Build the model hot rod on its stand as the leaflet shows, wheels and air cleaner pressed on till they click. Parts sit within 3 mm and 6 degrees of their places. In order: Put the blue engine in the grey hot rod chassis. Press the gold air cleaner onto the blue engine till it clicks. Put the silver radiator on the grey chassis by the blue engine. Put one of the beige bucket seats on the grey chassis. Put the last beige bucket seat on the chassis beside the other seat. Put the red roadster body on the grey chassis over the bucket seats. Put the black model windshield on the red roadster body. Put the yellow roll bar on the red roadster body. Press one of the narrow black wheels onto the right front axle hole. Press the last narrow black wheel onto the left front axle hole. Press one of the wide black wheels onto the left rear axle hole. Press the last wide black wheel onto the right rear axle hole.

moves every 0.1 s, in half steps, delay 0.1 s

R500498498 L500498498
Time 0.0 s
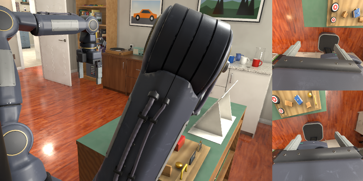C520 R534566392499600500577500436110e515511316 L452570464499600500578500437110e399513406

B500501500
B500505499
R498500498 B501510498
B501516498
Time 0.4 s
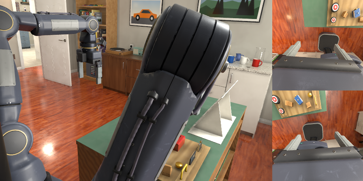C520 R533566392499600500577501436110e515511316 L452570464499600500577500437110e398513407

L496500500 B502522497
B502527496
B502531495
B502535495
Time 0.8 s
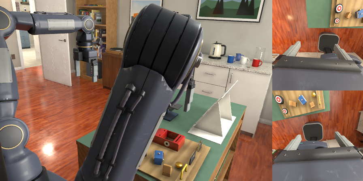C520 R527566399499600500576501435110e508511322 L446570471499600500577500436110e392513413

B503540494
B504546493
B504549493
B504554493
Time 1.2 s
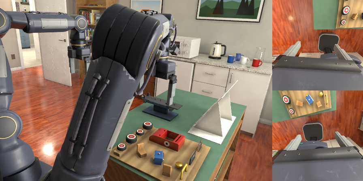C520 R515566409499600500575501434110e496511332 L436570483499600500576500435110e382513425

B504556492
B504559491
B504563491
B505567490
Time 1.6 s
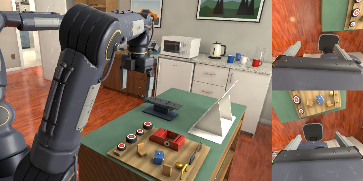C520 R499566424499600500573501432110e479511347 L422570500499600500574500433110e367513444

B506569490
B505570490
B505574489
B506573489
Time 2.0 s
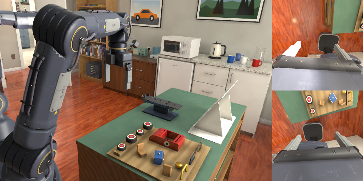C520 R481566444499600500571501430110e458511367 L405570522499600500572500430110e349513466

B506574489
B506576489
B506576489
B506577488
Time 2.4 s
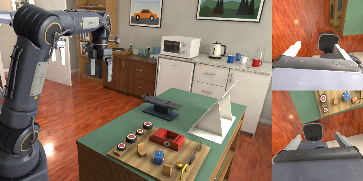C520 R461566465499600500569501428110e437511388 L388570545499600500570500428110e331513491

B506576488
B506574489
B506574490
B505574490
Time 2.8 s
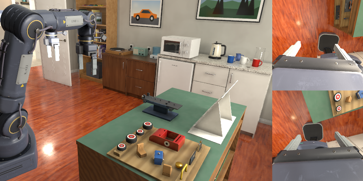C520 R443566486499600500567500425110e415511411 L373570569499600500567500426110e313513517

B505571490
B505567490
B505566490
B505564490
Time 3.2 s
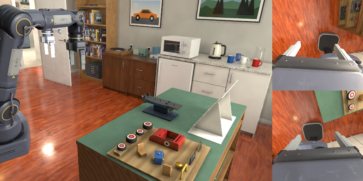C520 R426566507499600500564500423110e396511433 L358570592499600500565500424110e297513542

B505559491
B504555492
B503551493
B503548493
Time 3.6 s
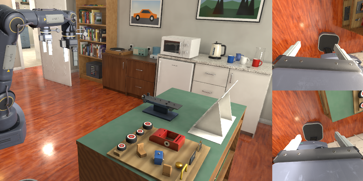C520 R412566525499600500562500422110e380511452 L347570612499600500563500422110e284513564

B504543494
B503540494
B503535495
B502529496
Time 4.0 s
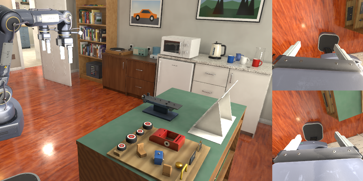C520 R403566538499600500561500421110e369511466 L339571626499600499561500421110e275513580

B502524496
B501519497
B501514498
B500509499
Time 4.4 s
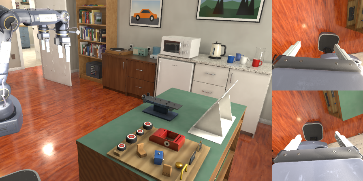C520 R398566545499600500560500420110e362511474 L335570634499600500561500421110e270513590

B501504499
B504501499
B510501498
B518503496
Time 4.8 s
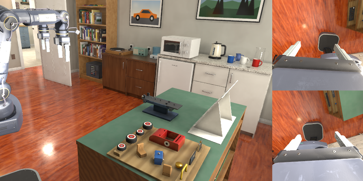C520 R397566546499600500560500420110e361511477 L335570635499600500560500420110e269513592

B526505494
B533506493
B539507492
B546508491
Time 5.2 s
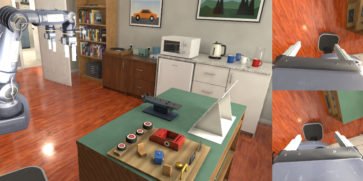C520 R406566554499600500558500419110e368511483 L346570644499600500559500419110e278513600

B552509489
B556509488
B562510487
B564511487
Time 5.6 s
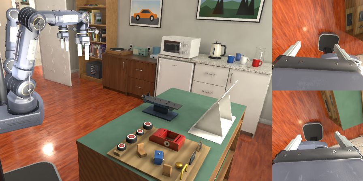C520 R424566566499600500556500417110e382511497 L366570658499600500556500417110e296513616

B568512486
B570512485
B572512485
B572512485
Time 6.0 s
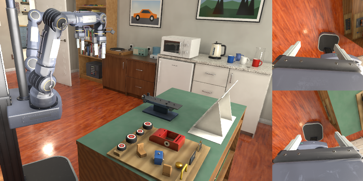C520 R447566582499600500552500415110e402511514 L393570676499600500553500415110e320513637

B572512485
B572512485
B569512486
B567511486
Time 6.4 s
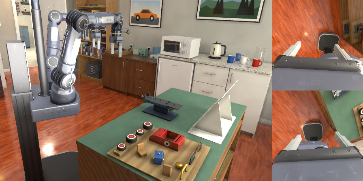C520 R471566597499600500548500412110e423511531 L422570694499600500549500413110e347513658

B562511487
B559510488
B554509489
B549508490
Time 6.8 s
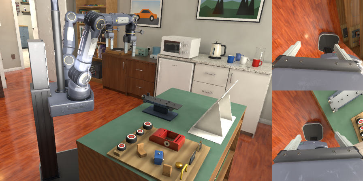C520 R493566610499600500545500411110e443511546 L447571708499600500546500411110e372513675

B543508491
B536507492
B530505494
B522504496
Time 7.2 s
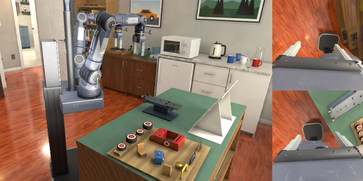C520 R507566617499600500543500410110e457511555 L464571717499600500543500410110e389512687

B514503497
B506501498
hold
hold
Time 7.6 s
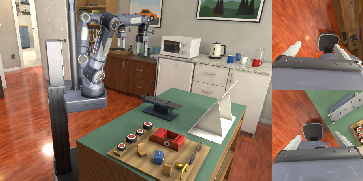C520 R512566620499600500542500409110e462511558 L469570719499600500543500410110e395512691

hold
hold
B501498500
B505488499
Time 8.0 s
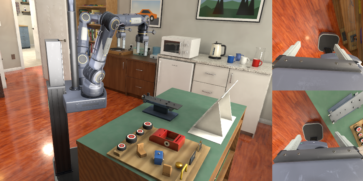C520 R512566619499600500542500409110e462511559 L469570719499600500543500410110e396513691

B511477497
B513472497
B510478497
B505490499
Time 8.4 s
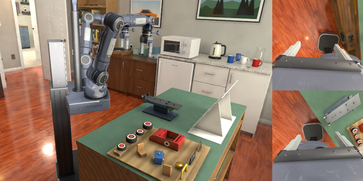C520 R521566611499600500541501409110e468511553 L479570711499600500542500409110e403513685

hold
hold
hold
hold
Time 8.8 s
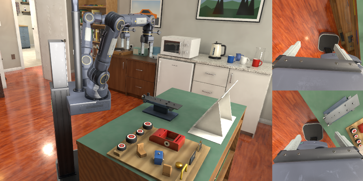C520 R520566612499600500541500409110e470511551 L478570712499600500542500409110e405513683

hold
hold
hold
R497508476500502500472
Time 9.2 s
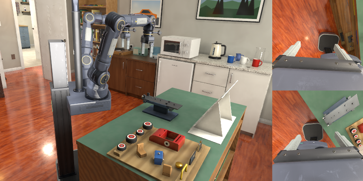C520 R521566611499600500541500409110e470511551 L479570711499600500542500409110e405513683

R498518450500504500500
R501530423500508500500
R502536409500510500500
R504542397500510500500
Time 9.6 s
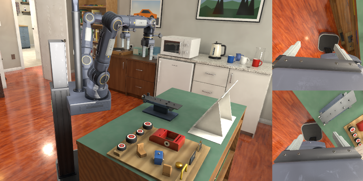C520 R521571599499600500537501407090e467511545 L479570711499600500542500409110e405513683

R509544386500510500500
R508546380500512500500
R506546380500512500500
R504546381500512498500
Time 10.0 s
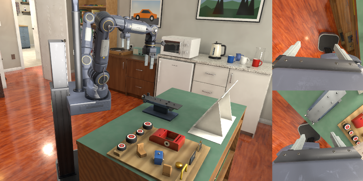C520 R523581576499600501530501405082e458511535 L479570711499600500542500409110e405513683

R504548379498512498500
R504546383498512500500
R506546380500512500500
R508544382500512500500
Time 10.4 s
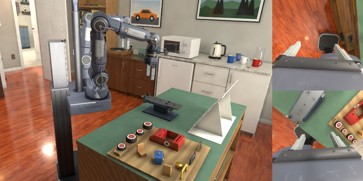C520 R525591550499600501521501402082e452512532 L479570711499600500542500409110e405513683

R506542380498512500500
R505542385498512498500
R502544383500512498500
R501544385500512500500
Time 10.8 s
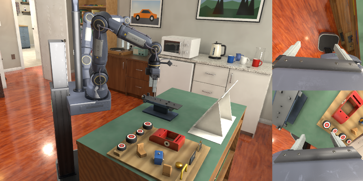C520 R527601525499600501512501401082e455512533 L479570711499600500542500409110e405513683

R501544387498512500500
R503546387498512498500
R505548385498512498500
R504550381500512498500
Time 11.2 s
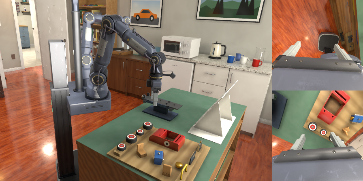C520 R528611501499600501504501400082e468514535 L479570711499600500542500409110e405513683

R502550383500512500500
R502548383498512500500
R505546389498510498500
R505548387500512498500
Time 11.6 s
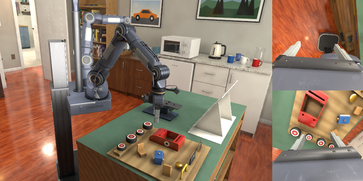C520 R530622475499600501495501400082e486524530 L479570711499600500542500409110e405513683

R505550389500512498500
R503554391500512498500
R503556403500510498500
R503550439
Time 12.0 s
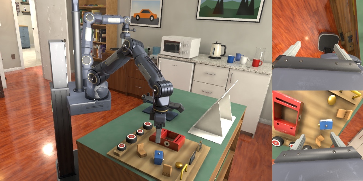C520 R531633452499600501487501401082e496541516 L479570711499600500542500409110e405513683

R503544473498502500500
R504524496
hold
hold
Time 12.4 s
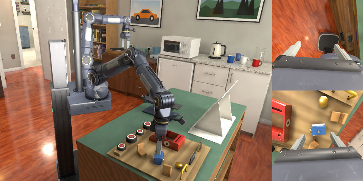C520 R531641446499600501485500401082e499551509 L479570711499600500542500409110e405513683

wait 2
R498498500
R498506500
R498520500
R500536500
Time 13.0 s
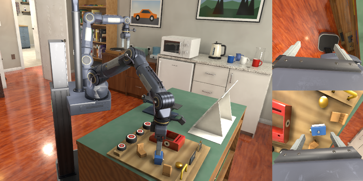C520 R532642446499600500485500401082e499552509 L479570711499600500542500409110e405513683

R500548498
R500548498500502498500
R500540500
R500528500500500500460
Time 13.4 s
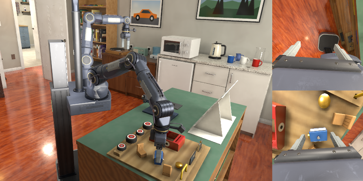C520 R532652445499600501484501401082e501557507 L479570711499600500542500409110e405513683

R498510500500500500460
R498500502500500498460
R498496502500500498460
R498498500500500500460
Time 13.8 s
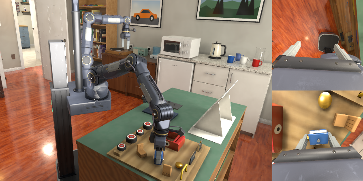C520 R532655445500600501484501401062e501559506 L479570711499600500542500409110e405513683

R498498500500500500490
R496488500500500500490
R496468502500500500490
R498446516500496500500e497462523
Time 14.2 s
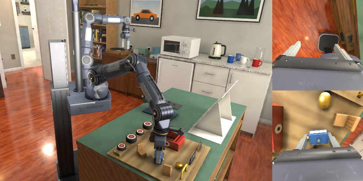C520 R532653445500600501484501401061e501559506 L479570711499600500542500409110e405513683

R503428540500490500500e497440541
R506434572500484500500
R504460600500478500500
R502480619500474500500
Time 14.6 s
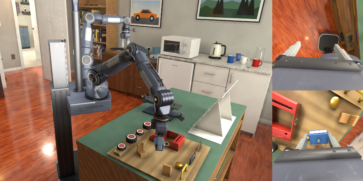C520 R533641456500600500493500400061e500547514 L479570711499600500542500409110e405513683

R502482625500472500500
R504478624500472502500
R506478622502472502500
R506480620502472500500
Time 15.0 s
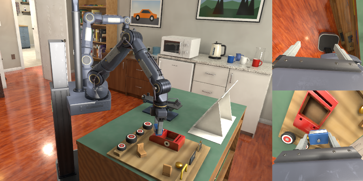C520 R534637482499600500513500401061e495531527 L479570711499600500542500409110e405513683

R506480622502470500500
R504482620500472500500
R504484620500474500500
R504484624500472500500
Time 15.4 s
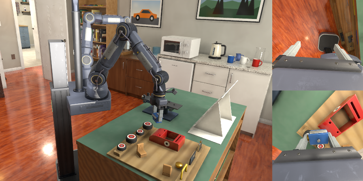C520 R535634508500600500534500406061e487522536 L479570711499600500542500409110e405513683

R504484622500472500500
R504484622502472500500
R504484620502472502500
R502484623500472502500e492490535
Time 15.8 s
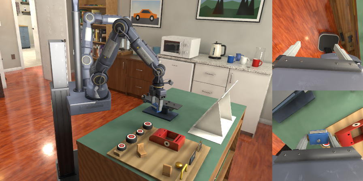C520 R535631534500600500553500415061e481517542 L479570711499600500542500409110e405513683

R502482623500472500500e496490537
R503482627502472500500
R504482622502472500500
R505484616500472500500
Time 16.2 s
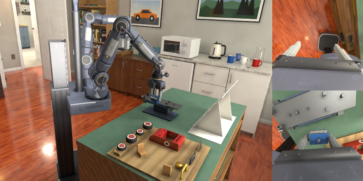C520 R536627560499600500569501428061e480515549 L479570711499600500542500409110e405512683

R505486612500474500500
R504500586502480500500
R500520554502488500500
R499524522
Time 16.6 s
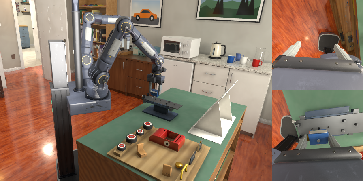C520 R537626581499600500580501440061e483516558 L479570711499600500542500409110e405512683

R499512506500498500500
hold
hold
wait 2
R498498496
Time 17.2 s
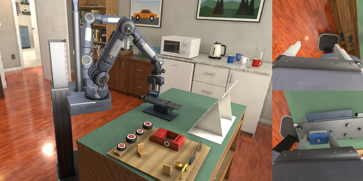C520 R537629583499600500581501442061e485517560 L479570711499600500542500409110e405512683

hold
hold
hold
R496500500
R494504501
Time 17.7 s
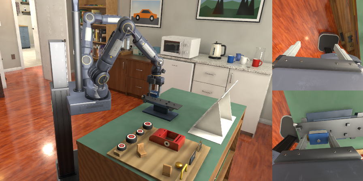C520 R537629583499600500581501442061e485517560 L479570711499600500542500409110e405512683

R492506501
R494508501
R498510500
R500510500
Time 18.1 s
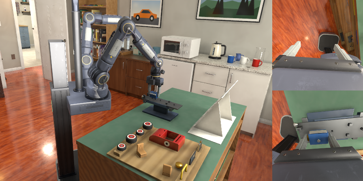C520 R536631583499600500581501442061e486517560 L479570711499600500542500409110e405512683

R500508500
R498508498
R498508498
R498508498
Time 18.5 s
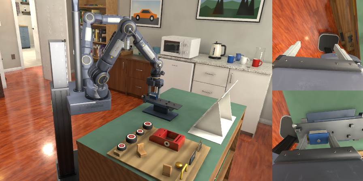C520 R536633583499600500581501442061e487518561 L479570711499600500542500409110e405512683

R498508498
hold
hold
R498498498
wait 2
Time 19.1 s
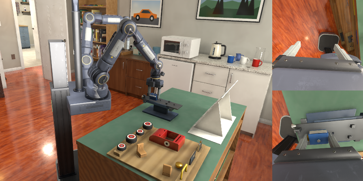C520 R536634583499600500581501442061e488518562 L479570711499600500542500409110e405512683

hold
R498498498500500500514
R498500498500500500513
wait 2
R500498500
R500498500
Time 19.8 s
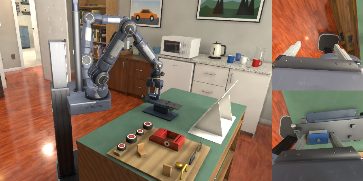C520 R536634583499600500581501442074e488518562 L479570711499600500542500409110e405512683

hold
R498486498
R496466498
R498448480500506498500
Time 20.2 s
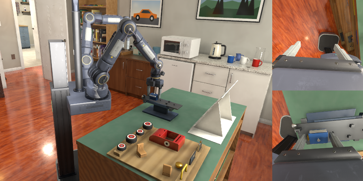C520 R536632583499600500581501442074e487518561 L479570711499600500542500409110e405512683

R502442449498514496478
R508456414497526494500
R511484388495534493500
R511504372495538491500
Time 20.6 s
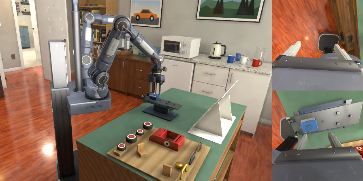C520 R537623570502600498572497431062e479514554 L479570711499600500542500409110e405512683

R513510366497540488500
R513508366497540488500
R511508368497540488500
R511508370497540488500
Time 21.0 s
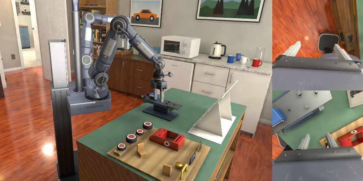C520 R541625542509599494549491413052e477514547 L479570711499600500542500409110e405512683

R513508370497540488500
R515508367499540488500
R511508370498538486500
R511508368498538486500
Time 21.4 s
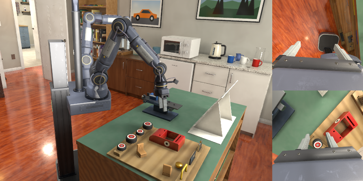C520 R544627514515598490520487403052e481517542 L479570711499600500542500409110e405512683

R511508370500538486500
R511508366500540484500
R511506368502538484500
R513504372502536484500
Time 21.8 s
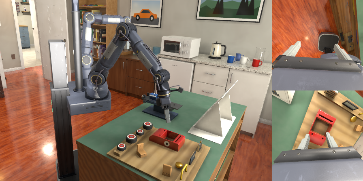C520 R547629486521597485490487401052e487522535 L479570711499600500542500409110e405512683

R513506370502538484500
R513508370504538483500
R515510367504538483500e533566442
R515514367504536481500e531576440
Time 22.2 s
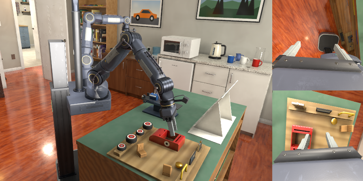C520 R551631458527594481463493408052e494533524 L479570711499600500542500409110e405512683

R514518378504534481500e523580437
R509526408502526486500
R504536449501516492500
R502530484
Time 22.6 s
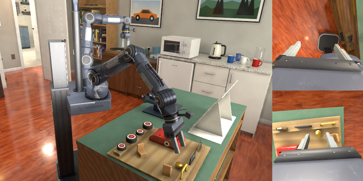C520 R554636435533592477443500418052e499549511 L479570711499600500542500409110e405512683

hold
hold
hold
hold
hold
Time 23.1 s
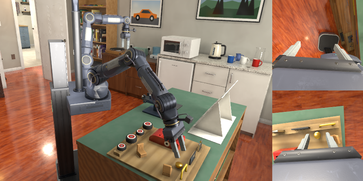C520 R554639434533592477442500419052e500552509 L479570711499600500542500409110e405512683

hold
R498496504
hold
hold
hold
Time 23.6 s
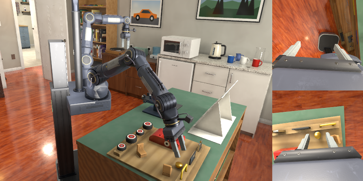C520 R554639434533592477442500419052e500552509 L479570711499600500542500409110e405512683

R498516502
R498536502
R498554502
R498558500
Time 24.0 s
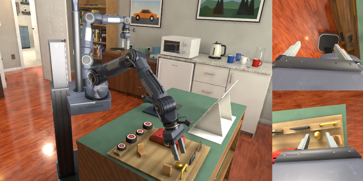C520 R555644435533592477442500419052e500554509 L479570711499600500542500409110e405512683

R498554502
R498542502500500500460
R498524502500500500460
R498506500500500498460
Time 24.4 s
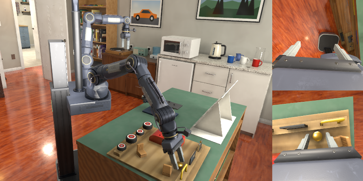C520 R555655435533592477442500419052e502560506 L479570711499600500542500409110e405512683

R498498500500500498460
R498498500500500500468
hold
R498494502
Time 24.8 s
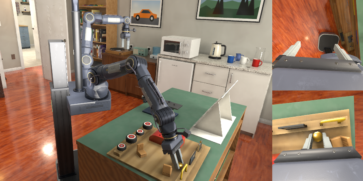C520 R555656435533592477442501419031e502561506 L479570711499600500542500409110e405512683

R498476502
R497456508500498500500
R494442537500490502500
R488438572501478506500
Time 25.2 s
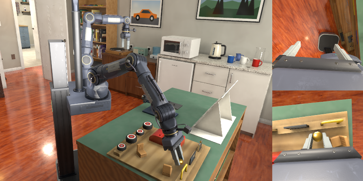C520 R555650436533592478443500418031e501558507 L479570711499600500542500409110e405512683

R488446604501470508500
R488462622503464510500
R487474632503460510500
R485478631503460510500
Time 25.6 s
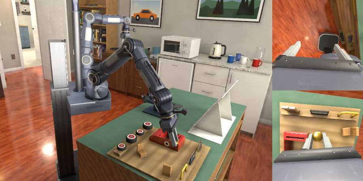C520 R552640458532594486463498407031e496541516 L479570711499600500542500409110e405512683

R487476632503460508500
R487474630503460506500
R485474633505460505500
R483474631504460504500
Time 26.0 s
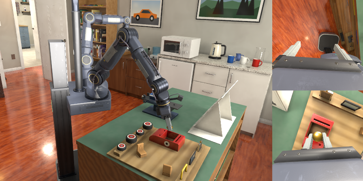C520 R549635486530595496491498400031e489528525 L479570711499600500542500409110e405512683

R483474633504460504500
R483474633504458502500
R485474629504460500500
R485474631504460500500
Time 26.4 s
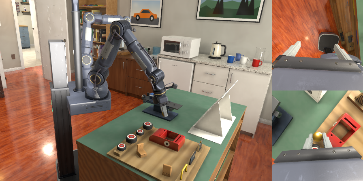C520 R545630513528596507521501402031e480519531 L479570711499600500542500409110e405512683

R485476631504460500500
R485478629504460498500
R485476627504462496500
R485474629505462495500
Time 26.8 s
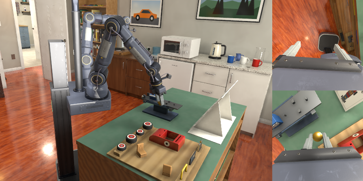C520 R542625541526595517549502413031e472515535 L479570711499600500542500409110e405512683

R485472629505462493500
R483470629505460493500
R486472622505462491500
R487480616505466491500
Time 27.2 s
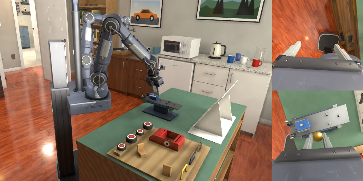C520 R538619568524593527571502430031e468513536 L479570711499600500542500409110e405512683

R491502582505476493500
R493522545504486498500
R496522517
hold
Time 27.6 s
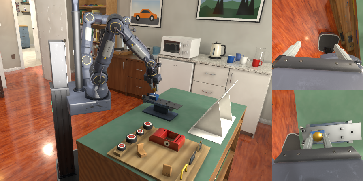C520 R537621583523592533582501442031e472514539 L479570711499600500542500409110e405512683

hold
hold
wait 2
R500500498
hold
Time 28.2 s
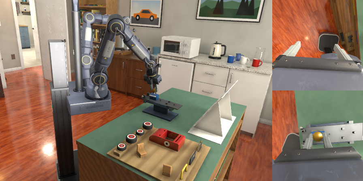C520 R537621583523592533581501442031e473514539 L479570711499600500542500409110e405512683

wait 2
R498502498
R498506500500500498500
R498510500
R498510500
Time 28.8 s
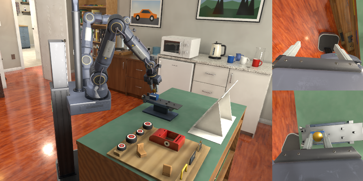C520 R537622583523591533581501442031e473514539 L479570711499600500542500409110e405512683

R498508498
R498508498
R498510500
R498510500
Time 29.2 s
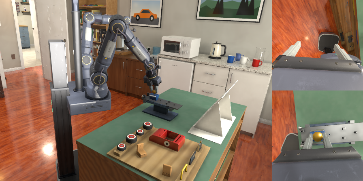C520 R537625583523591533581500442031e475515539 L479570711499600500542500409110e405512683

R498508500
hold
hold
R498498500
hold
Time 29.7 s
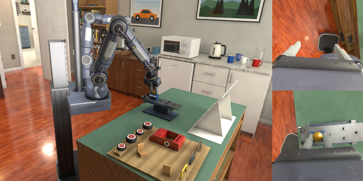C520 R537626583523591533581500442031e476515539 L479570711499600500542500409110e405512683

hold
hold
R498500498500500500515
R498500498500500500514
hold
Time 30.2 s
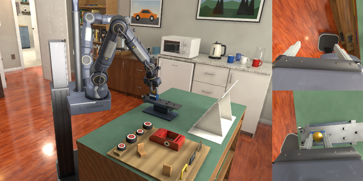C520 R537626583523591533581500442031e476515540 L479570711499600500542500409110e405512683

hold
hold
hold
R500492500
R500476498
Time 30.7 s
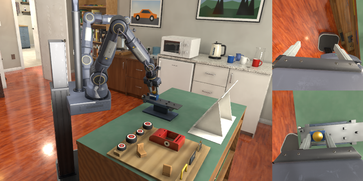C520 R537626583523591533581500442045e476515540 L479570711499600500542500409110e405512683

R504460483500506500500
R518456448498518504500
R532466414497530508522
R543490388495540509500
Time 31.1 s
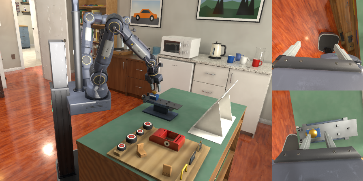C520 R540618576524592530576501435045e471513538 L479570711499600500542500409110e405512683

R548512376495546509500
R549522369495548509500
R547522372495546507500
R549520371495548505500
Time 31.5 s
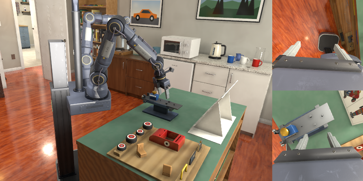C520 R551621551526595519551503414067e474515537 L479570711499600500542500409110e405512683

R550520373494548503500
R550520375496548500500
R550520375496546498500
R550520373496546496500
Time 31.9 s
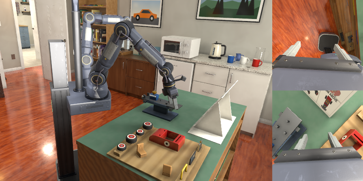C520 R562625524528596506518501402067e484520536 L479570711499600500542500409110e405512683

R552518373495548495500
R550516373495548495500
R548514376497546492500
R550512375497546490500
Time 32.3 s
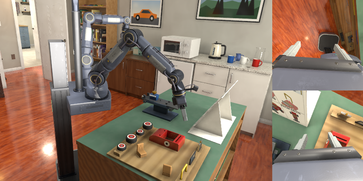C520 R574629497531595493483499401067e496530533 L479570711499600500542500409110e405512683

R550514379497546490500
R549518386497544488500
R543524398499540488500
R525534437499524492500
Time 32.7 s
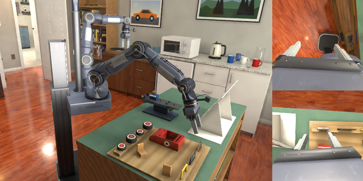C520 R585633472533593482452500412067e507545527 L479570711499600500542500409110e405512683

R511538471500510496500
R503522494
R500504500498502498500
hold
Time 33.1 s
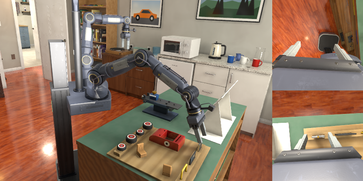C520 R588640466534592479445501416067e512555523 L479570711499600500542500409110e405512683

hold
R496516500
R496536500
R496546500
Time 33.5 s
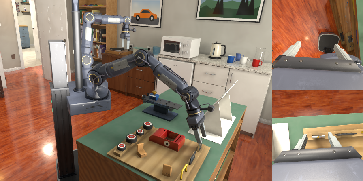C520 R587642466534592478445501417067e512555524 L479570711499600500542500409110e405512683

R498542500500498500460
R498524502500498498460
R498506502500500498460
hold
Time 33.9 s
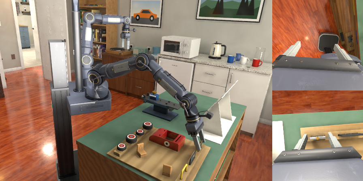C520 R587649466534591478445501416060e513560522 L479570711499600500542500409110e405512683

R496498502500500500460
R498498502500500500490
R498494500500500500490
R498476500500500500490
R496454500500498500500
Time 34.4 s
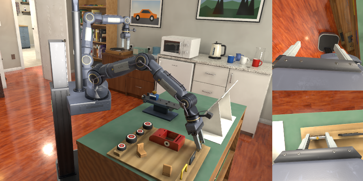C520 R587649466534591478445501416049e513559523 L479570711499600500542500409110e405512683

R488430519499488506500
R479420541495474513500
R467436564492458519500
R457464582493446525500
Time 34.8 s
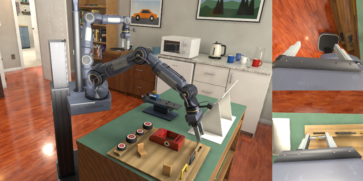C520 R585637470532593480454497411049e510550525 L479570711499600500542500409110e405512683

R453476594493440527500e474442537
R451480596495438525500e472446537
R453478596497438525500e469452530
R453476596497436523500
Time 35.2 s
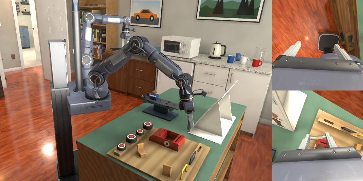C520 R576631488523596486495487401049e504537533 L479570711499600500542500409110e405512683

R453474596499434522500
R453474594501436522500
R451476596502434520500
R449478597504434518500
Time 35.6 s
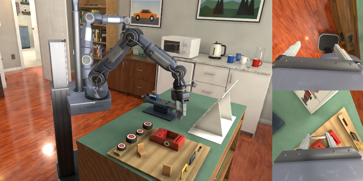C520 R566626508512599493542488410049e496528537 L479570711499600500542500409110e405512683

R451478594508436517500
R453476594508436517500
R454476592510436515500
R456476592512434513500
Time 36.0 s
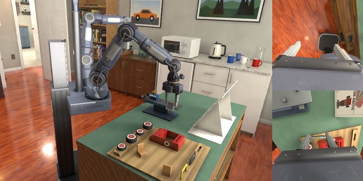C520 R555621527501600500580499440049e488522538 L479570711499600500542500409110e405512683

R456478590514434513500
R458478589515436510500
R456478588517438510500
R452476590519436508500
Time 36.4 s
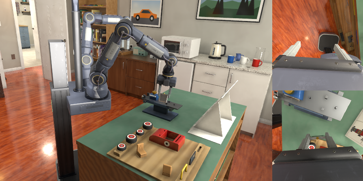C520 R546616547491599507598510485049e484519539 L479570711499600500542500409110e405512683

R450476592521436508500
R450476592521438506500
R453476594523438503500
R453478594525438503500
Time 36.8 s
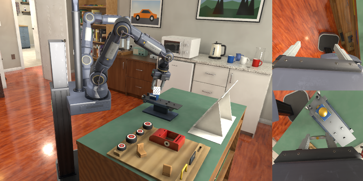C520 R536612566480597514593514533049e481517539 L479570711499600500542500409110e405512683

R456486592527440503500
R459500583527446503500
R468526568522458501500
R476546551516470500500
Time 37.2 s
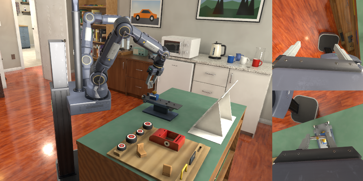C520 R526609585470593521569506572049e483518541 L479570711499600500542500409110e405512683

R485554530508484499500
R493546511504494498500
R496528502
hold
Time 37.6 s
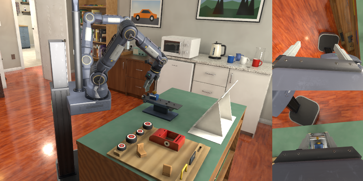C520 R523620592467592523558500581049e489521543 L479570711499600500542500409110e405512683

hold
hold
R498500498
R498504496
R498508496
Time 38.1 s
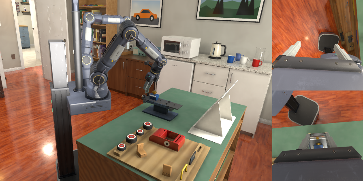C520 R523621592468592523558500581049e490522543 L479570711499600500542500409110e405512683

R500510498
R500510498
R500510498
R498510498
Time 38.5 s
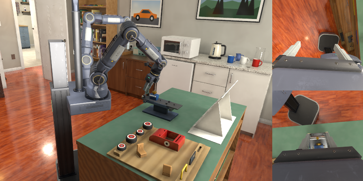C520 R523623592467592523558500581049e491522543 L479570711499600500542500409110e405512683

R500512498500500500500
R500512498
R500510498
R500510498
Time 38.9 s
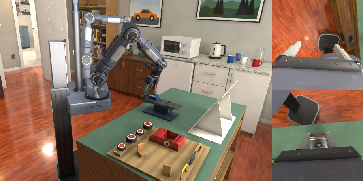C520 R523626592467591523558500581049e493523543 L479570711499600500542500409110e405512683

R500510498
R500512498
R500512496
R500508496
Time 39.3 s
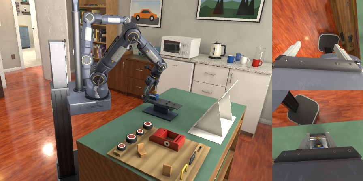C520 R523628592467591523558500581049e494524544 L479570711499600500542500409110e405512683

hold
hold
R500500498500500500514
R500500498500500500513
hold
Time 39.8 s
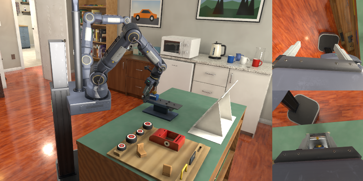C520 R523629592466591523558500582049e495525544 L479570711499600500542500409110e405512683

hold
hold
R498498500
R498488500
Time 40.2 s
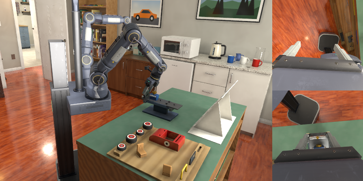C520 R523629592467591523558500581062e495525544 L479570711499600500542500409110e405512683

R498468500
R498444486496506498500
R500424464492516499500
R504434431486530500469
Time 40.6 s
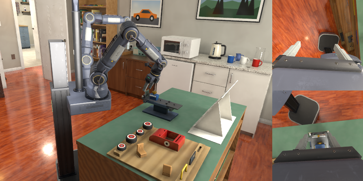C520 R523621590468592522561502580062e491522543 L479570711499600500542500409110e405512683

R508470396480546498500
R507502374476556499500
R507512368476560499500
R507514370477560497500
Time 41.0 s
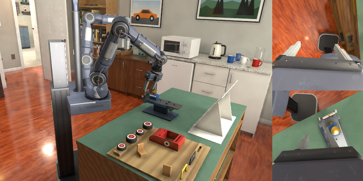C520 R525616568476595519584511553048e478517538 L479570711499600500542500409110e405512683

R505516373479562494500
R507518370479562492500
R507518370481562492500
R507516370483562492500
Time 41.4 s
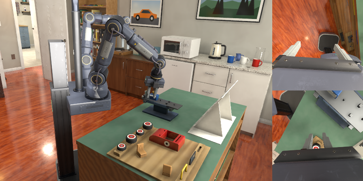C520 R527620540488598512599511508031e472515534 L479570711499600500542500409110e405512683

R509512374487562489500
R511512374489562489500
R513514370489562489500
R513516372490562487500
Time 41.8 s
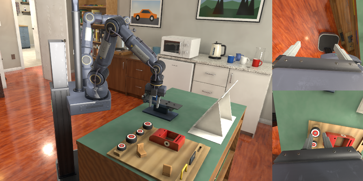C520 R530623514499600507593504462031e473516532 L479570711499600500542500409110e405512683

R509516372492564485500
R507514372496564484500
R506510375498562484500
R506510375498560484500
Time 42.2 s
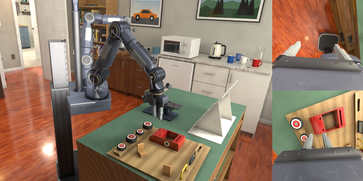C520 R533626486511599501565493424031e478521528 L479570711499600500542500409110e405512683

R507510374500560482500e536540464
R509510374502560482500
R511510372504562479500
R509512372506560479500
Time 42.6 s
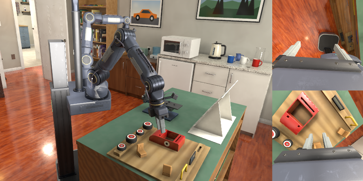C520 R536629459522597494524489403031e486529519 L479570711499600500542500409110e405512683

R507514368507560477500
R506520375509558477500
R505522387509554477500
R506528413508542481500
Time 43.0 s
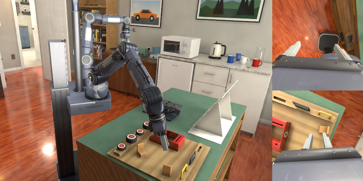C520 R538633431533594488479495402031e490544506 L479570711499600500542500409110e405512683

R507536453505524487500
R504532483501510494500
R504514498
hold
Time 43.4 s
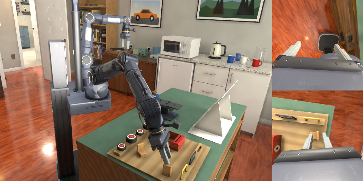C520 R539639422537592486463501407031e490556498 L479570711499600500542500409110e405512683

R498498502
hold
R500508502
R500528500
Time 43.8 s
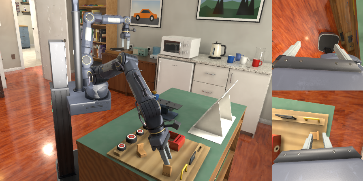C520 R539640422538592486463500407031e490557498 L479570711499600500542500409110e405512683

R500544500
R498548500500502500500
R498536500500502500469
hold
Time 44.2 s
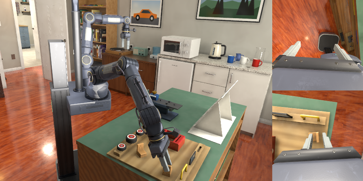C520 R539649422537592485463500407031e491561496 L479570711499600500542500409110e405512683

R498500502
hold
hold
hold
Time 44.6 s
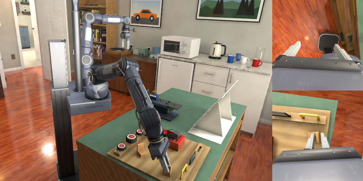C520 R539650422537592485462500407013e491562496 L479570711499600500542500409110e405512683

hold
hold
R498486500
R498466502
R501448522500494500500
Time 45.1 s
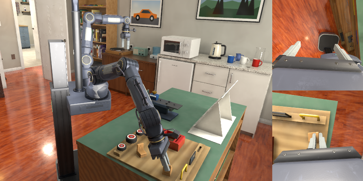C520 R539648422537592485462500407008e491562496 L479570711499600500542500409110e405512683

R506442556500486502500
R514450587501478506500
R519466613501470508500
R521480626501468508500
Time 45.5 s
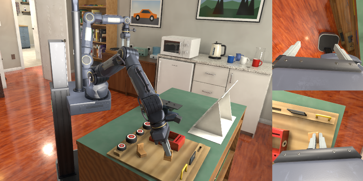C520 R542638435536593490474499404008e491550503 L479570711499600500542500409110e405512683

R521482632501466506500e499436561
R524480634501466506500
R523478632502466504500
R523478630502466504500
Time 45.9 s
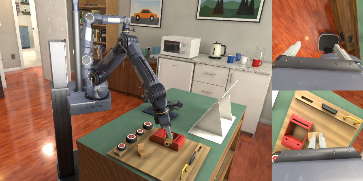C520 R547634463534594498498499400008e490536515 L479570711499600500542500409110e405512683

R521480628502466504500
R523480628502466504500
R523478630502466502500
R523478632502466500500
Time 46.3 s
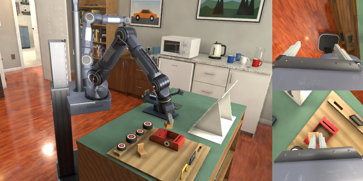C520 R551630490531595508523500403008e487527524 L479570711499600500542500409110e405512683

R521480626502468500500
R523480628504466500500
R527478630504466498500
R527478630504466498500
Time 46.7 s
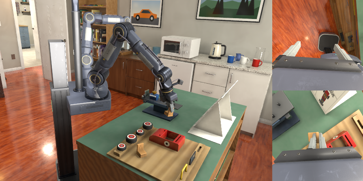C520 R556626518528594516547501412008e484522531 L479570711499600500542500409110e405512683

R525480626504466498500
R523482628504466496500
R523482628503468494500
R523482628503468494500
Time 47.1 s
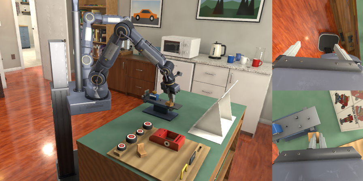C520 R561622545526593525567502426008e484520535 L479570711499600500542500409110e405512683

R524486622505468493500
R517500595504476496500
R509518557504486498500
R503524526502492498500
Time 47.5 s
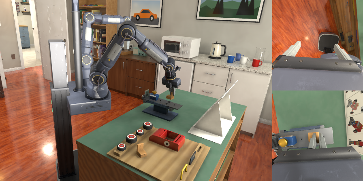C520 R565622568523592532580501440008e488521540 L479570711499600500542500409110e405512683

R499514506
hold
hold
hold
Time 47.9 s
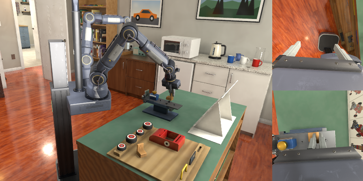C520 R566624570523592533582500442008e491523541 L479570711499600500542500409110e405512683

R498500498
R498504498
R498508498
R498510498
R498512498
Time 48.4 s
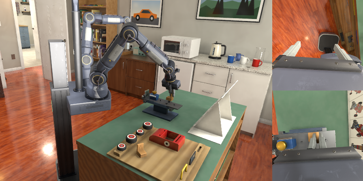C520 R566625570523592533582500442008e492523541 L479570711499600500542500409110e405512683

R498512500
R498510500
R498508498
R498508498
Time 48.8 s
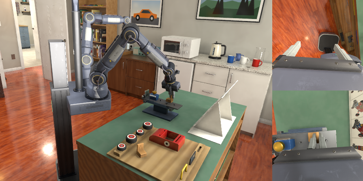C520 R566628570523592533582500442008e493524541 L479570711499600500542500409110e405512683

R500508500
R500506500
hold
hold
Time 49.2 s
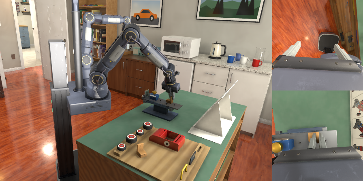C520 R566630570523592533582501442008e494525540 L479570711499600500542500409110e405512683

R498502498500500500515
R498502498500500500513
hold
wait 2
R498498500
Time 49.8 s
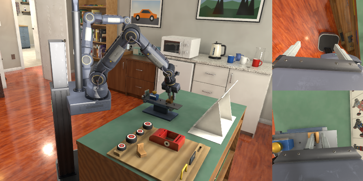C520 R566630569523592533582501442021e494525540 L479570711499600500542500409110e405512683

R498490500
R500474498
R497454490500502500500e477480507
R487430475498504502500
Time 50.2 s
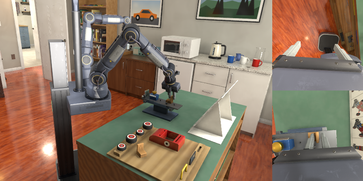C520 R566628569523592533582501442021e493524540 L479570711499600500542500409110e405512683

R472432453496506504510
R456464419495508507500
R444500396493510511500
R441518388493512511500
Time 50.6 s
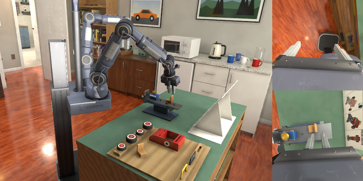C520 R561617559522593530579501439021e483519539 L479570711499600500542500409110e405512683

R441520388493512511500
R439518388493512511500
R441514388493512511500
R439516388491512511500
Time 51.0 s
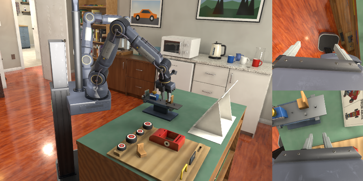C520 R549620535516596524573504432031e478517534 L479570711499600500542500409110e405512683

R439516392491512509500
R441518394491512509500
R445518394491512509500
R445520392491514509500
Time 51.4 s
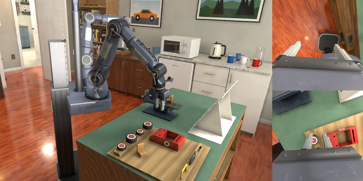C520 R537624512511598517566505425031e476518531 L479570711499600500542500409110e405512683

R443522390491514509500
R441520390491512509500
R443516392491512509500
R441516388489514509500
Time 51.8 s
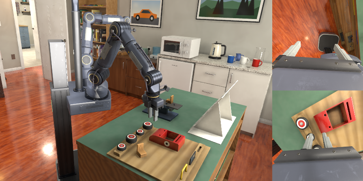C520 R526629489506599510559504419031e480522526 L479570711499600500542500409110e405512683

R443520394491512507500
R446526400491512505500
R454532417491510505500
R474536453
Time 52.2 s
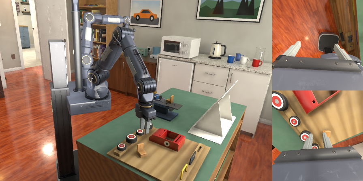C520 R514634465501600503551502414031e484528519 L479570711499600500542500409110e405512683

R488534479
R495518495498502500500
hold
hold
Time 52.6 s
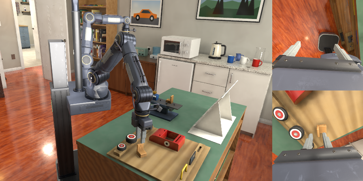C520 R511640458500600501548501412031e487533514 L479570711499600500542500409110e405512683

hold
hold
hold
R498498502
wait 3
R498518500
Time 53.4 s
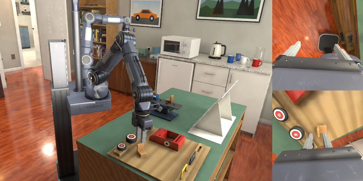C520 R511640459499600500548500412031e487533515 L479570711499600500542500409110e405512683

R498538500
R498550500
R498546500500500500469
R496528500
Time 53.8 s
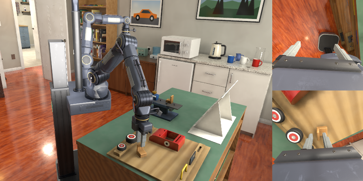C520 R511647459499600500548500412031e489537512 L479570711499600500542500409110e405512683

hold
R498498500
hold
hold
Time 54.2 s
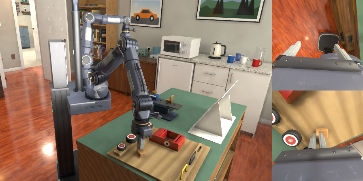C520 R511651458499600500548501412009e490539511 L479570711499600500542500409110e405512683

R498494500
R498478500
R500458504500504500500e496480521
R511444527500522500500
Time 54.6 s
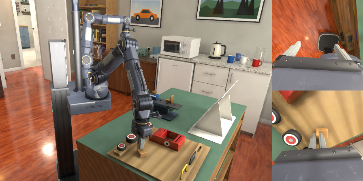C520 R511649458499600500548501412008e489538511 L479570711499600500542500409110e405512683

R525440556500542500500
R533454577500556500500
R536474586502562500500
R538484586502564500500
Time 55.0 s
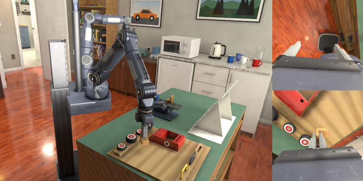C520 R516638469500600500523500403008e488530522 L479570711499600500542500409110e405512683

R540484588500568500500
R540482586500568500500
R540480586502566500500
R542480584502566500500
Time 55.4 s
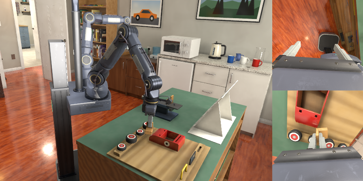C520 R525635487500600500475500403008e489524533 L479570711499600500542500409110e405512683

R542480584500566500500
R543480590500568500500e511490561
R541480590500566500500
R541482590502568500500
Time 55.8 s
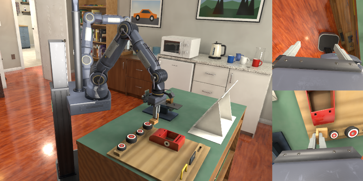C520 R534631505500600500432501426008e489521544 L479570711499600500542500409110e405512683

R538484586502568500500
R538482586500568500500
R538482586500566500500
R538482588500566500500
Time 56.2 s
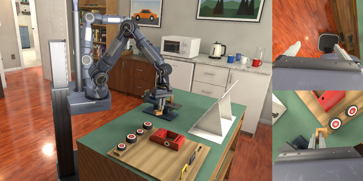C520 R543628524500600501405500468008e491520558 L479570711499600500542500409110e405512683

R539480590502566500500
R540480588500566500500
R542482584500566500500
R540486580500564498500
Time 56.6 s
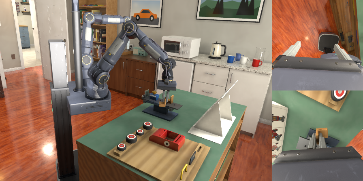C520 R551624543500600500401500517008e493522573 L479570711499600500542500409110e405512683

R537488576502560498500
R526506553502542500500
R514524531500524500500
R505522511500510500500
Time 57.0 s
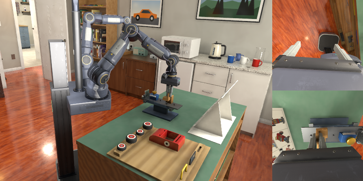C520 R559622559501600500416500555008e495528586 L479570711499600500542500409110e405512683

hold
hold
hold
hold
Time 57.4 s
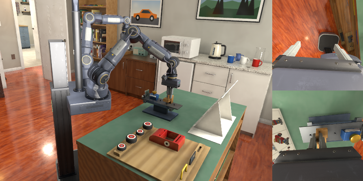C520 R560625560501600500419500558008e496529587 L479570711499600500542500409110e405512683

hold
hold
R498498496
hold
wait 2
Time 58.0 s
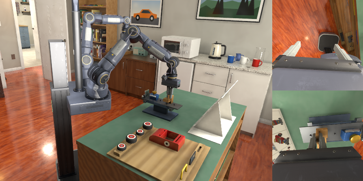C520 R560625560501600500419500558008e496529587 L479570711499600500542500409110e405512683

R498500500
R500504500
R500510498
R500512498
R498512498
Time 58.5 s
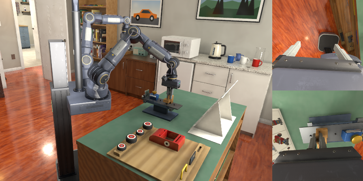C520 R560627560501600500419500558008e497530587 L479570711499600500542500409110e405512683

R498510500
R498510500
R498510498e507510507
R498512498
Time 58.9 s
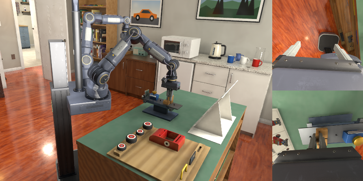C520 R560629560501600500419500558008e498531587 L479570711499600500542500409110e405512683

R500510500
hold
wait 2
R500500498
hold
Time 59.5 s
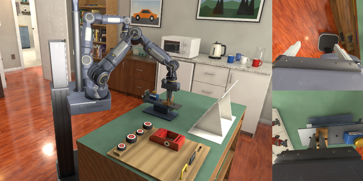C520 R560631560500600500419500558008e499532588 L479570711499600500542500409110e405512683

hold
hold
R498498498
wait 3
R500498498500500500515
R500498500500500500513
hold
hold
R498500498
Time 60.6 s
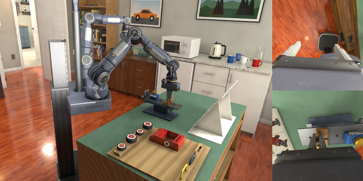C520 R560630560500600500419500558012e498532588 L479570711499600500542500409110e405512683

hold
R498494498
R498478498
R497456494500496500500
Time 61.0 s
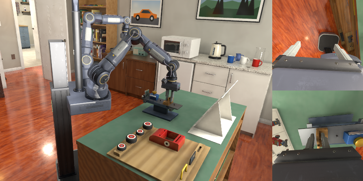C520 R560630560500600500419500558021e498532588 L479570711499600500542500409110e405512683

R493432479500486498500
R488426453500472500500
R483460421500454500500
R480502398500440500540
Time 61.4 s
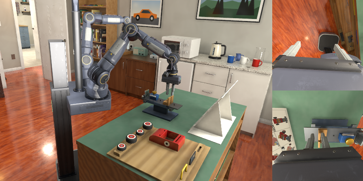C520 R559617553501600500411501546021e493526583 L479570711499600500542500409110e405512683

R477524388500434500540
R477528390500434500540
R475530390500434500540
R477530390500432500540
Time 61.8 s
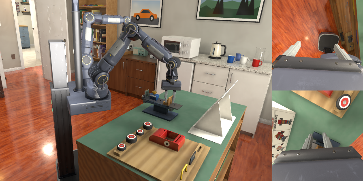C520 R555622530501600501400501499040e495524567 L479570711499600500542500409110e405512683

R477528392500432500540
R477526390500432498540
R475524390498434498540
R475526390498434500540e517530436
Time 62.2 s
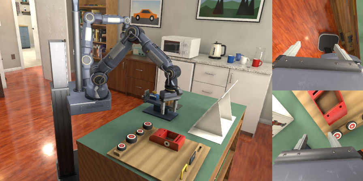C520 R550628507500600501412501452074e499527550 L479570711499600500542500409110e405512683

R478532394500436500529e519538437
R481538404500442500500
R487542437500462498500
R493540473500482498500
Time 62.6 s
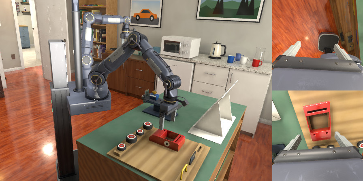C520 R546636486500600501441501419110e502534536 L479570711499600500542500409110e405512683

R498522496
R498506500
hold
hold
hold
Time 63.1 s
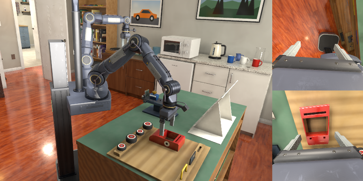C520 R546640484500600501444501417110e504538533 L479570711499600500542500409110e405512683

hold
R498496502
hold
R498498502
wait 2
R498500500
R498514502
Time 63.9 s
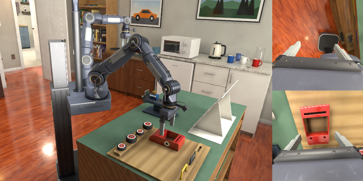C520 R546640484500600501444501417110e504537533 L479570711499600500542500409110e405512683

R498530502
R500546502
R500554502
R500550502
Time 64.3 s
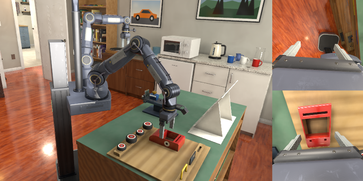C520 R546646485500600501444501417110e506540532 L479570711499600500542500409110e405512683

R498538500498498500460
R498520500498498500460
R498506502500500500460
R498498500
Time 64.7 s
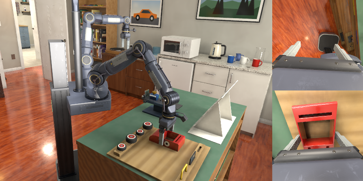C520 R547655485500600501445500416110e509545531 L479570711499600500542500409110e405512683

R498498500500500500460
R498498500500500500490
R498494500500500500490
R500478500500500500490
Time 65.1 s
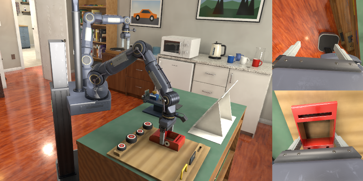C520 R547655485500600501445501417092e509545531 L479570711499600500542500409110e405512683

R500454502500498498500
R503426510500488498500
R505408522500474500500
R507416539500458502500
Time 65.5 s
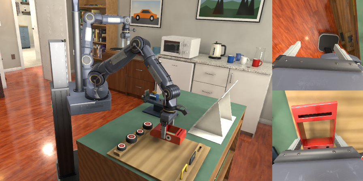C520 R547644486500600501450501414092e506540532 L479570711499600500542500409110e405512683

R508432553500444500500
R509454559500438500500
R509464557500436500500
R511470557500436500500
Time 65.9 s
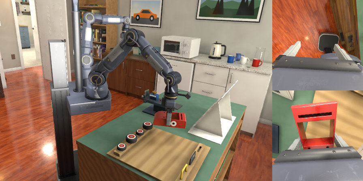C520 R549631497500600500489500401092e498530536 L479570711499600500542500409110e405512683

R511472557500436500500
R510474555500438500500
R508472555500438500500e485484514
R509472557500436500500
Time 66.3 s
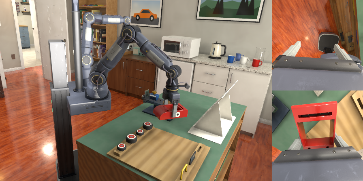C520 R551626509500600500536500407092e493525539 L479570711499600500542500409110e405512683

R509472557500436500500
R510474555500438500500
R512474555502438500500
R511474557502438500500
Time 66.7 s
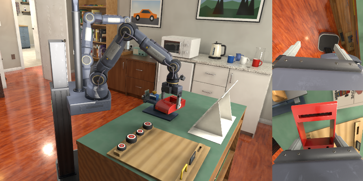C520 R554620521499600500575500434092e490522541 L479570711499600500542500409110e405512683

R511476557500438500500
R511476557500436500500
R511474557500436500500
R512474555500438498500
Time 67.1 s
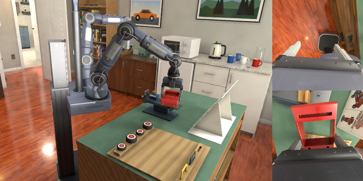C520 R556616533499600500597501475092e488521542 L479570711499600500542500409110e405512683

R513474557500438498500
R513474557500436500500
R511474557500436500500
R510480555500438500500
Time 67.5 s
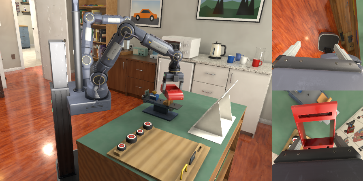C520 R559610545500600499597500522092e488520543 L479570711499600500542500409110e405512683

R508486555500438500500
R510498555500436500500
R512512555502438500500
R509534545502450500500
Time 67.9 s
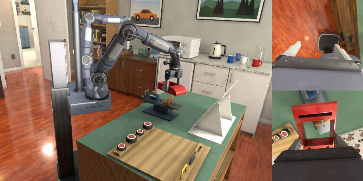C520 R562609557500600499577501564092e490521545 L479570711499600500542500409110e405512683

R506550538500462498500
R503562522500478498500
R499568510500490500500e532520514
R498562502
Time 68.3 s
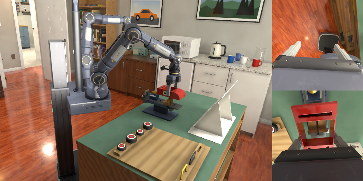C520 R563621563500600499559500581092e495525547 L479570711499600500542500409110e405512683

R496546502
R496524500
hold
R498498498
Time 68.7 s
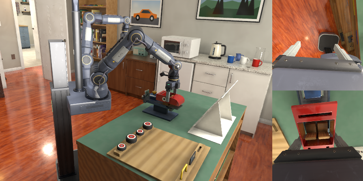C520 R563630564500600499559500581092e500528549 L479570711499600500542500409110e405512683

R498498498500498500500
hold
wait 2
R498502500
R498506500
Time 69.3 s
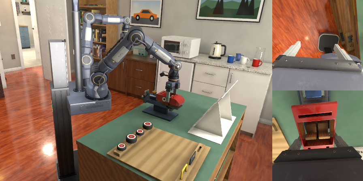C520 R563630564500600499558500581092e500528548 L479570711499600500542500409110e405512683

R498510500
R498510500
R498508500
R498508500
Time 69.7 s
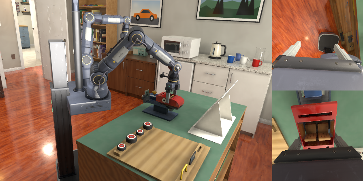C520 R563632564500600499558501581092e501529549 L479570711499600500542500409110e405512683

R498508500
R498510500
R498508500
hold
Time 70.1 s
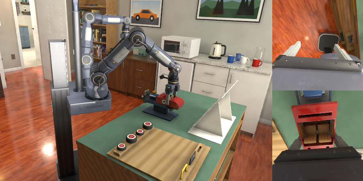C520 R563634564500600499558500581092e502530549 L479570711499600500542500409110e405512683

R498498500
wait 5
R498498500500500500514
R498498500500500500512
hold
hold
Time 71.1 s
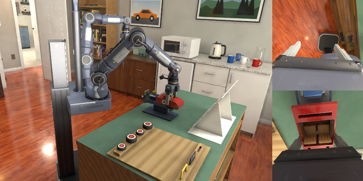C520 R563635564500600499558501581099e502530549 L479570711499600500542500409110e405512683

hold
hold
R498492498
R498474500
R500450496500504500500
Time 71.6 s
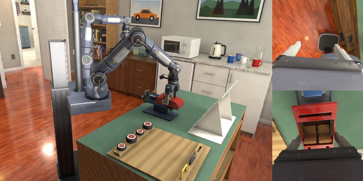C520 R563634564500600499558501581104e502529549 L479570711499600500542500409110e405512683

R500424480500514498500
R499418458498528496500
R500446434497546494500
R502482417497560492482
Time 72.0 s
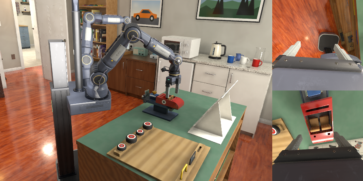C520 R563619558502600498570500572104e495524547 L479570711499600500542500409110e405512683

R503502409497566492500
R503508409499568490500
R502510409499566488500
R500512409501566488500
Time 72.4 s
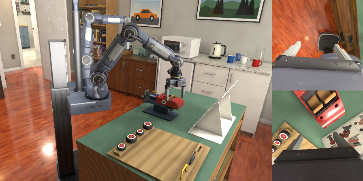C520 R564619539507600495595495531093e492523543 L479570711499600500542500409110e405512683

R502512409501566488500
R505512407503566488500
R506512411503564488500
R503512409503566488500
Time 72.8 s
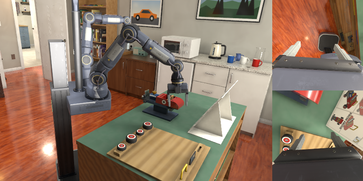C520 R566622520512599492597487482086e493524540 L479570711499600500542500409110e405512683

R503510409504564485500
R503510409504564483500
R505510409506566483500
R504510413508564483500
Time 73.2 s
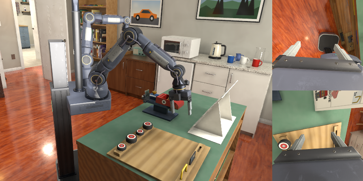C520 R567625501518598488576479438086e496528537 L479570711499600500542500409110e405512683

R504512411508564483500e524528483
R503510409508562483500
R503510409510564483500
R502508411510562481500
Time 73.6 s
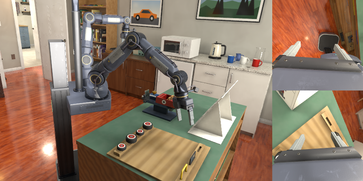C520 R569628481523596485536477410086e500533532 L479570711499600500542500409110e405512683

R501508407512564481500
R502508409512562481500
R502510409514560480500
R501514407514562478500
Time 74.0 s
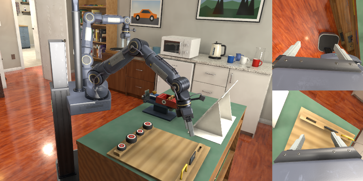C520 R570630462528594482488485402086e504542525 L479570711499600500542500409110e405512683

R500518411514560478500
R501524423512552481500
R500534450509534487500
R499538476503516492500
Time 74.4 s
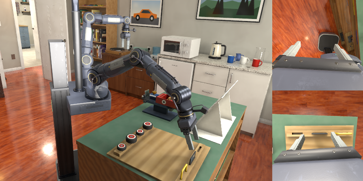C520 R571635444533592479448499414086e506554516 L479570711499600500542500409110e405512683

R499520494500504496500
hold
R498496502500500500500
hold
hold
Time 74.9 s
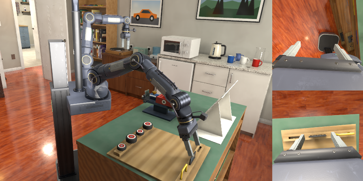C520 R572640442534592479445501416086e507558513 L479570711499600500542500409110e405512683

R498510500
R498524500
R498538502
R498544504
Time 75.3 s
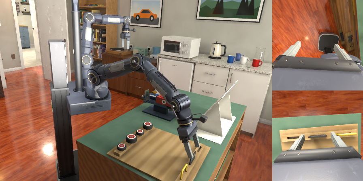C520 R572643442534592479445501416086e507560513 L479570711499600500542500409110e405512683

R498538502
R498530502500500500460
R500516502500500500460
R498504502500500500460
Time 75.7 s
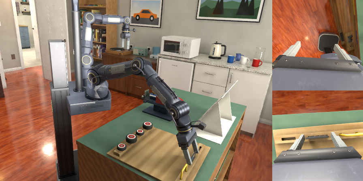C520 R572651443534592479445501416086e508564512 L479570711499600500542500409110e405512683

hold
hold
hold
hold
hold
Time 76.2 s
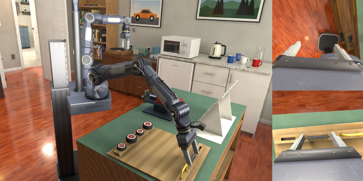C520 R572652443534592478445501416086e509565512 L479570711499600500542500409110e405512683

R498498500500500498460
R498498500500500498460
R498494500500500500490
R498478500500500500490
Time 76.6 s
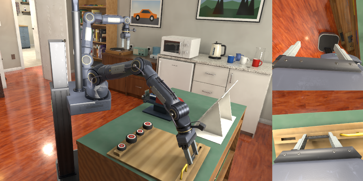C520 R572652443534591478445501416069e508565511 L479570711499600500542500409110e405512683

R500456504500500500490
R496430519
R493418541
R487434576e493414561
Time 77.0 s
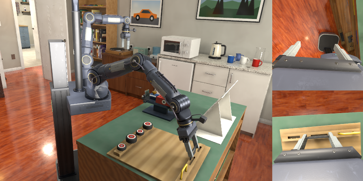C520 R572641445534591478445501416069e508559514 L479570711499600500542500409110e405512683

R484456607
R482470621500502500500
R480470623
R478470623
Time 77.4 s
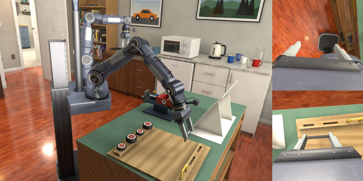C520 R569632467535591478444501417069e504540528 L479570711499600500542500409110e405512683

R478470625
R478470621500502502500
R478470625
R480470623
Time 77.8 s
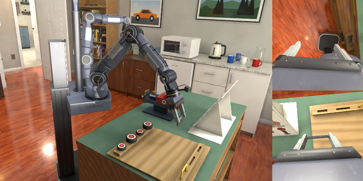C520 R564626493534591478444501417069e497526543 L479570711499600500542500409110e405512683

R482470623
R480468623e460472587
R480468625
R480468625500502500500
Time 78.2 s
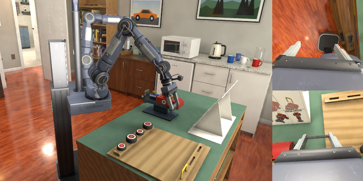C520 R560620520534591478444501417069e488518560 L479570711499600500542500409110e405512683

R482468619
R482468621
R483470617
R484472621
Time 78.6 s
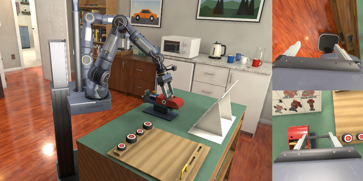C520 R556613545534591477443501418069e477515578 L479570711499600500542500409110e405512683

R482480619500502502500
R484500603
R487522580
R492538549
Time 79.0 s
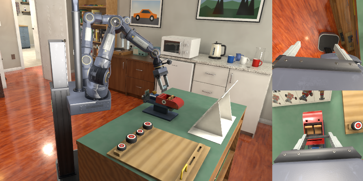C520 R552611569533591477442500418069e467516593 L479570711499600500542500409110e405512683

R494542521
R496526502
hold
hold
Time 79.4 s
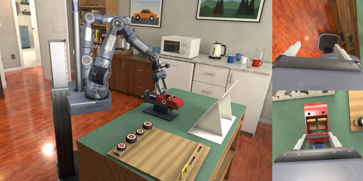C520 R551618573533592477442500418069e469519599 L479570711499600500542500409110e405512683

hold
hold
R500500498
hold
R500500496
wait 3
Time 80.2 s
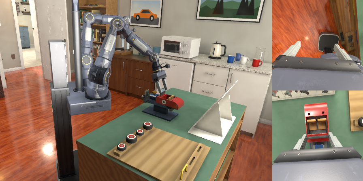C520 R551618573533592477442500418069e469519598 L479570711499600500542500409110e405512683

R498502500
R496506502
R496508502
R496510500
R498512498
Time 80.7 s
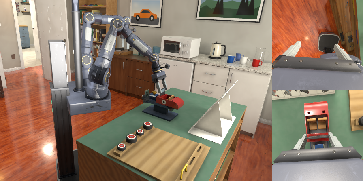C520 R551619574533592477442500418069e469520599 L479570711499600500542500409110e405512683

R498510498
R498510498
R498510498
R498512498
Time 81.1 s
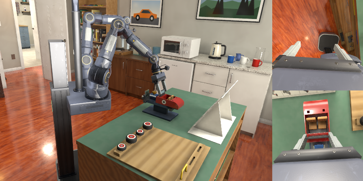C520 R551622574533592477442500418069e470521599 L479570711499600500542500409110e405512683

R498510498
R498510498
R498508498
hold
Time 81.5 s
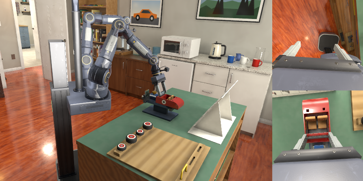C520 R551624574533592477442500418069e472521600 L479570711499600500542500409110e405512683

R498498498
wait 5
R498500500500500500514
R498500500500500500513
hold
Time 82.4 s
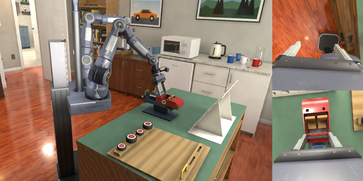C520 R551624574533592477442500418069e472521600 L479570711499600500542500409110e405512683

hold
hold
hold
R500490498
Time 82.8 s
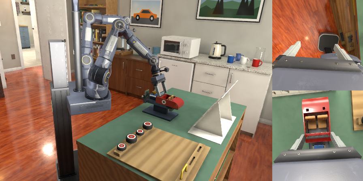C520 R550625574533592477442500418082e472521600 L479570711499600500542500409110e405512683

R500472498
R498456486
R499444458500500498500
R499450426500500496497
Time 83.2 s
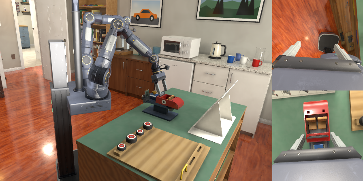C520 R551619573533592477442500418082e469520598 L479570711499600500542500409110e405512683

R500480397500500496507
R502506379498500496500
R504516375496500496500
R502516375496500496500
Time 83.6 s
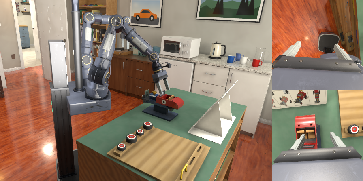C520 R551614554535591477443501418079e470514585 L479570711499600500542500409110e405512683

R500516377498500496500
R501516373498500496500
R503514371497498494500
R503514373497498494500
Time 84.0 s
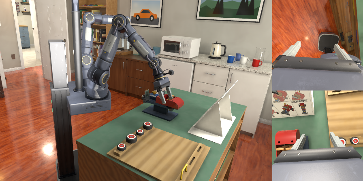C520 R552618527537589475443501418079e478514567 L479570711499600500542500409110e405512683

R501514373498500496500
R502514377496500496500
R500514383e520524427
R500516381498500496500e520528427
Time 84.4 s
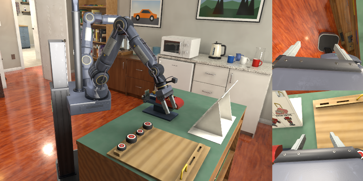C520 R554622501540588474444501417079e483517547 L479570711499600500542500409110e405512683

R502518379497500494500e519534425
R501518373
R499516373498500496500
R499512371497500494500
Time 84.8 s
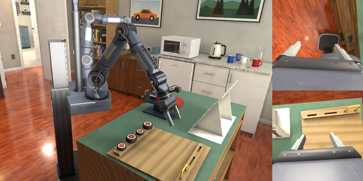C520 R555625475542586472444501417079e487524532 L479570711499600500542500409110e405512683

R501512373495498495500
R501514373
R503518371498500496500
R503518373497500494500
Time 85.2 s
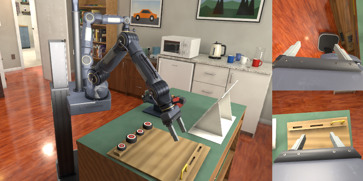C520 R556628448545584471445501416079e490535516 L479570711499600500542500409110e405512683

R500524383
R500530397496500496500
R501538436
R499538474
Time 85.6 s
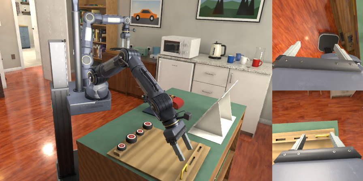C520 R558634422547583470445501416079e493554501 L479570711499600500542500409110e405512683

R498522496
hold
R498498500
hold
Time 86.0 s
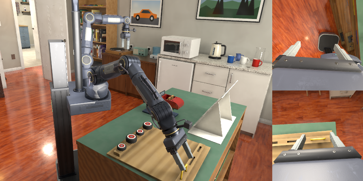C520 R558639419548582469445500416079e493559499 L479570711499600500542500409110e405512683

R498502502
R498512502
R498524502
R498538502
R496546502
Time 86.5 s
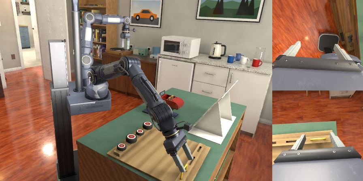C520 R558642419548582469445500416079e494561498 L479570711499600500542500409110e405512683

R496540502
R496530502500500500460
R496514502500500500460
R498504502500500500460
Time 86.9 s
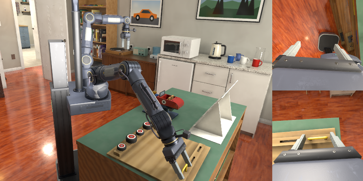C520 R558651419548582469445500416079e494566496 L479570711499600500542500409110e405512683

R498496502500500498460
R498496502500500498490
R498496500500500500490
R498494500500500500490
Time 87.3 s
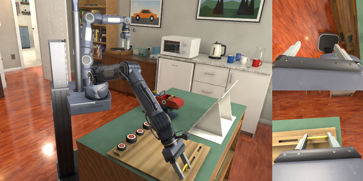C520 R558652419548582469445501416062e494566496 L479570711499600500542500409110e405512683

R498476502
R497452506
R499428526
R500420550
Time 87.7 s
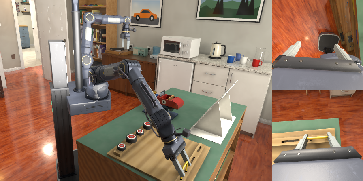C520 R558647420548582469445501416062e493563497 L479570711499600500542500409110e405512683

R506438584
R511462611
R515474627
R515474625
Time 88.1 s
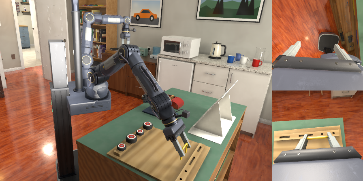C520 R559635436548582469445501416062e492545508 L479570711499600500542500409110e405512683

R510476624
R508478624502502502500
R509478628
R511478630
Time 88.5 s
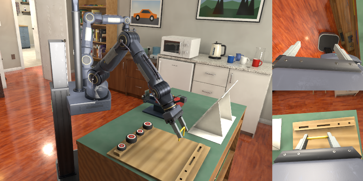C520 R562630463548582469445501417062e491531523 L479570711499600500542500409110e405512683

R511480628
R511478628500502500500
R509476628e508476618
R509476628
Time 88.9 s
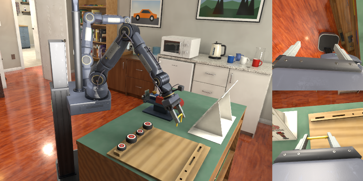C520 R564626490547582469444501417062e491523542 L479570711499600500542500409110e405512683

R513478625
R514478623
R517476625500502500500
R515476627
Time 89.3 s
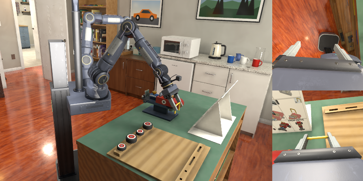C520 R566621516547582468443501418062e490520567 L479570711499600500542500409110e405512683

R515478627
R513478627
R512480617
R510488604500500500500
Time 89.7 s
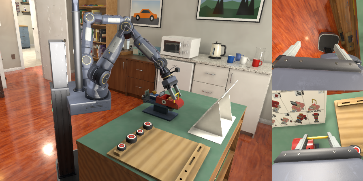C520 R569616544547582468442501418062e484524593 L479570711499600500542500409110e405512683

R506510568
R502524534
R499520508
R498508500
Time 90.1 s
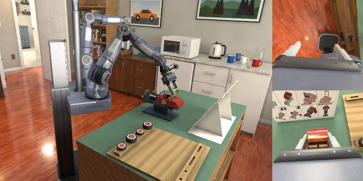C520 R570617559547582467442500418062e481529606 L479570711499600500542500409110e405512683

hold
hold
hold
R500504498500502502500
R500508500
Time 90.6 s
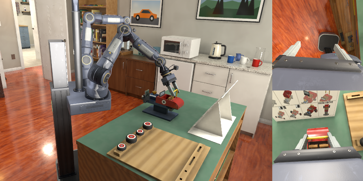C520 R570618560547582468442501418062e481530606 L479570711499600500542500409110e405512683

R500510500502500502500
R500510498
R500510498
R498510500
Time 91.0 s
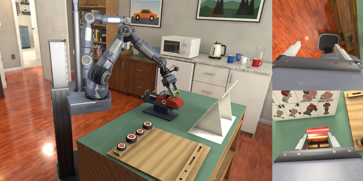C520 R570620560545583468442501419062e483530605 L479570711499600500542500409110e405512683

R496510500
R498510500
R498510500
R498510500
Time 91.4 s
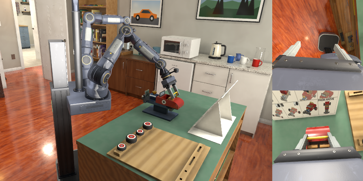C520 R570623560546583468442501418062e484531606 L479570711499600500542500409110e405512683

R500510500
hold
hold
R498500500500500500514
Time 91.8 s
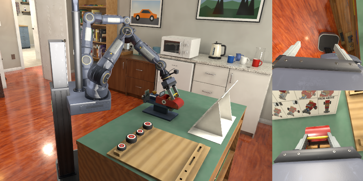C520 R570625560545583468442500419062e485532606 L479570711499600500542500409110e405512683

hold
hold
hold
hold
R498486498
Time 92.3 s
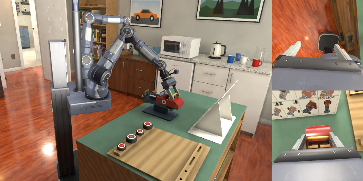C520 R570625560545583468442500419076e485532606 L479570711499600500542500409110e405512683

R498466498
R495440495
R488414487
R470418465500500498500e454464485
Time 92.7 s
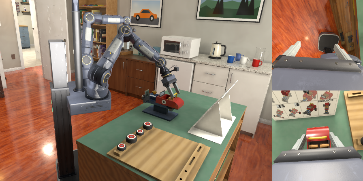C520 R570618560545583468442500419076e481530605 L479570711499600500542500409110e405512683

R448446438498502496486e456460471
R432484417496502496500e464458454
R427514406498500496500e477458438
R424528402498500496500e485460427
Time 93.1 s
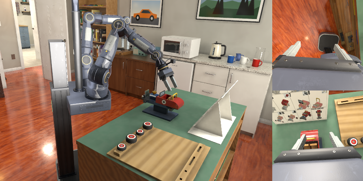C520 R561606549547582467442500419076e472521598 L479570711499600500542500409110e405512683

R422528402496500496500
R425524408496500496500
R423526408498500496500
R425528408498500496500
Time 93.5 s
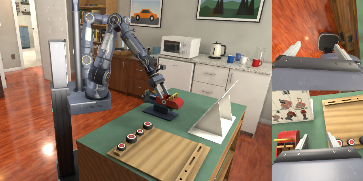C520 R545612528549580465442500418062e469512580 L479570711499600500542500409110e405512683

R420532403495500495500
R422528404495502495500
R422524404496502496500
R425522412496500496500e461508410
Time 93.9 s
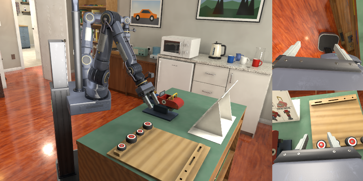C520 R529619508552577464442501418062e462509552 L479570711499600500542500409110e405512683

R428522418e476510434
R435520425498500496500e488512453
R430524420e485516443
R426530414498500496500e467524425
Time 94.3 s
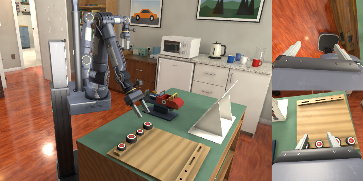C520 R515624490555575462442501418062e457511536 L479570711499600500542500409110e405512683

R421528407496502496500e438530415
R421528407496500496500e420538417
R428530414496500496500e409546424
R437538427498500496500e405554430
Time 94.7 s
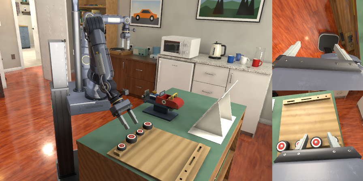C520 R499631470556573461442501418062e445517518 L479570711499600500542500409110e406512683

R458540453
R482538480
R495526495
hold
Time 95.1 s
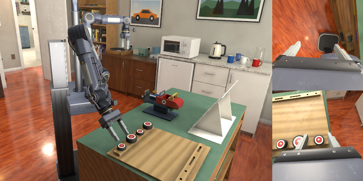C520 R490639459558571460443501418062e431527506 L479570711499600500542500409110e405512683

hold
hold
hold
hold
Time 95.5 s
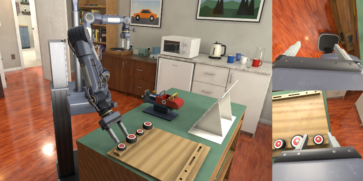C520 R490640459558571460442501418062e432528505 L479570711499600500542500409110e405512683

R498498502
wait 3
R500520500
R498542500e490538463
R500552498e483550456
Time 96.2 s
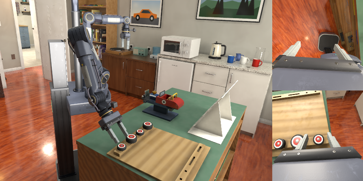C520 R490642459557571460442501418062e432529504 L479570711499600500542500409110e405512683

R500550498498500500460e485548459
R500532500498500500460e495530474
R498510502500500500460
hold
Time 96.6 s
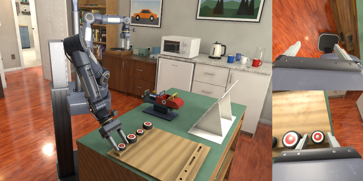C520 R490652459558571460443500418062e429538496 L479570711499600500542500409110e405512683

R498498500500500500460
R500500500500500500490
R500496500500500500490
R500480500500500500490e489488513
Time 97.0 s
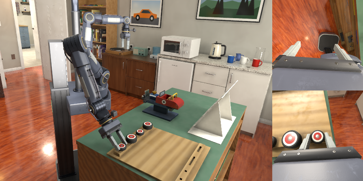C520 R490652459558571460443500418045e429538496 L479570711499600500542500409110e405512683

R500458502502502498500e475476529
R502432516508504497500e464458553
R506420538518508496500
R514446571534516494500
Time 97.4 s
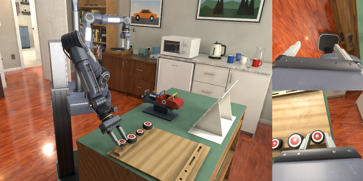C520 R490643460558572461441503419045e425533502 L479570711499600500542500409110e405513683

R522482598549522490500
R527502614557526489500
R525506614558528493500
R525506614558528497500
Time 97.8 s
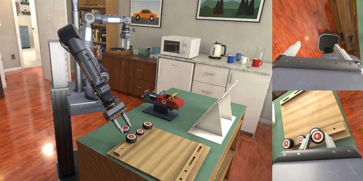C520 R494637479556579476431530434045e418528510 L479570711499600500542500409110e405513683

R525504612558528499500
R527502610557530501500
R527502614557532503500
R526500618557530505500
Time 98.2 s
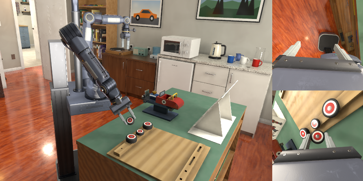C520 R499638502553585498420550468045e421526511 L479570711499600500542500409110e405513683

R524500618557530507500
R523500614555530510500
R524502616556530514500
R525502612554528518500
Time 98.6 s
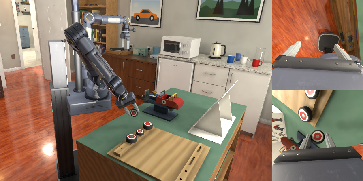C520 R505638527550584522414550509045e429526508 L479570711499600500542500409110e405513683

R527500612555528520500
R525498610553528520500
R523498608551528522500
R521510596545524521500
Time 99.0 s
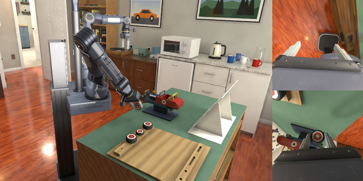C520 R510638551545578544414526543045e442532500 L479570711499600500542500409110e405513683

R518522584536518518500
R518524566523510511500
R517514540
R510506521
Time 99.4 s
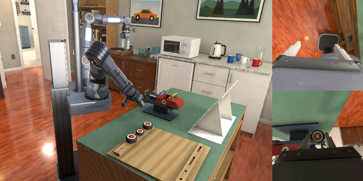C520 R514642569542570558419501558045e458546490 L479570711499600500542500409110e405513683

hold
hold
hold
hold
R500498500
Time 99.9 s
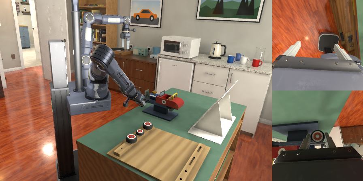C520 R516643572542570558419500558045e462548489 L479570711499600500542500409110e405513683

R502496504
R507496505
R507496507
R505496507
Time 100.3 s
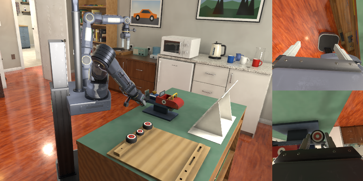C520 R517643572542570558419501558045e463548490 L479570711499600500542500409110e405513683

R505498507
R505498507
R505498507
R505498509
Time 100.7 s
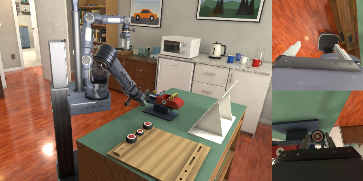C520 R518643574541571557419500558045e466548491 L479570711499600500542500409110e405513683

R507498511502500498500
R509498511
R507498509
R505498507
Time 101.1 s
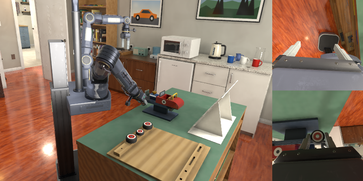C520 R519643576542570558419500558045e468549491 L479570711499600500542500409110e405513683

R505498507
hold
R498498500500500500500
R500498500
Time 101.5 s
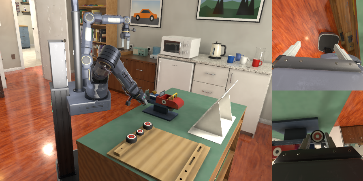C520 R519643576542570558419500558045e469549491 L479570711499600500542500409110e405513683

hold
hold
hold
hold
R498498500
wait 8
R498498500500500500518
hold
hold
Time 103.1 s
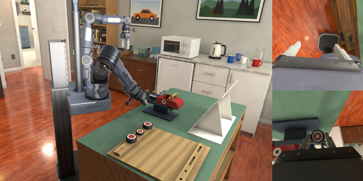C520 R519643576541570558419500558045e469549491 L479570711499600500542500409110e405513683

hold
hold
hold
R498494498
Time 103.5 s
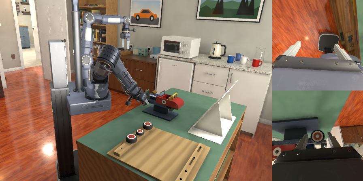C520 R519643576541570558419500558063e469549491 L479570711499600500542500409110e405513683

R495478493500500498500
R492460481498500498500
R487448457488498497500
R483450438474494499500
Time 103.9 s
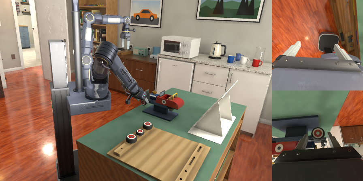C520 R519638574542571557419501558063e464542494 L479570711499600500542500409110e405513683

R483472421456490501500
R488498413446486502500
R491506404442482503500
R490506400440482505500e527440648
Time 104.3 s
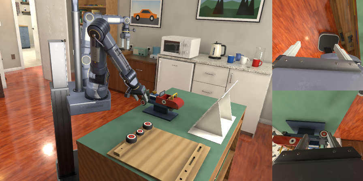C520 R516632558539584537415517550063e454518518 L479570711499600500542500409110e405513683

R490504400441482509500e545458648
R494502400441482511500e551480629
R494504398441482513500e560496614
R494502400443482513500
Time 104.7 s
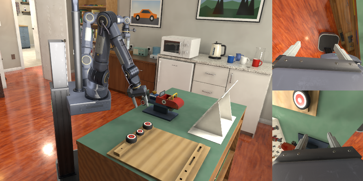C520 R515633537531595502408530527063e461509547 L479570711499600500542500409110e405512683

R490502400442482517500
R488502399442482521500
R488500399442482523500
R488496401444484523500
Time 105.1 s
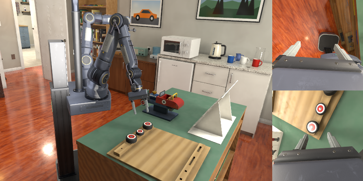C520 R514634516522591466403524502063e477514568 L479570711499600500542500409110e405513683

R489500405446486524500
R492510418454488521500
R496524444468492516500
R497530472485496508500
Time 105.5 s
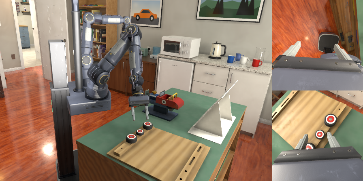C520 R513635497514575435401505485063e499531583 L479570711499600500542500409110e405513683

R497520490
hold
hold
hold
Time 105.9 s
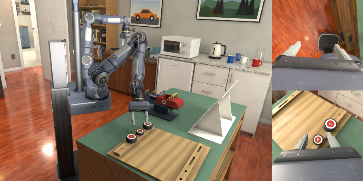C520 R512640493512571431401500483063e506539584 L479570711499600500542500409110e405513683

R500522500
R500544498
R500554498
R500550498500500500460
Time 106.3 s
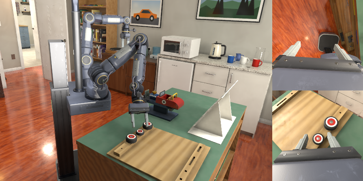C520 R512644493512571431401500483063e510542583 L479570711499600500542500409110e405513683

R498530500500500500460
R498508500500500500460
hold
R498498498500500500460
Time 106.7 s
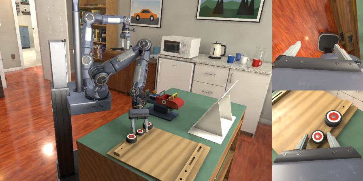C520 R513651493512571430401500483054e515549582 L479570711499600500542500409110e405513683

R498500498500500500490
R500496500500500500490
R500478500502500500490
R500456502
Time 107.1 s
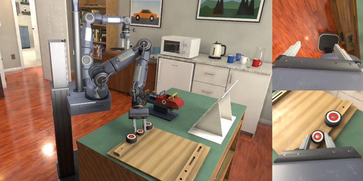C520 R513651493512571430401500483044e514549582 L479570711499600500542500409110e405513683

R499424508500498502500
R502402520499494510500
R512406547499484524500
R523422574498474538500
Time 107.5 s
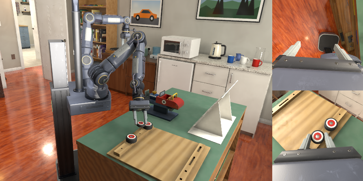C520 R513637496512572431402498481044e503536587 L479570711499600500542500409110e405513683

R527446594498466549500
R523470598498462555500
R524482600501460556500
R526484602504460556500e449488528
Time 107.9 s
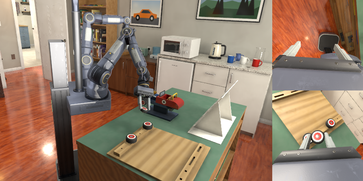C520 R518625514504574432415467460044e486535608 L479570711499600500542500409110e405513683

R526484602506462554500
R526482604506460556500
R528482605508460555500
R533484607510460555500
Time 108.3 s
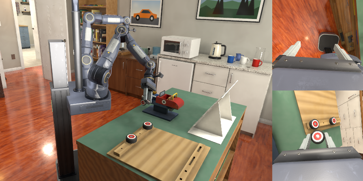C520 R523621536493575434449441438044e476531612 L479570711499600500542500409110e405512683

R532488603512460553500
R532490601514460553500
R530486605516460552500
R528482605516460552500
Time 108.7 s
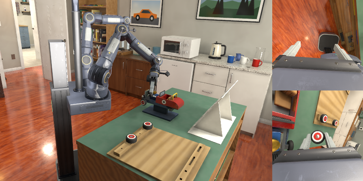C520 R529618558483575436495435424044e476529608 L479570711499600500542500409110e405512683

R528482603518460552500
R528486601520460552500e544530501
R526486600520462552500
R526488604522462552500
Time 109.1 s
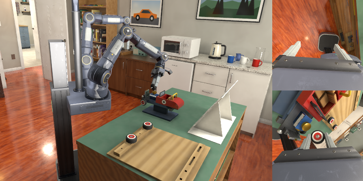C520 R535614581473574439540451423044e483532607 L479570711499600500542500409110e405512683

R528496605524462550500
R530512599524464548500
R524538584521470540500
R517564562518478530500
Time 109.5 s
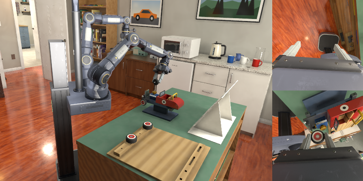C520 R541613603463571441573483434044e495544609 L479570711499600500542500409110e405512683

R510582535510488517500
R504594514505494507500
R500600500
R495590493e512546513
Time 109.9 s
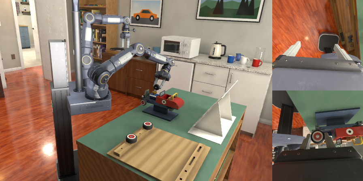C520 R544629612458570442581500442044e503559612 L479570711499600500542500409110e405512683

R486564482
R481534474
R486512480
R493504491
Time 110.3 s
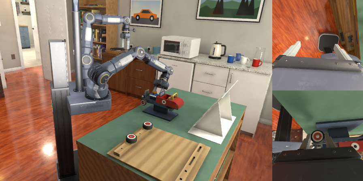C520 R542643609458570442581500442044e504563614 L479570711499600500542500409110e405512683

hold
hold
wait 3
R500498496
hold
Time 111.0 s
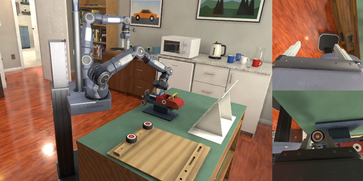C520 R541644608459570442581500442044e503563614 L479570711499600500542500409110e405512683

hold
hold
R496498496
R493496493
R491492491502502498500
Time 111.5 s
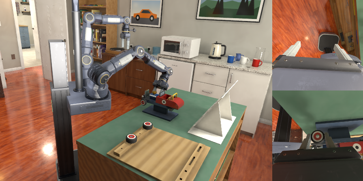C520 R541644608458570442581500442044e503562614 L479570711499600500542500409110e405512683

R491492489
R491496489
R493500489
R493498489
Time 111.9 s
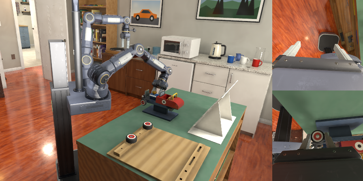C520 R539643606459571443581500441044e502559613 L479570711499600500542500409110e405512683

R493498489
R492498487
R490498487
R492498487
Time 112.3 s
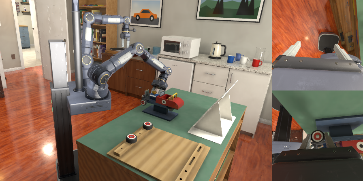C520 R538643604459571443581500441044e502557613 L479570711499600500542500409110e405512683

R493498489
R493496489
R493496489
hold
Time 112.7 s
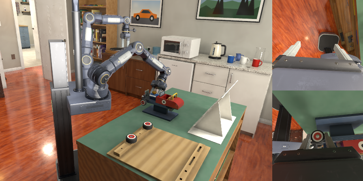C520 R537643603459571443581500441044e501555612 L479571712499600500542500409110e405512683

hold
R498498496500500500500
hold
hold
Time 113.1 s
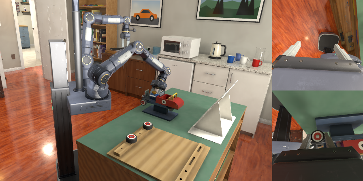C520 R537643603459572443581500442044e501555612 L479570712499600500542500409110e405512683

hold
R498498498
hold
hold
hold
R498498498
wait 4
R498498498500500500519
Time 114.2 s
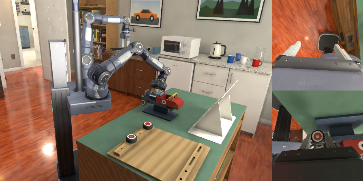C520 R537643603459571443581500442044e501555612 L479570711499600500542500409110e405512683

hold
hold
hold
hold
hold
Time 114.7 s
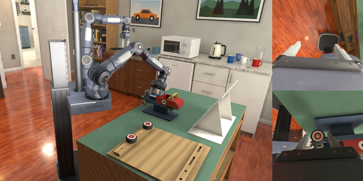C520 R537642603459571443581500442063e501555612 L479570711499600500542500409110e405512683

R500490498
R497472494498500502500
R497446494
R502418500
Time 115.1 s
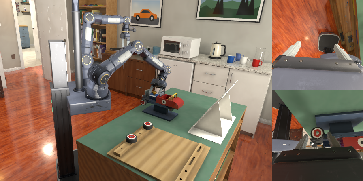C520 R536639602458570442581500442063e500554612 L479570711499600500542500409110e405512683

R504398504500502498500
R506390501497506494500
R502398484490512485500
R495420456482522470500e458448489
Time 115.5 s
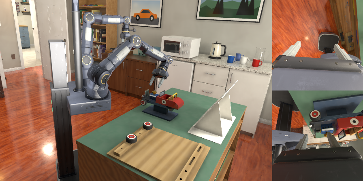C520 R538618603459571443579497439063e496544608 L479570711499600500542500409110e405512683

R488448433479532460500e451448492
R485474423479536454500
R485494419476538452512
R485502421479538454500
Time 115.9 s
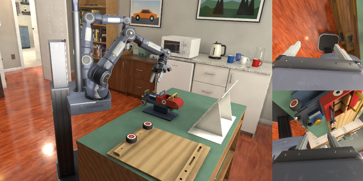C520 R536608589468574441557466426063e487533605 L479570711499600500542500409110e405512683

R485506419480538452500
R485506419480536452500
R483506419482536452500
R485508419484538451500
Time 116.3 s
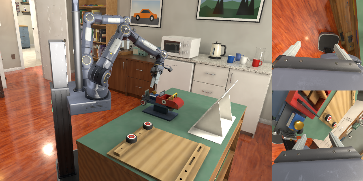C520 R533610572477575438518440422075e479528605 L479570711499600500542500409110e405512683

R487508419486538451500e476500517
R487508419486538451500
R485506419488536451500
R484504415490538449500
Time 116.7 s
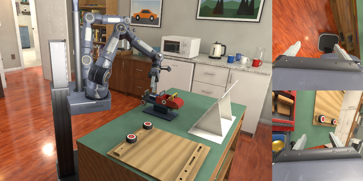C520 R531612555486575436474435429075e474527607 L479570711499600500542500409110e405512683

R486504417490538449500
R487506419492536449500
R487506419492536449500
R482508417494538448500
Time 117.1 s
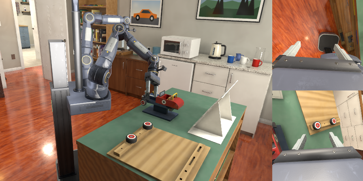C520 R528613537497575434433449446075e472529610 L479570711499600500542500409110e405512683

R483514419496536448500
R480524418498536448500
R483538425498534452500
R487554437499528458500
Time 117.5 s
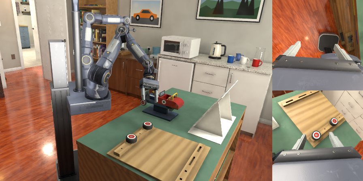C520 R525617520506573432407479469075e478532611 L479570711499600500542500409110e405512683

R490570451500522468500
R495578470502512480500
R496578484501506490500
R499562494502502496500
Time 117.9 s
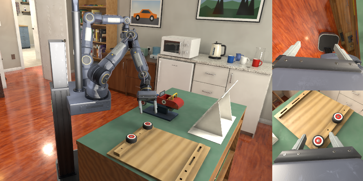C520 R524632511512571431401500483075e493540607 L479570711499600500542500409110e405512683

R502542498
R500518500
hold
hold
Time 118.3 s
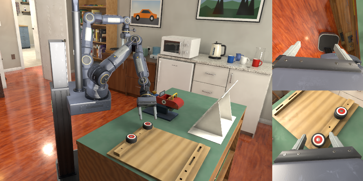C520 R524640510512571431401501483075e499546606 L479570711499600500542500409110e405512683

hold
R500522498
R500544498
R498552500
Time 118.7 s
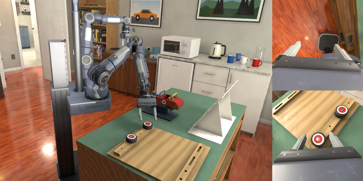C520 R524643510512571431401501483075e501547605 L479570711499600500542500409110e405512683

R496550500500500500460
R496530500500500500460
R498510500500500500460
hold
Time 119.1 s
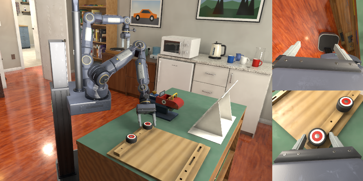C520 R524651510512571431401500483075e506555605 L479570711499600500542500409110e405512683

hold
R500498498500500500460
R498498498500500500490
R498498498500500500490
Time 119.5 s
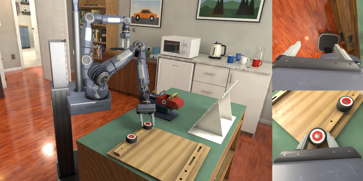C520 R524651510512571431401500483055e506555605 L479570711499600500542500409110e405512683

R498496500500500500490
R500478500
R500456500
R500426500
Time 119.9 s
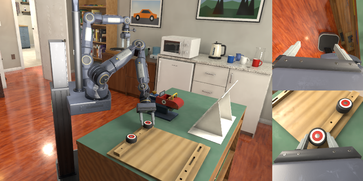C520 R524648511512571431401500483055e505554606 L479570711499600500542500409110e405512683

R498404498
R498392498
R500386500498498502500
R512390513497492510500
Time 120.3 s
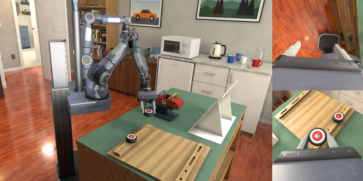C520 R524628511512571431401500483055e493540606 L479570711499600500542500409110e405512683

R525400525494484521500
R543420543492474533500
R555448558491466543500
R560474569492460551500
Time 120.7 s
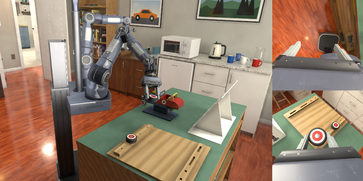C520 R531609518509571430407482469055e479532610 L479570711499600500542500409110e405512683

R560492569494460551500
R562498569494460551500
R562496569494462549500
R563496571496462551500
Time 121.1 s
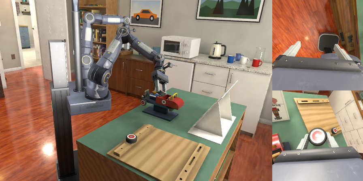C520 R544607534504569428433448447055e479534612 L479570711499600500542500409110e405512683

R560496567498462551500
R560498565498462551500
R558498568498462551500
R556496566500464550500
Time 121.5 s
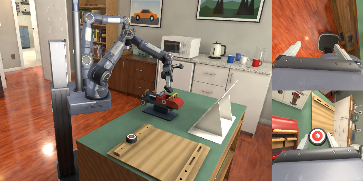C520 R557607549498567426474428436055e486536610 L479570711499600500542500409110e405512683

R556494566500464552500
R556494566500464552500
R558496568500462554500
R560502567502464552500
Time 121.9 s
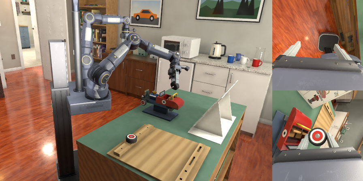C520 R568605564493564424521426436055e496543607 L479570711499600500542500409110e405512683

R562510567502464552500
R551526555503470544500
R542542545502476536500
R532558535503482526500
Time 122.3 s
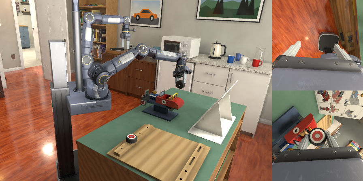C520 R580609578488562422559442444055e510559604 L479570711499600500542500409110e405512683

R523574522502488518500
R513586509501492512500
R502588502
R498590498
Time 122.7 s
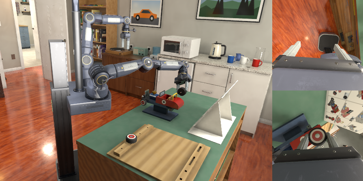C520 R585625582487561422571451449055e519581599 L479570711499600500542500409110e405512683

R493588495
R488574487
R479546478
R479516478
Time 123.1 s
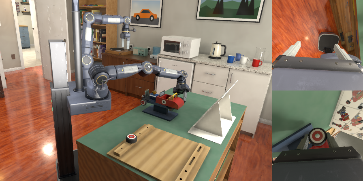C520 R583642580487561422571450449055e519589600 L479570711499600500542500409110e405512683

R486504487
hold
hold
hold
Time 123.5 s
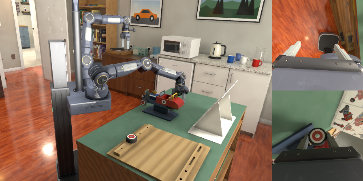C520 R581644578487561422570450449055e517583603 L479570711499600500542500409110e405512683

R496496496
R493494493
R493492491
R493494489
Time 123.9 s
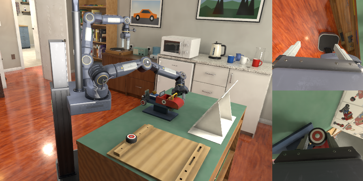C520 R581643577487561422570450449055e517582603 L479570711499600500542500409110e405512683

R495496491
R495498491
R493498489e493496509
R491498489e491494509
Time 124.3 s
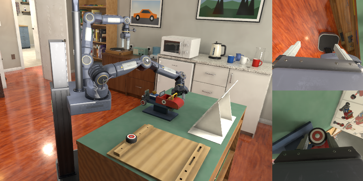C520 R580643576487561422570450449055e516579604 L479570711499600500542500409110e405512683

R490496487
R488494485
R490494487
R492496487
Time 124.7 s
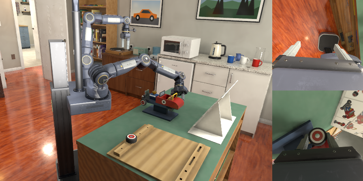C520 R578643574487562423570451449055e515577605 L479570711499600500542500409110e405512683

R493496489
hold
hold
R498498498500500500500
hold
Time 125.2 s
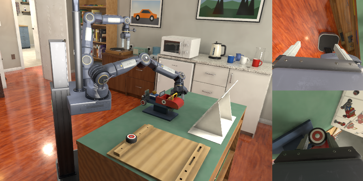C520 R578643573487562423570451449055e514575606 L479570711499600500542500409110e405512683

hold
hold
hold
R498498498
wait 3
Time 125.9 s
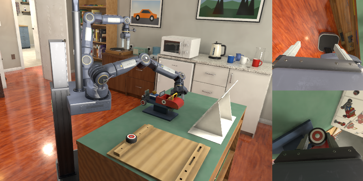C520 R578643573487562423570451449055e514576605 L479570711499600500542500409110e405512683

R498498498500500500519
hold
hold
hold
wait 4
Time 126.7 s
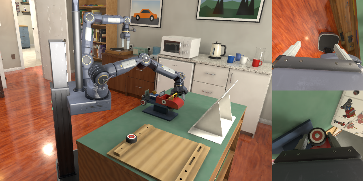C520 R578643573487562422570450449071e514576605 L479570711499600500542500409110e405512683

hold
hold
R498494502
R499482512498500500500
R501464522
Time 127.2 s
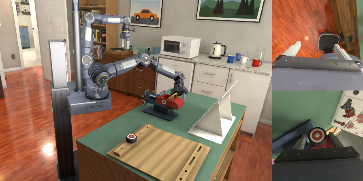C520 R578642574487562422570451449074e514576605 L479570711499600500542500409110e405512683

R501442524
R500420520
R500398514
R492390499504500498500
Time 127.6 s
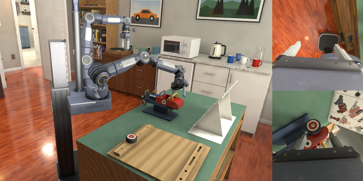C520 R578629579487561422570450450074e513572606 L479570711499600500542500409110e405512683

R480394480507500489500
R465420460512500482500
R453460441518502478500
R445490428519502476500e433398482
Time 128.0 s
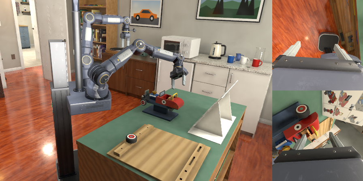C520 R574610574493567426566448446074e505552605 L479570711499600500542500409110e405512683

R440510418521502473500e432406472
R433522411525502471500e432410456
R427524406529504468500e433414439
R422522402529504468500e433422429
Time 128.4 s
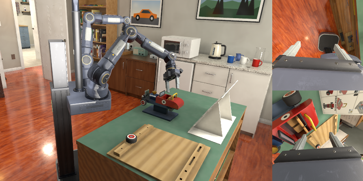C520 R561613556507579439554446436074e490530598 L479571711499600500542500409110e405512683

R425520406529504470500
R424522404529504470500
R424522404529504470500
R427522408529504472500
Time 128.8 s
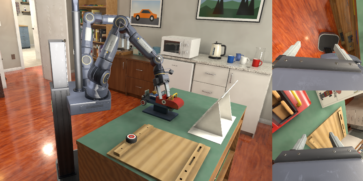C520 R546617535524587457540451423074e477515580 L479570711499600500542500409110e405512683

R432520413529504472500
R436518415527504475500
R444516430524502479500
R465512456515502486500
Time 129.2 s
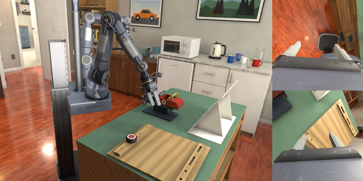C520 R532621516540588475529462412074e464509552 L479570711499600500542500409110e405512683

R482506480507502493500
R486500485504502496500
R486500485505502495500
R486500484505500495500
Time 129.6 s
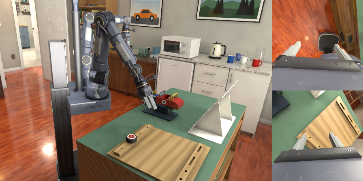C520 R528623512545587480527466410074e457510540 L479570711499600500542500409110e405512683

R486502484505500495500
R484502484506502497500
R482504484506502497500
R484502484505500495500
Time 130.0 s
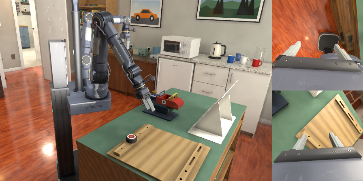C520 R525624508547587484525469408074e455510537 L479570711499600500542500409110e405512683

R484502484505500495500
R486500482504500496500
R477504473509500493500
R465506456516502486500
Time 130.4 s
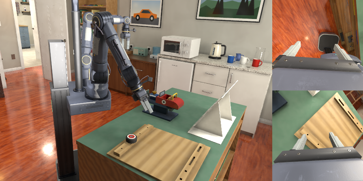C520 R522624505550586487524472407074e456510537 L479570711499600500542500409110e405512683

R455506441520502482500
R446510430522502481500
R436514417528502479500e467536407
R434526417530502478500e432554385
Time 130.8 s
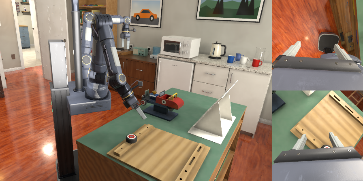C520 R513627492560580500520485403074e456513529 L479570711499600500542500409110e405512683

R439544425528504481500e407570380
R458554453519502488500e414572403
R477554476509500493500e434562431
R491540491e459542458
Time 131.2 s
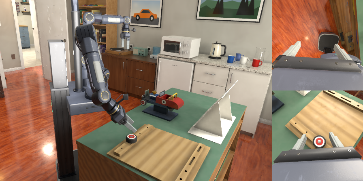C520 R502636478569571513518500402074e440526506 L479570711499600500542500409110e405512683

R498518498
hold
hold
hold
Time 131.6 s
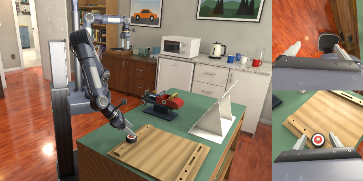C520 R502640477569571513518500402074e435532500 L479570711499600500542500409110e405512683

hold
hold
R498498502
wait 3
R498520500e482522484
R498544500e466544468
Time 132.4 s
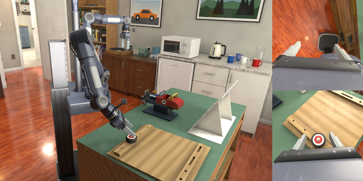C520 R501640477569571513518500402074e435531501 L479570711499600500542500409110e405512683

R498554500e459556460
R500546500500502500460e464550468
R500528500500502500460
R498510500500500500460
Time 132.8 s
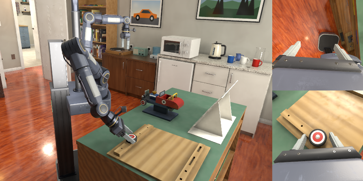C520 R502651477570571513517501401074e428542493 L479570711499600500542500409110e405512683

R498500500500500500460
R498498502500500500460
R498498502500500500490
R498494500500500500490
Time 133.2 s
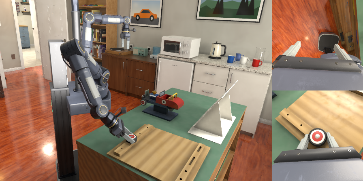C520 R501651477570571513517501401055e427543492 L479570711499600500542500409110e405512683

R498476500500500500490
R500456502502502502500
R512436517513510505500
R526432531527518507500e538438546
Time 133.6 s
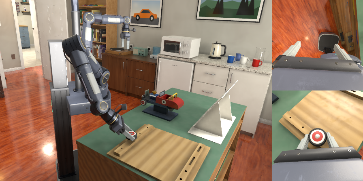C520 R502645478569571513515503401055e428539495 L479570711499600500542500409110e405512683

R537456544540528511500e542460531
R544484551548534515500e540482511
R546498553552538518500e534496500
R542500553552540518500e532498496
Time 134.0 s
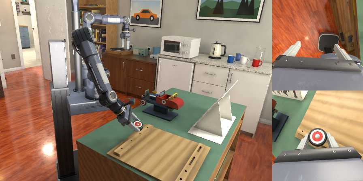C520 R510637487565573520492533406055e437530502 L479570711499600500542500409110e405512683

R542500553551540520500e532500496
R545500555551540522500e532502496
R544500553549538522500e530506495
R544498553549540524500e532506494
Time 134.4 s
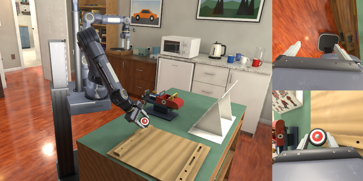C520 R520638499560574529460560431055e444530501 L479570711499600500542500409110e405512683

R542498551547540527500e531506492
R544498553548542529500e531510490
R545498555546542529500e531514488
R545498555546540529500e531516488
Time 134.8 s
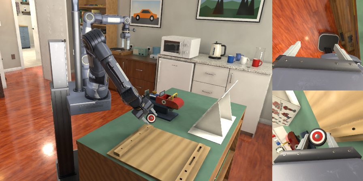C520 R530638510555575538431566469055e450531500 L479570711499600500542500409110e405512683

R544498553546540531500e533520488
R542502553544540533500e535524486
R543500557544542535500e537524486
R545498555542540535500e539524487
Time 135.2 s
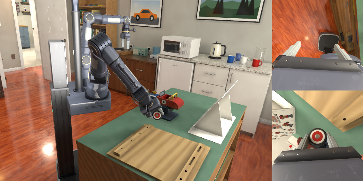C520 R539638522549574547414550512055e458536498 L479570711499600500542500409110e405512683

R545498555540540536500e541526491
R545500555541540538500e541528491
R540508552537538538500e543534489
R536516546532532533500e543540487
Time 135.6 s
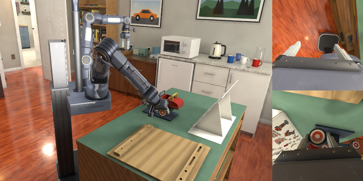C520 R549639533544572555413517547055e467541495 L479570711499600500542500409110e405512683

R531518541518520518500e535536488
R524514535507508507500
R512506521
hold
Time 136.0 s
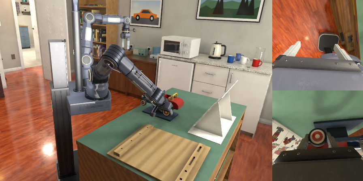C520 R556643542541571558419500558055e475548494 L479570711499600500542500409110e405512683

R498498500
hold
R498498502
R502498504
R505500507
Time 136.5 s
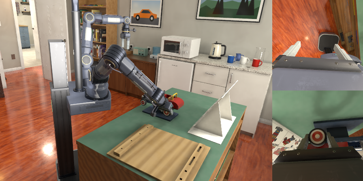C520 R556643542541571557419500558055e476548494 L479570711499600500542500409110e405512683

R507500509
R507498509500502498500
R507496507
R505496509
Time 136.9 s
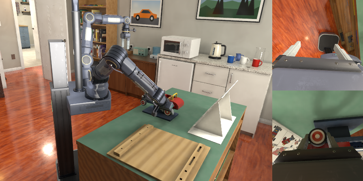C520 R558643544542570557419501559055e477549494 L479570711499600500542500409110e405512683

R505496509
R505496511502500500500
R508496513
R512496517
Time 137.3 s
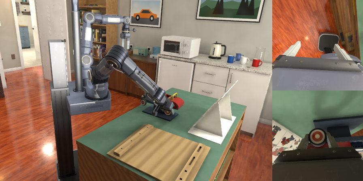C520 R558643545542571557419500559055e478549495 L479570711499600500542500409110e405512683

R507496511
R505496505
hold
hold
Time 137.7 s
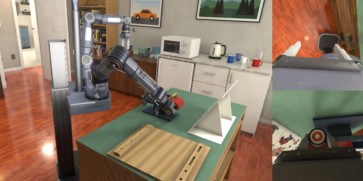C520 R560643547541571558419500558055e480549496 L479570711499600500542500409110e405512683

R498498500500500500500
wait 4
R498498500
hold
hold
hold
R498498500500500500519
hold
hold
hold
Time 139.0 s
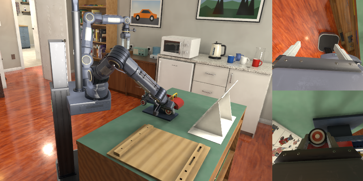C520 R560643547541571558419500558055e480549496 L479570711499600500542500409110e405512683

hold
hold
R496494496
R489478489500502498500
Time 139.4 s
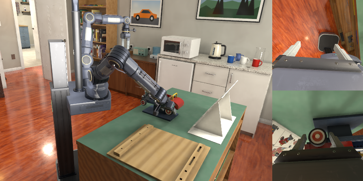C520 R560643547541571558419500558074e480549496 L479570711499600500542500409110e405512683

R481458478
R470440463
R462426452500500500536
R460412450
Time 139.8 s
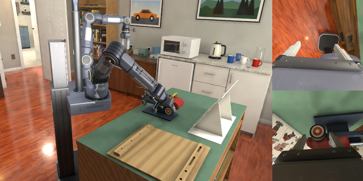C520 R556636542542571557419501559074e473543496 L479570711499600500542500409110e405512683

R465412456
R472426465502498500500
R481450478
R491474489
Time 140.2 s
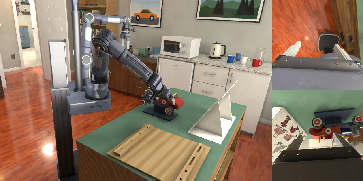C520 R549619532542571557419501559107e462531503 L479570711499600500542500409110e405512683

R498492498
hold
R498498500
hold
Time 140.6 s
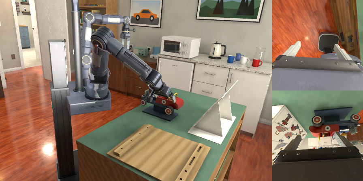C520 R549616531542570558419500558110e460530504 L479570711499600500542500409110e405512683

hold
hold
hold
hold
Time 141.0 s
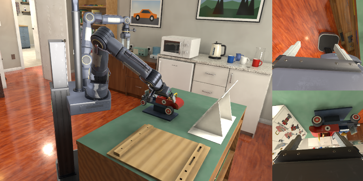C520 R548616531542570558419500558110e460529504 L479570711499600500542500409110e405512683

hold
hold
hold
hold
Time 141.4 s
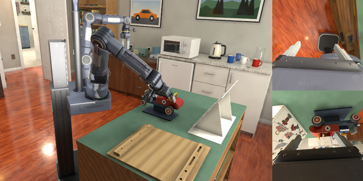C520 R548616531542570558419500558110e460529504 L479570711499600500542500409110e405512683

done
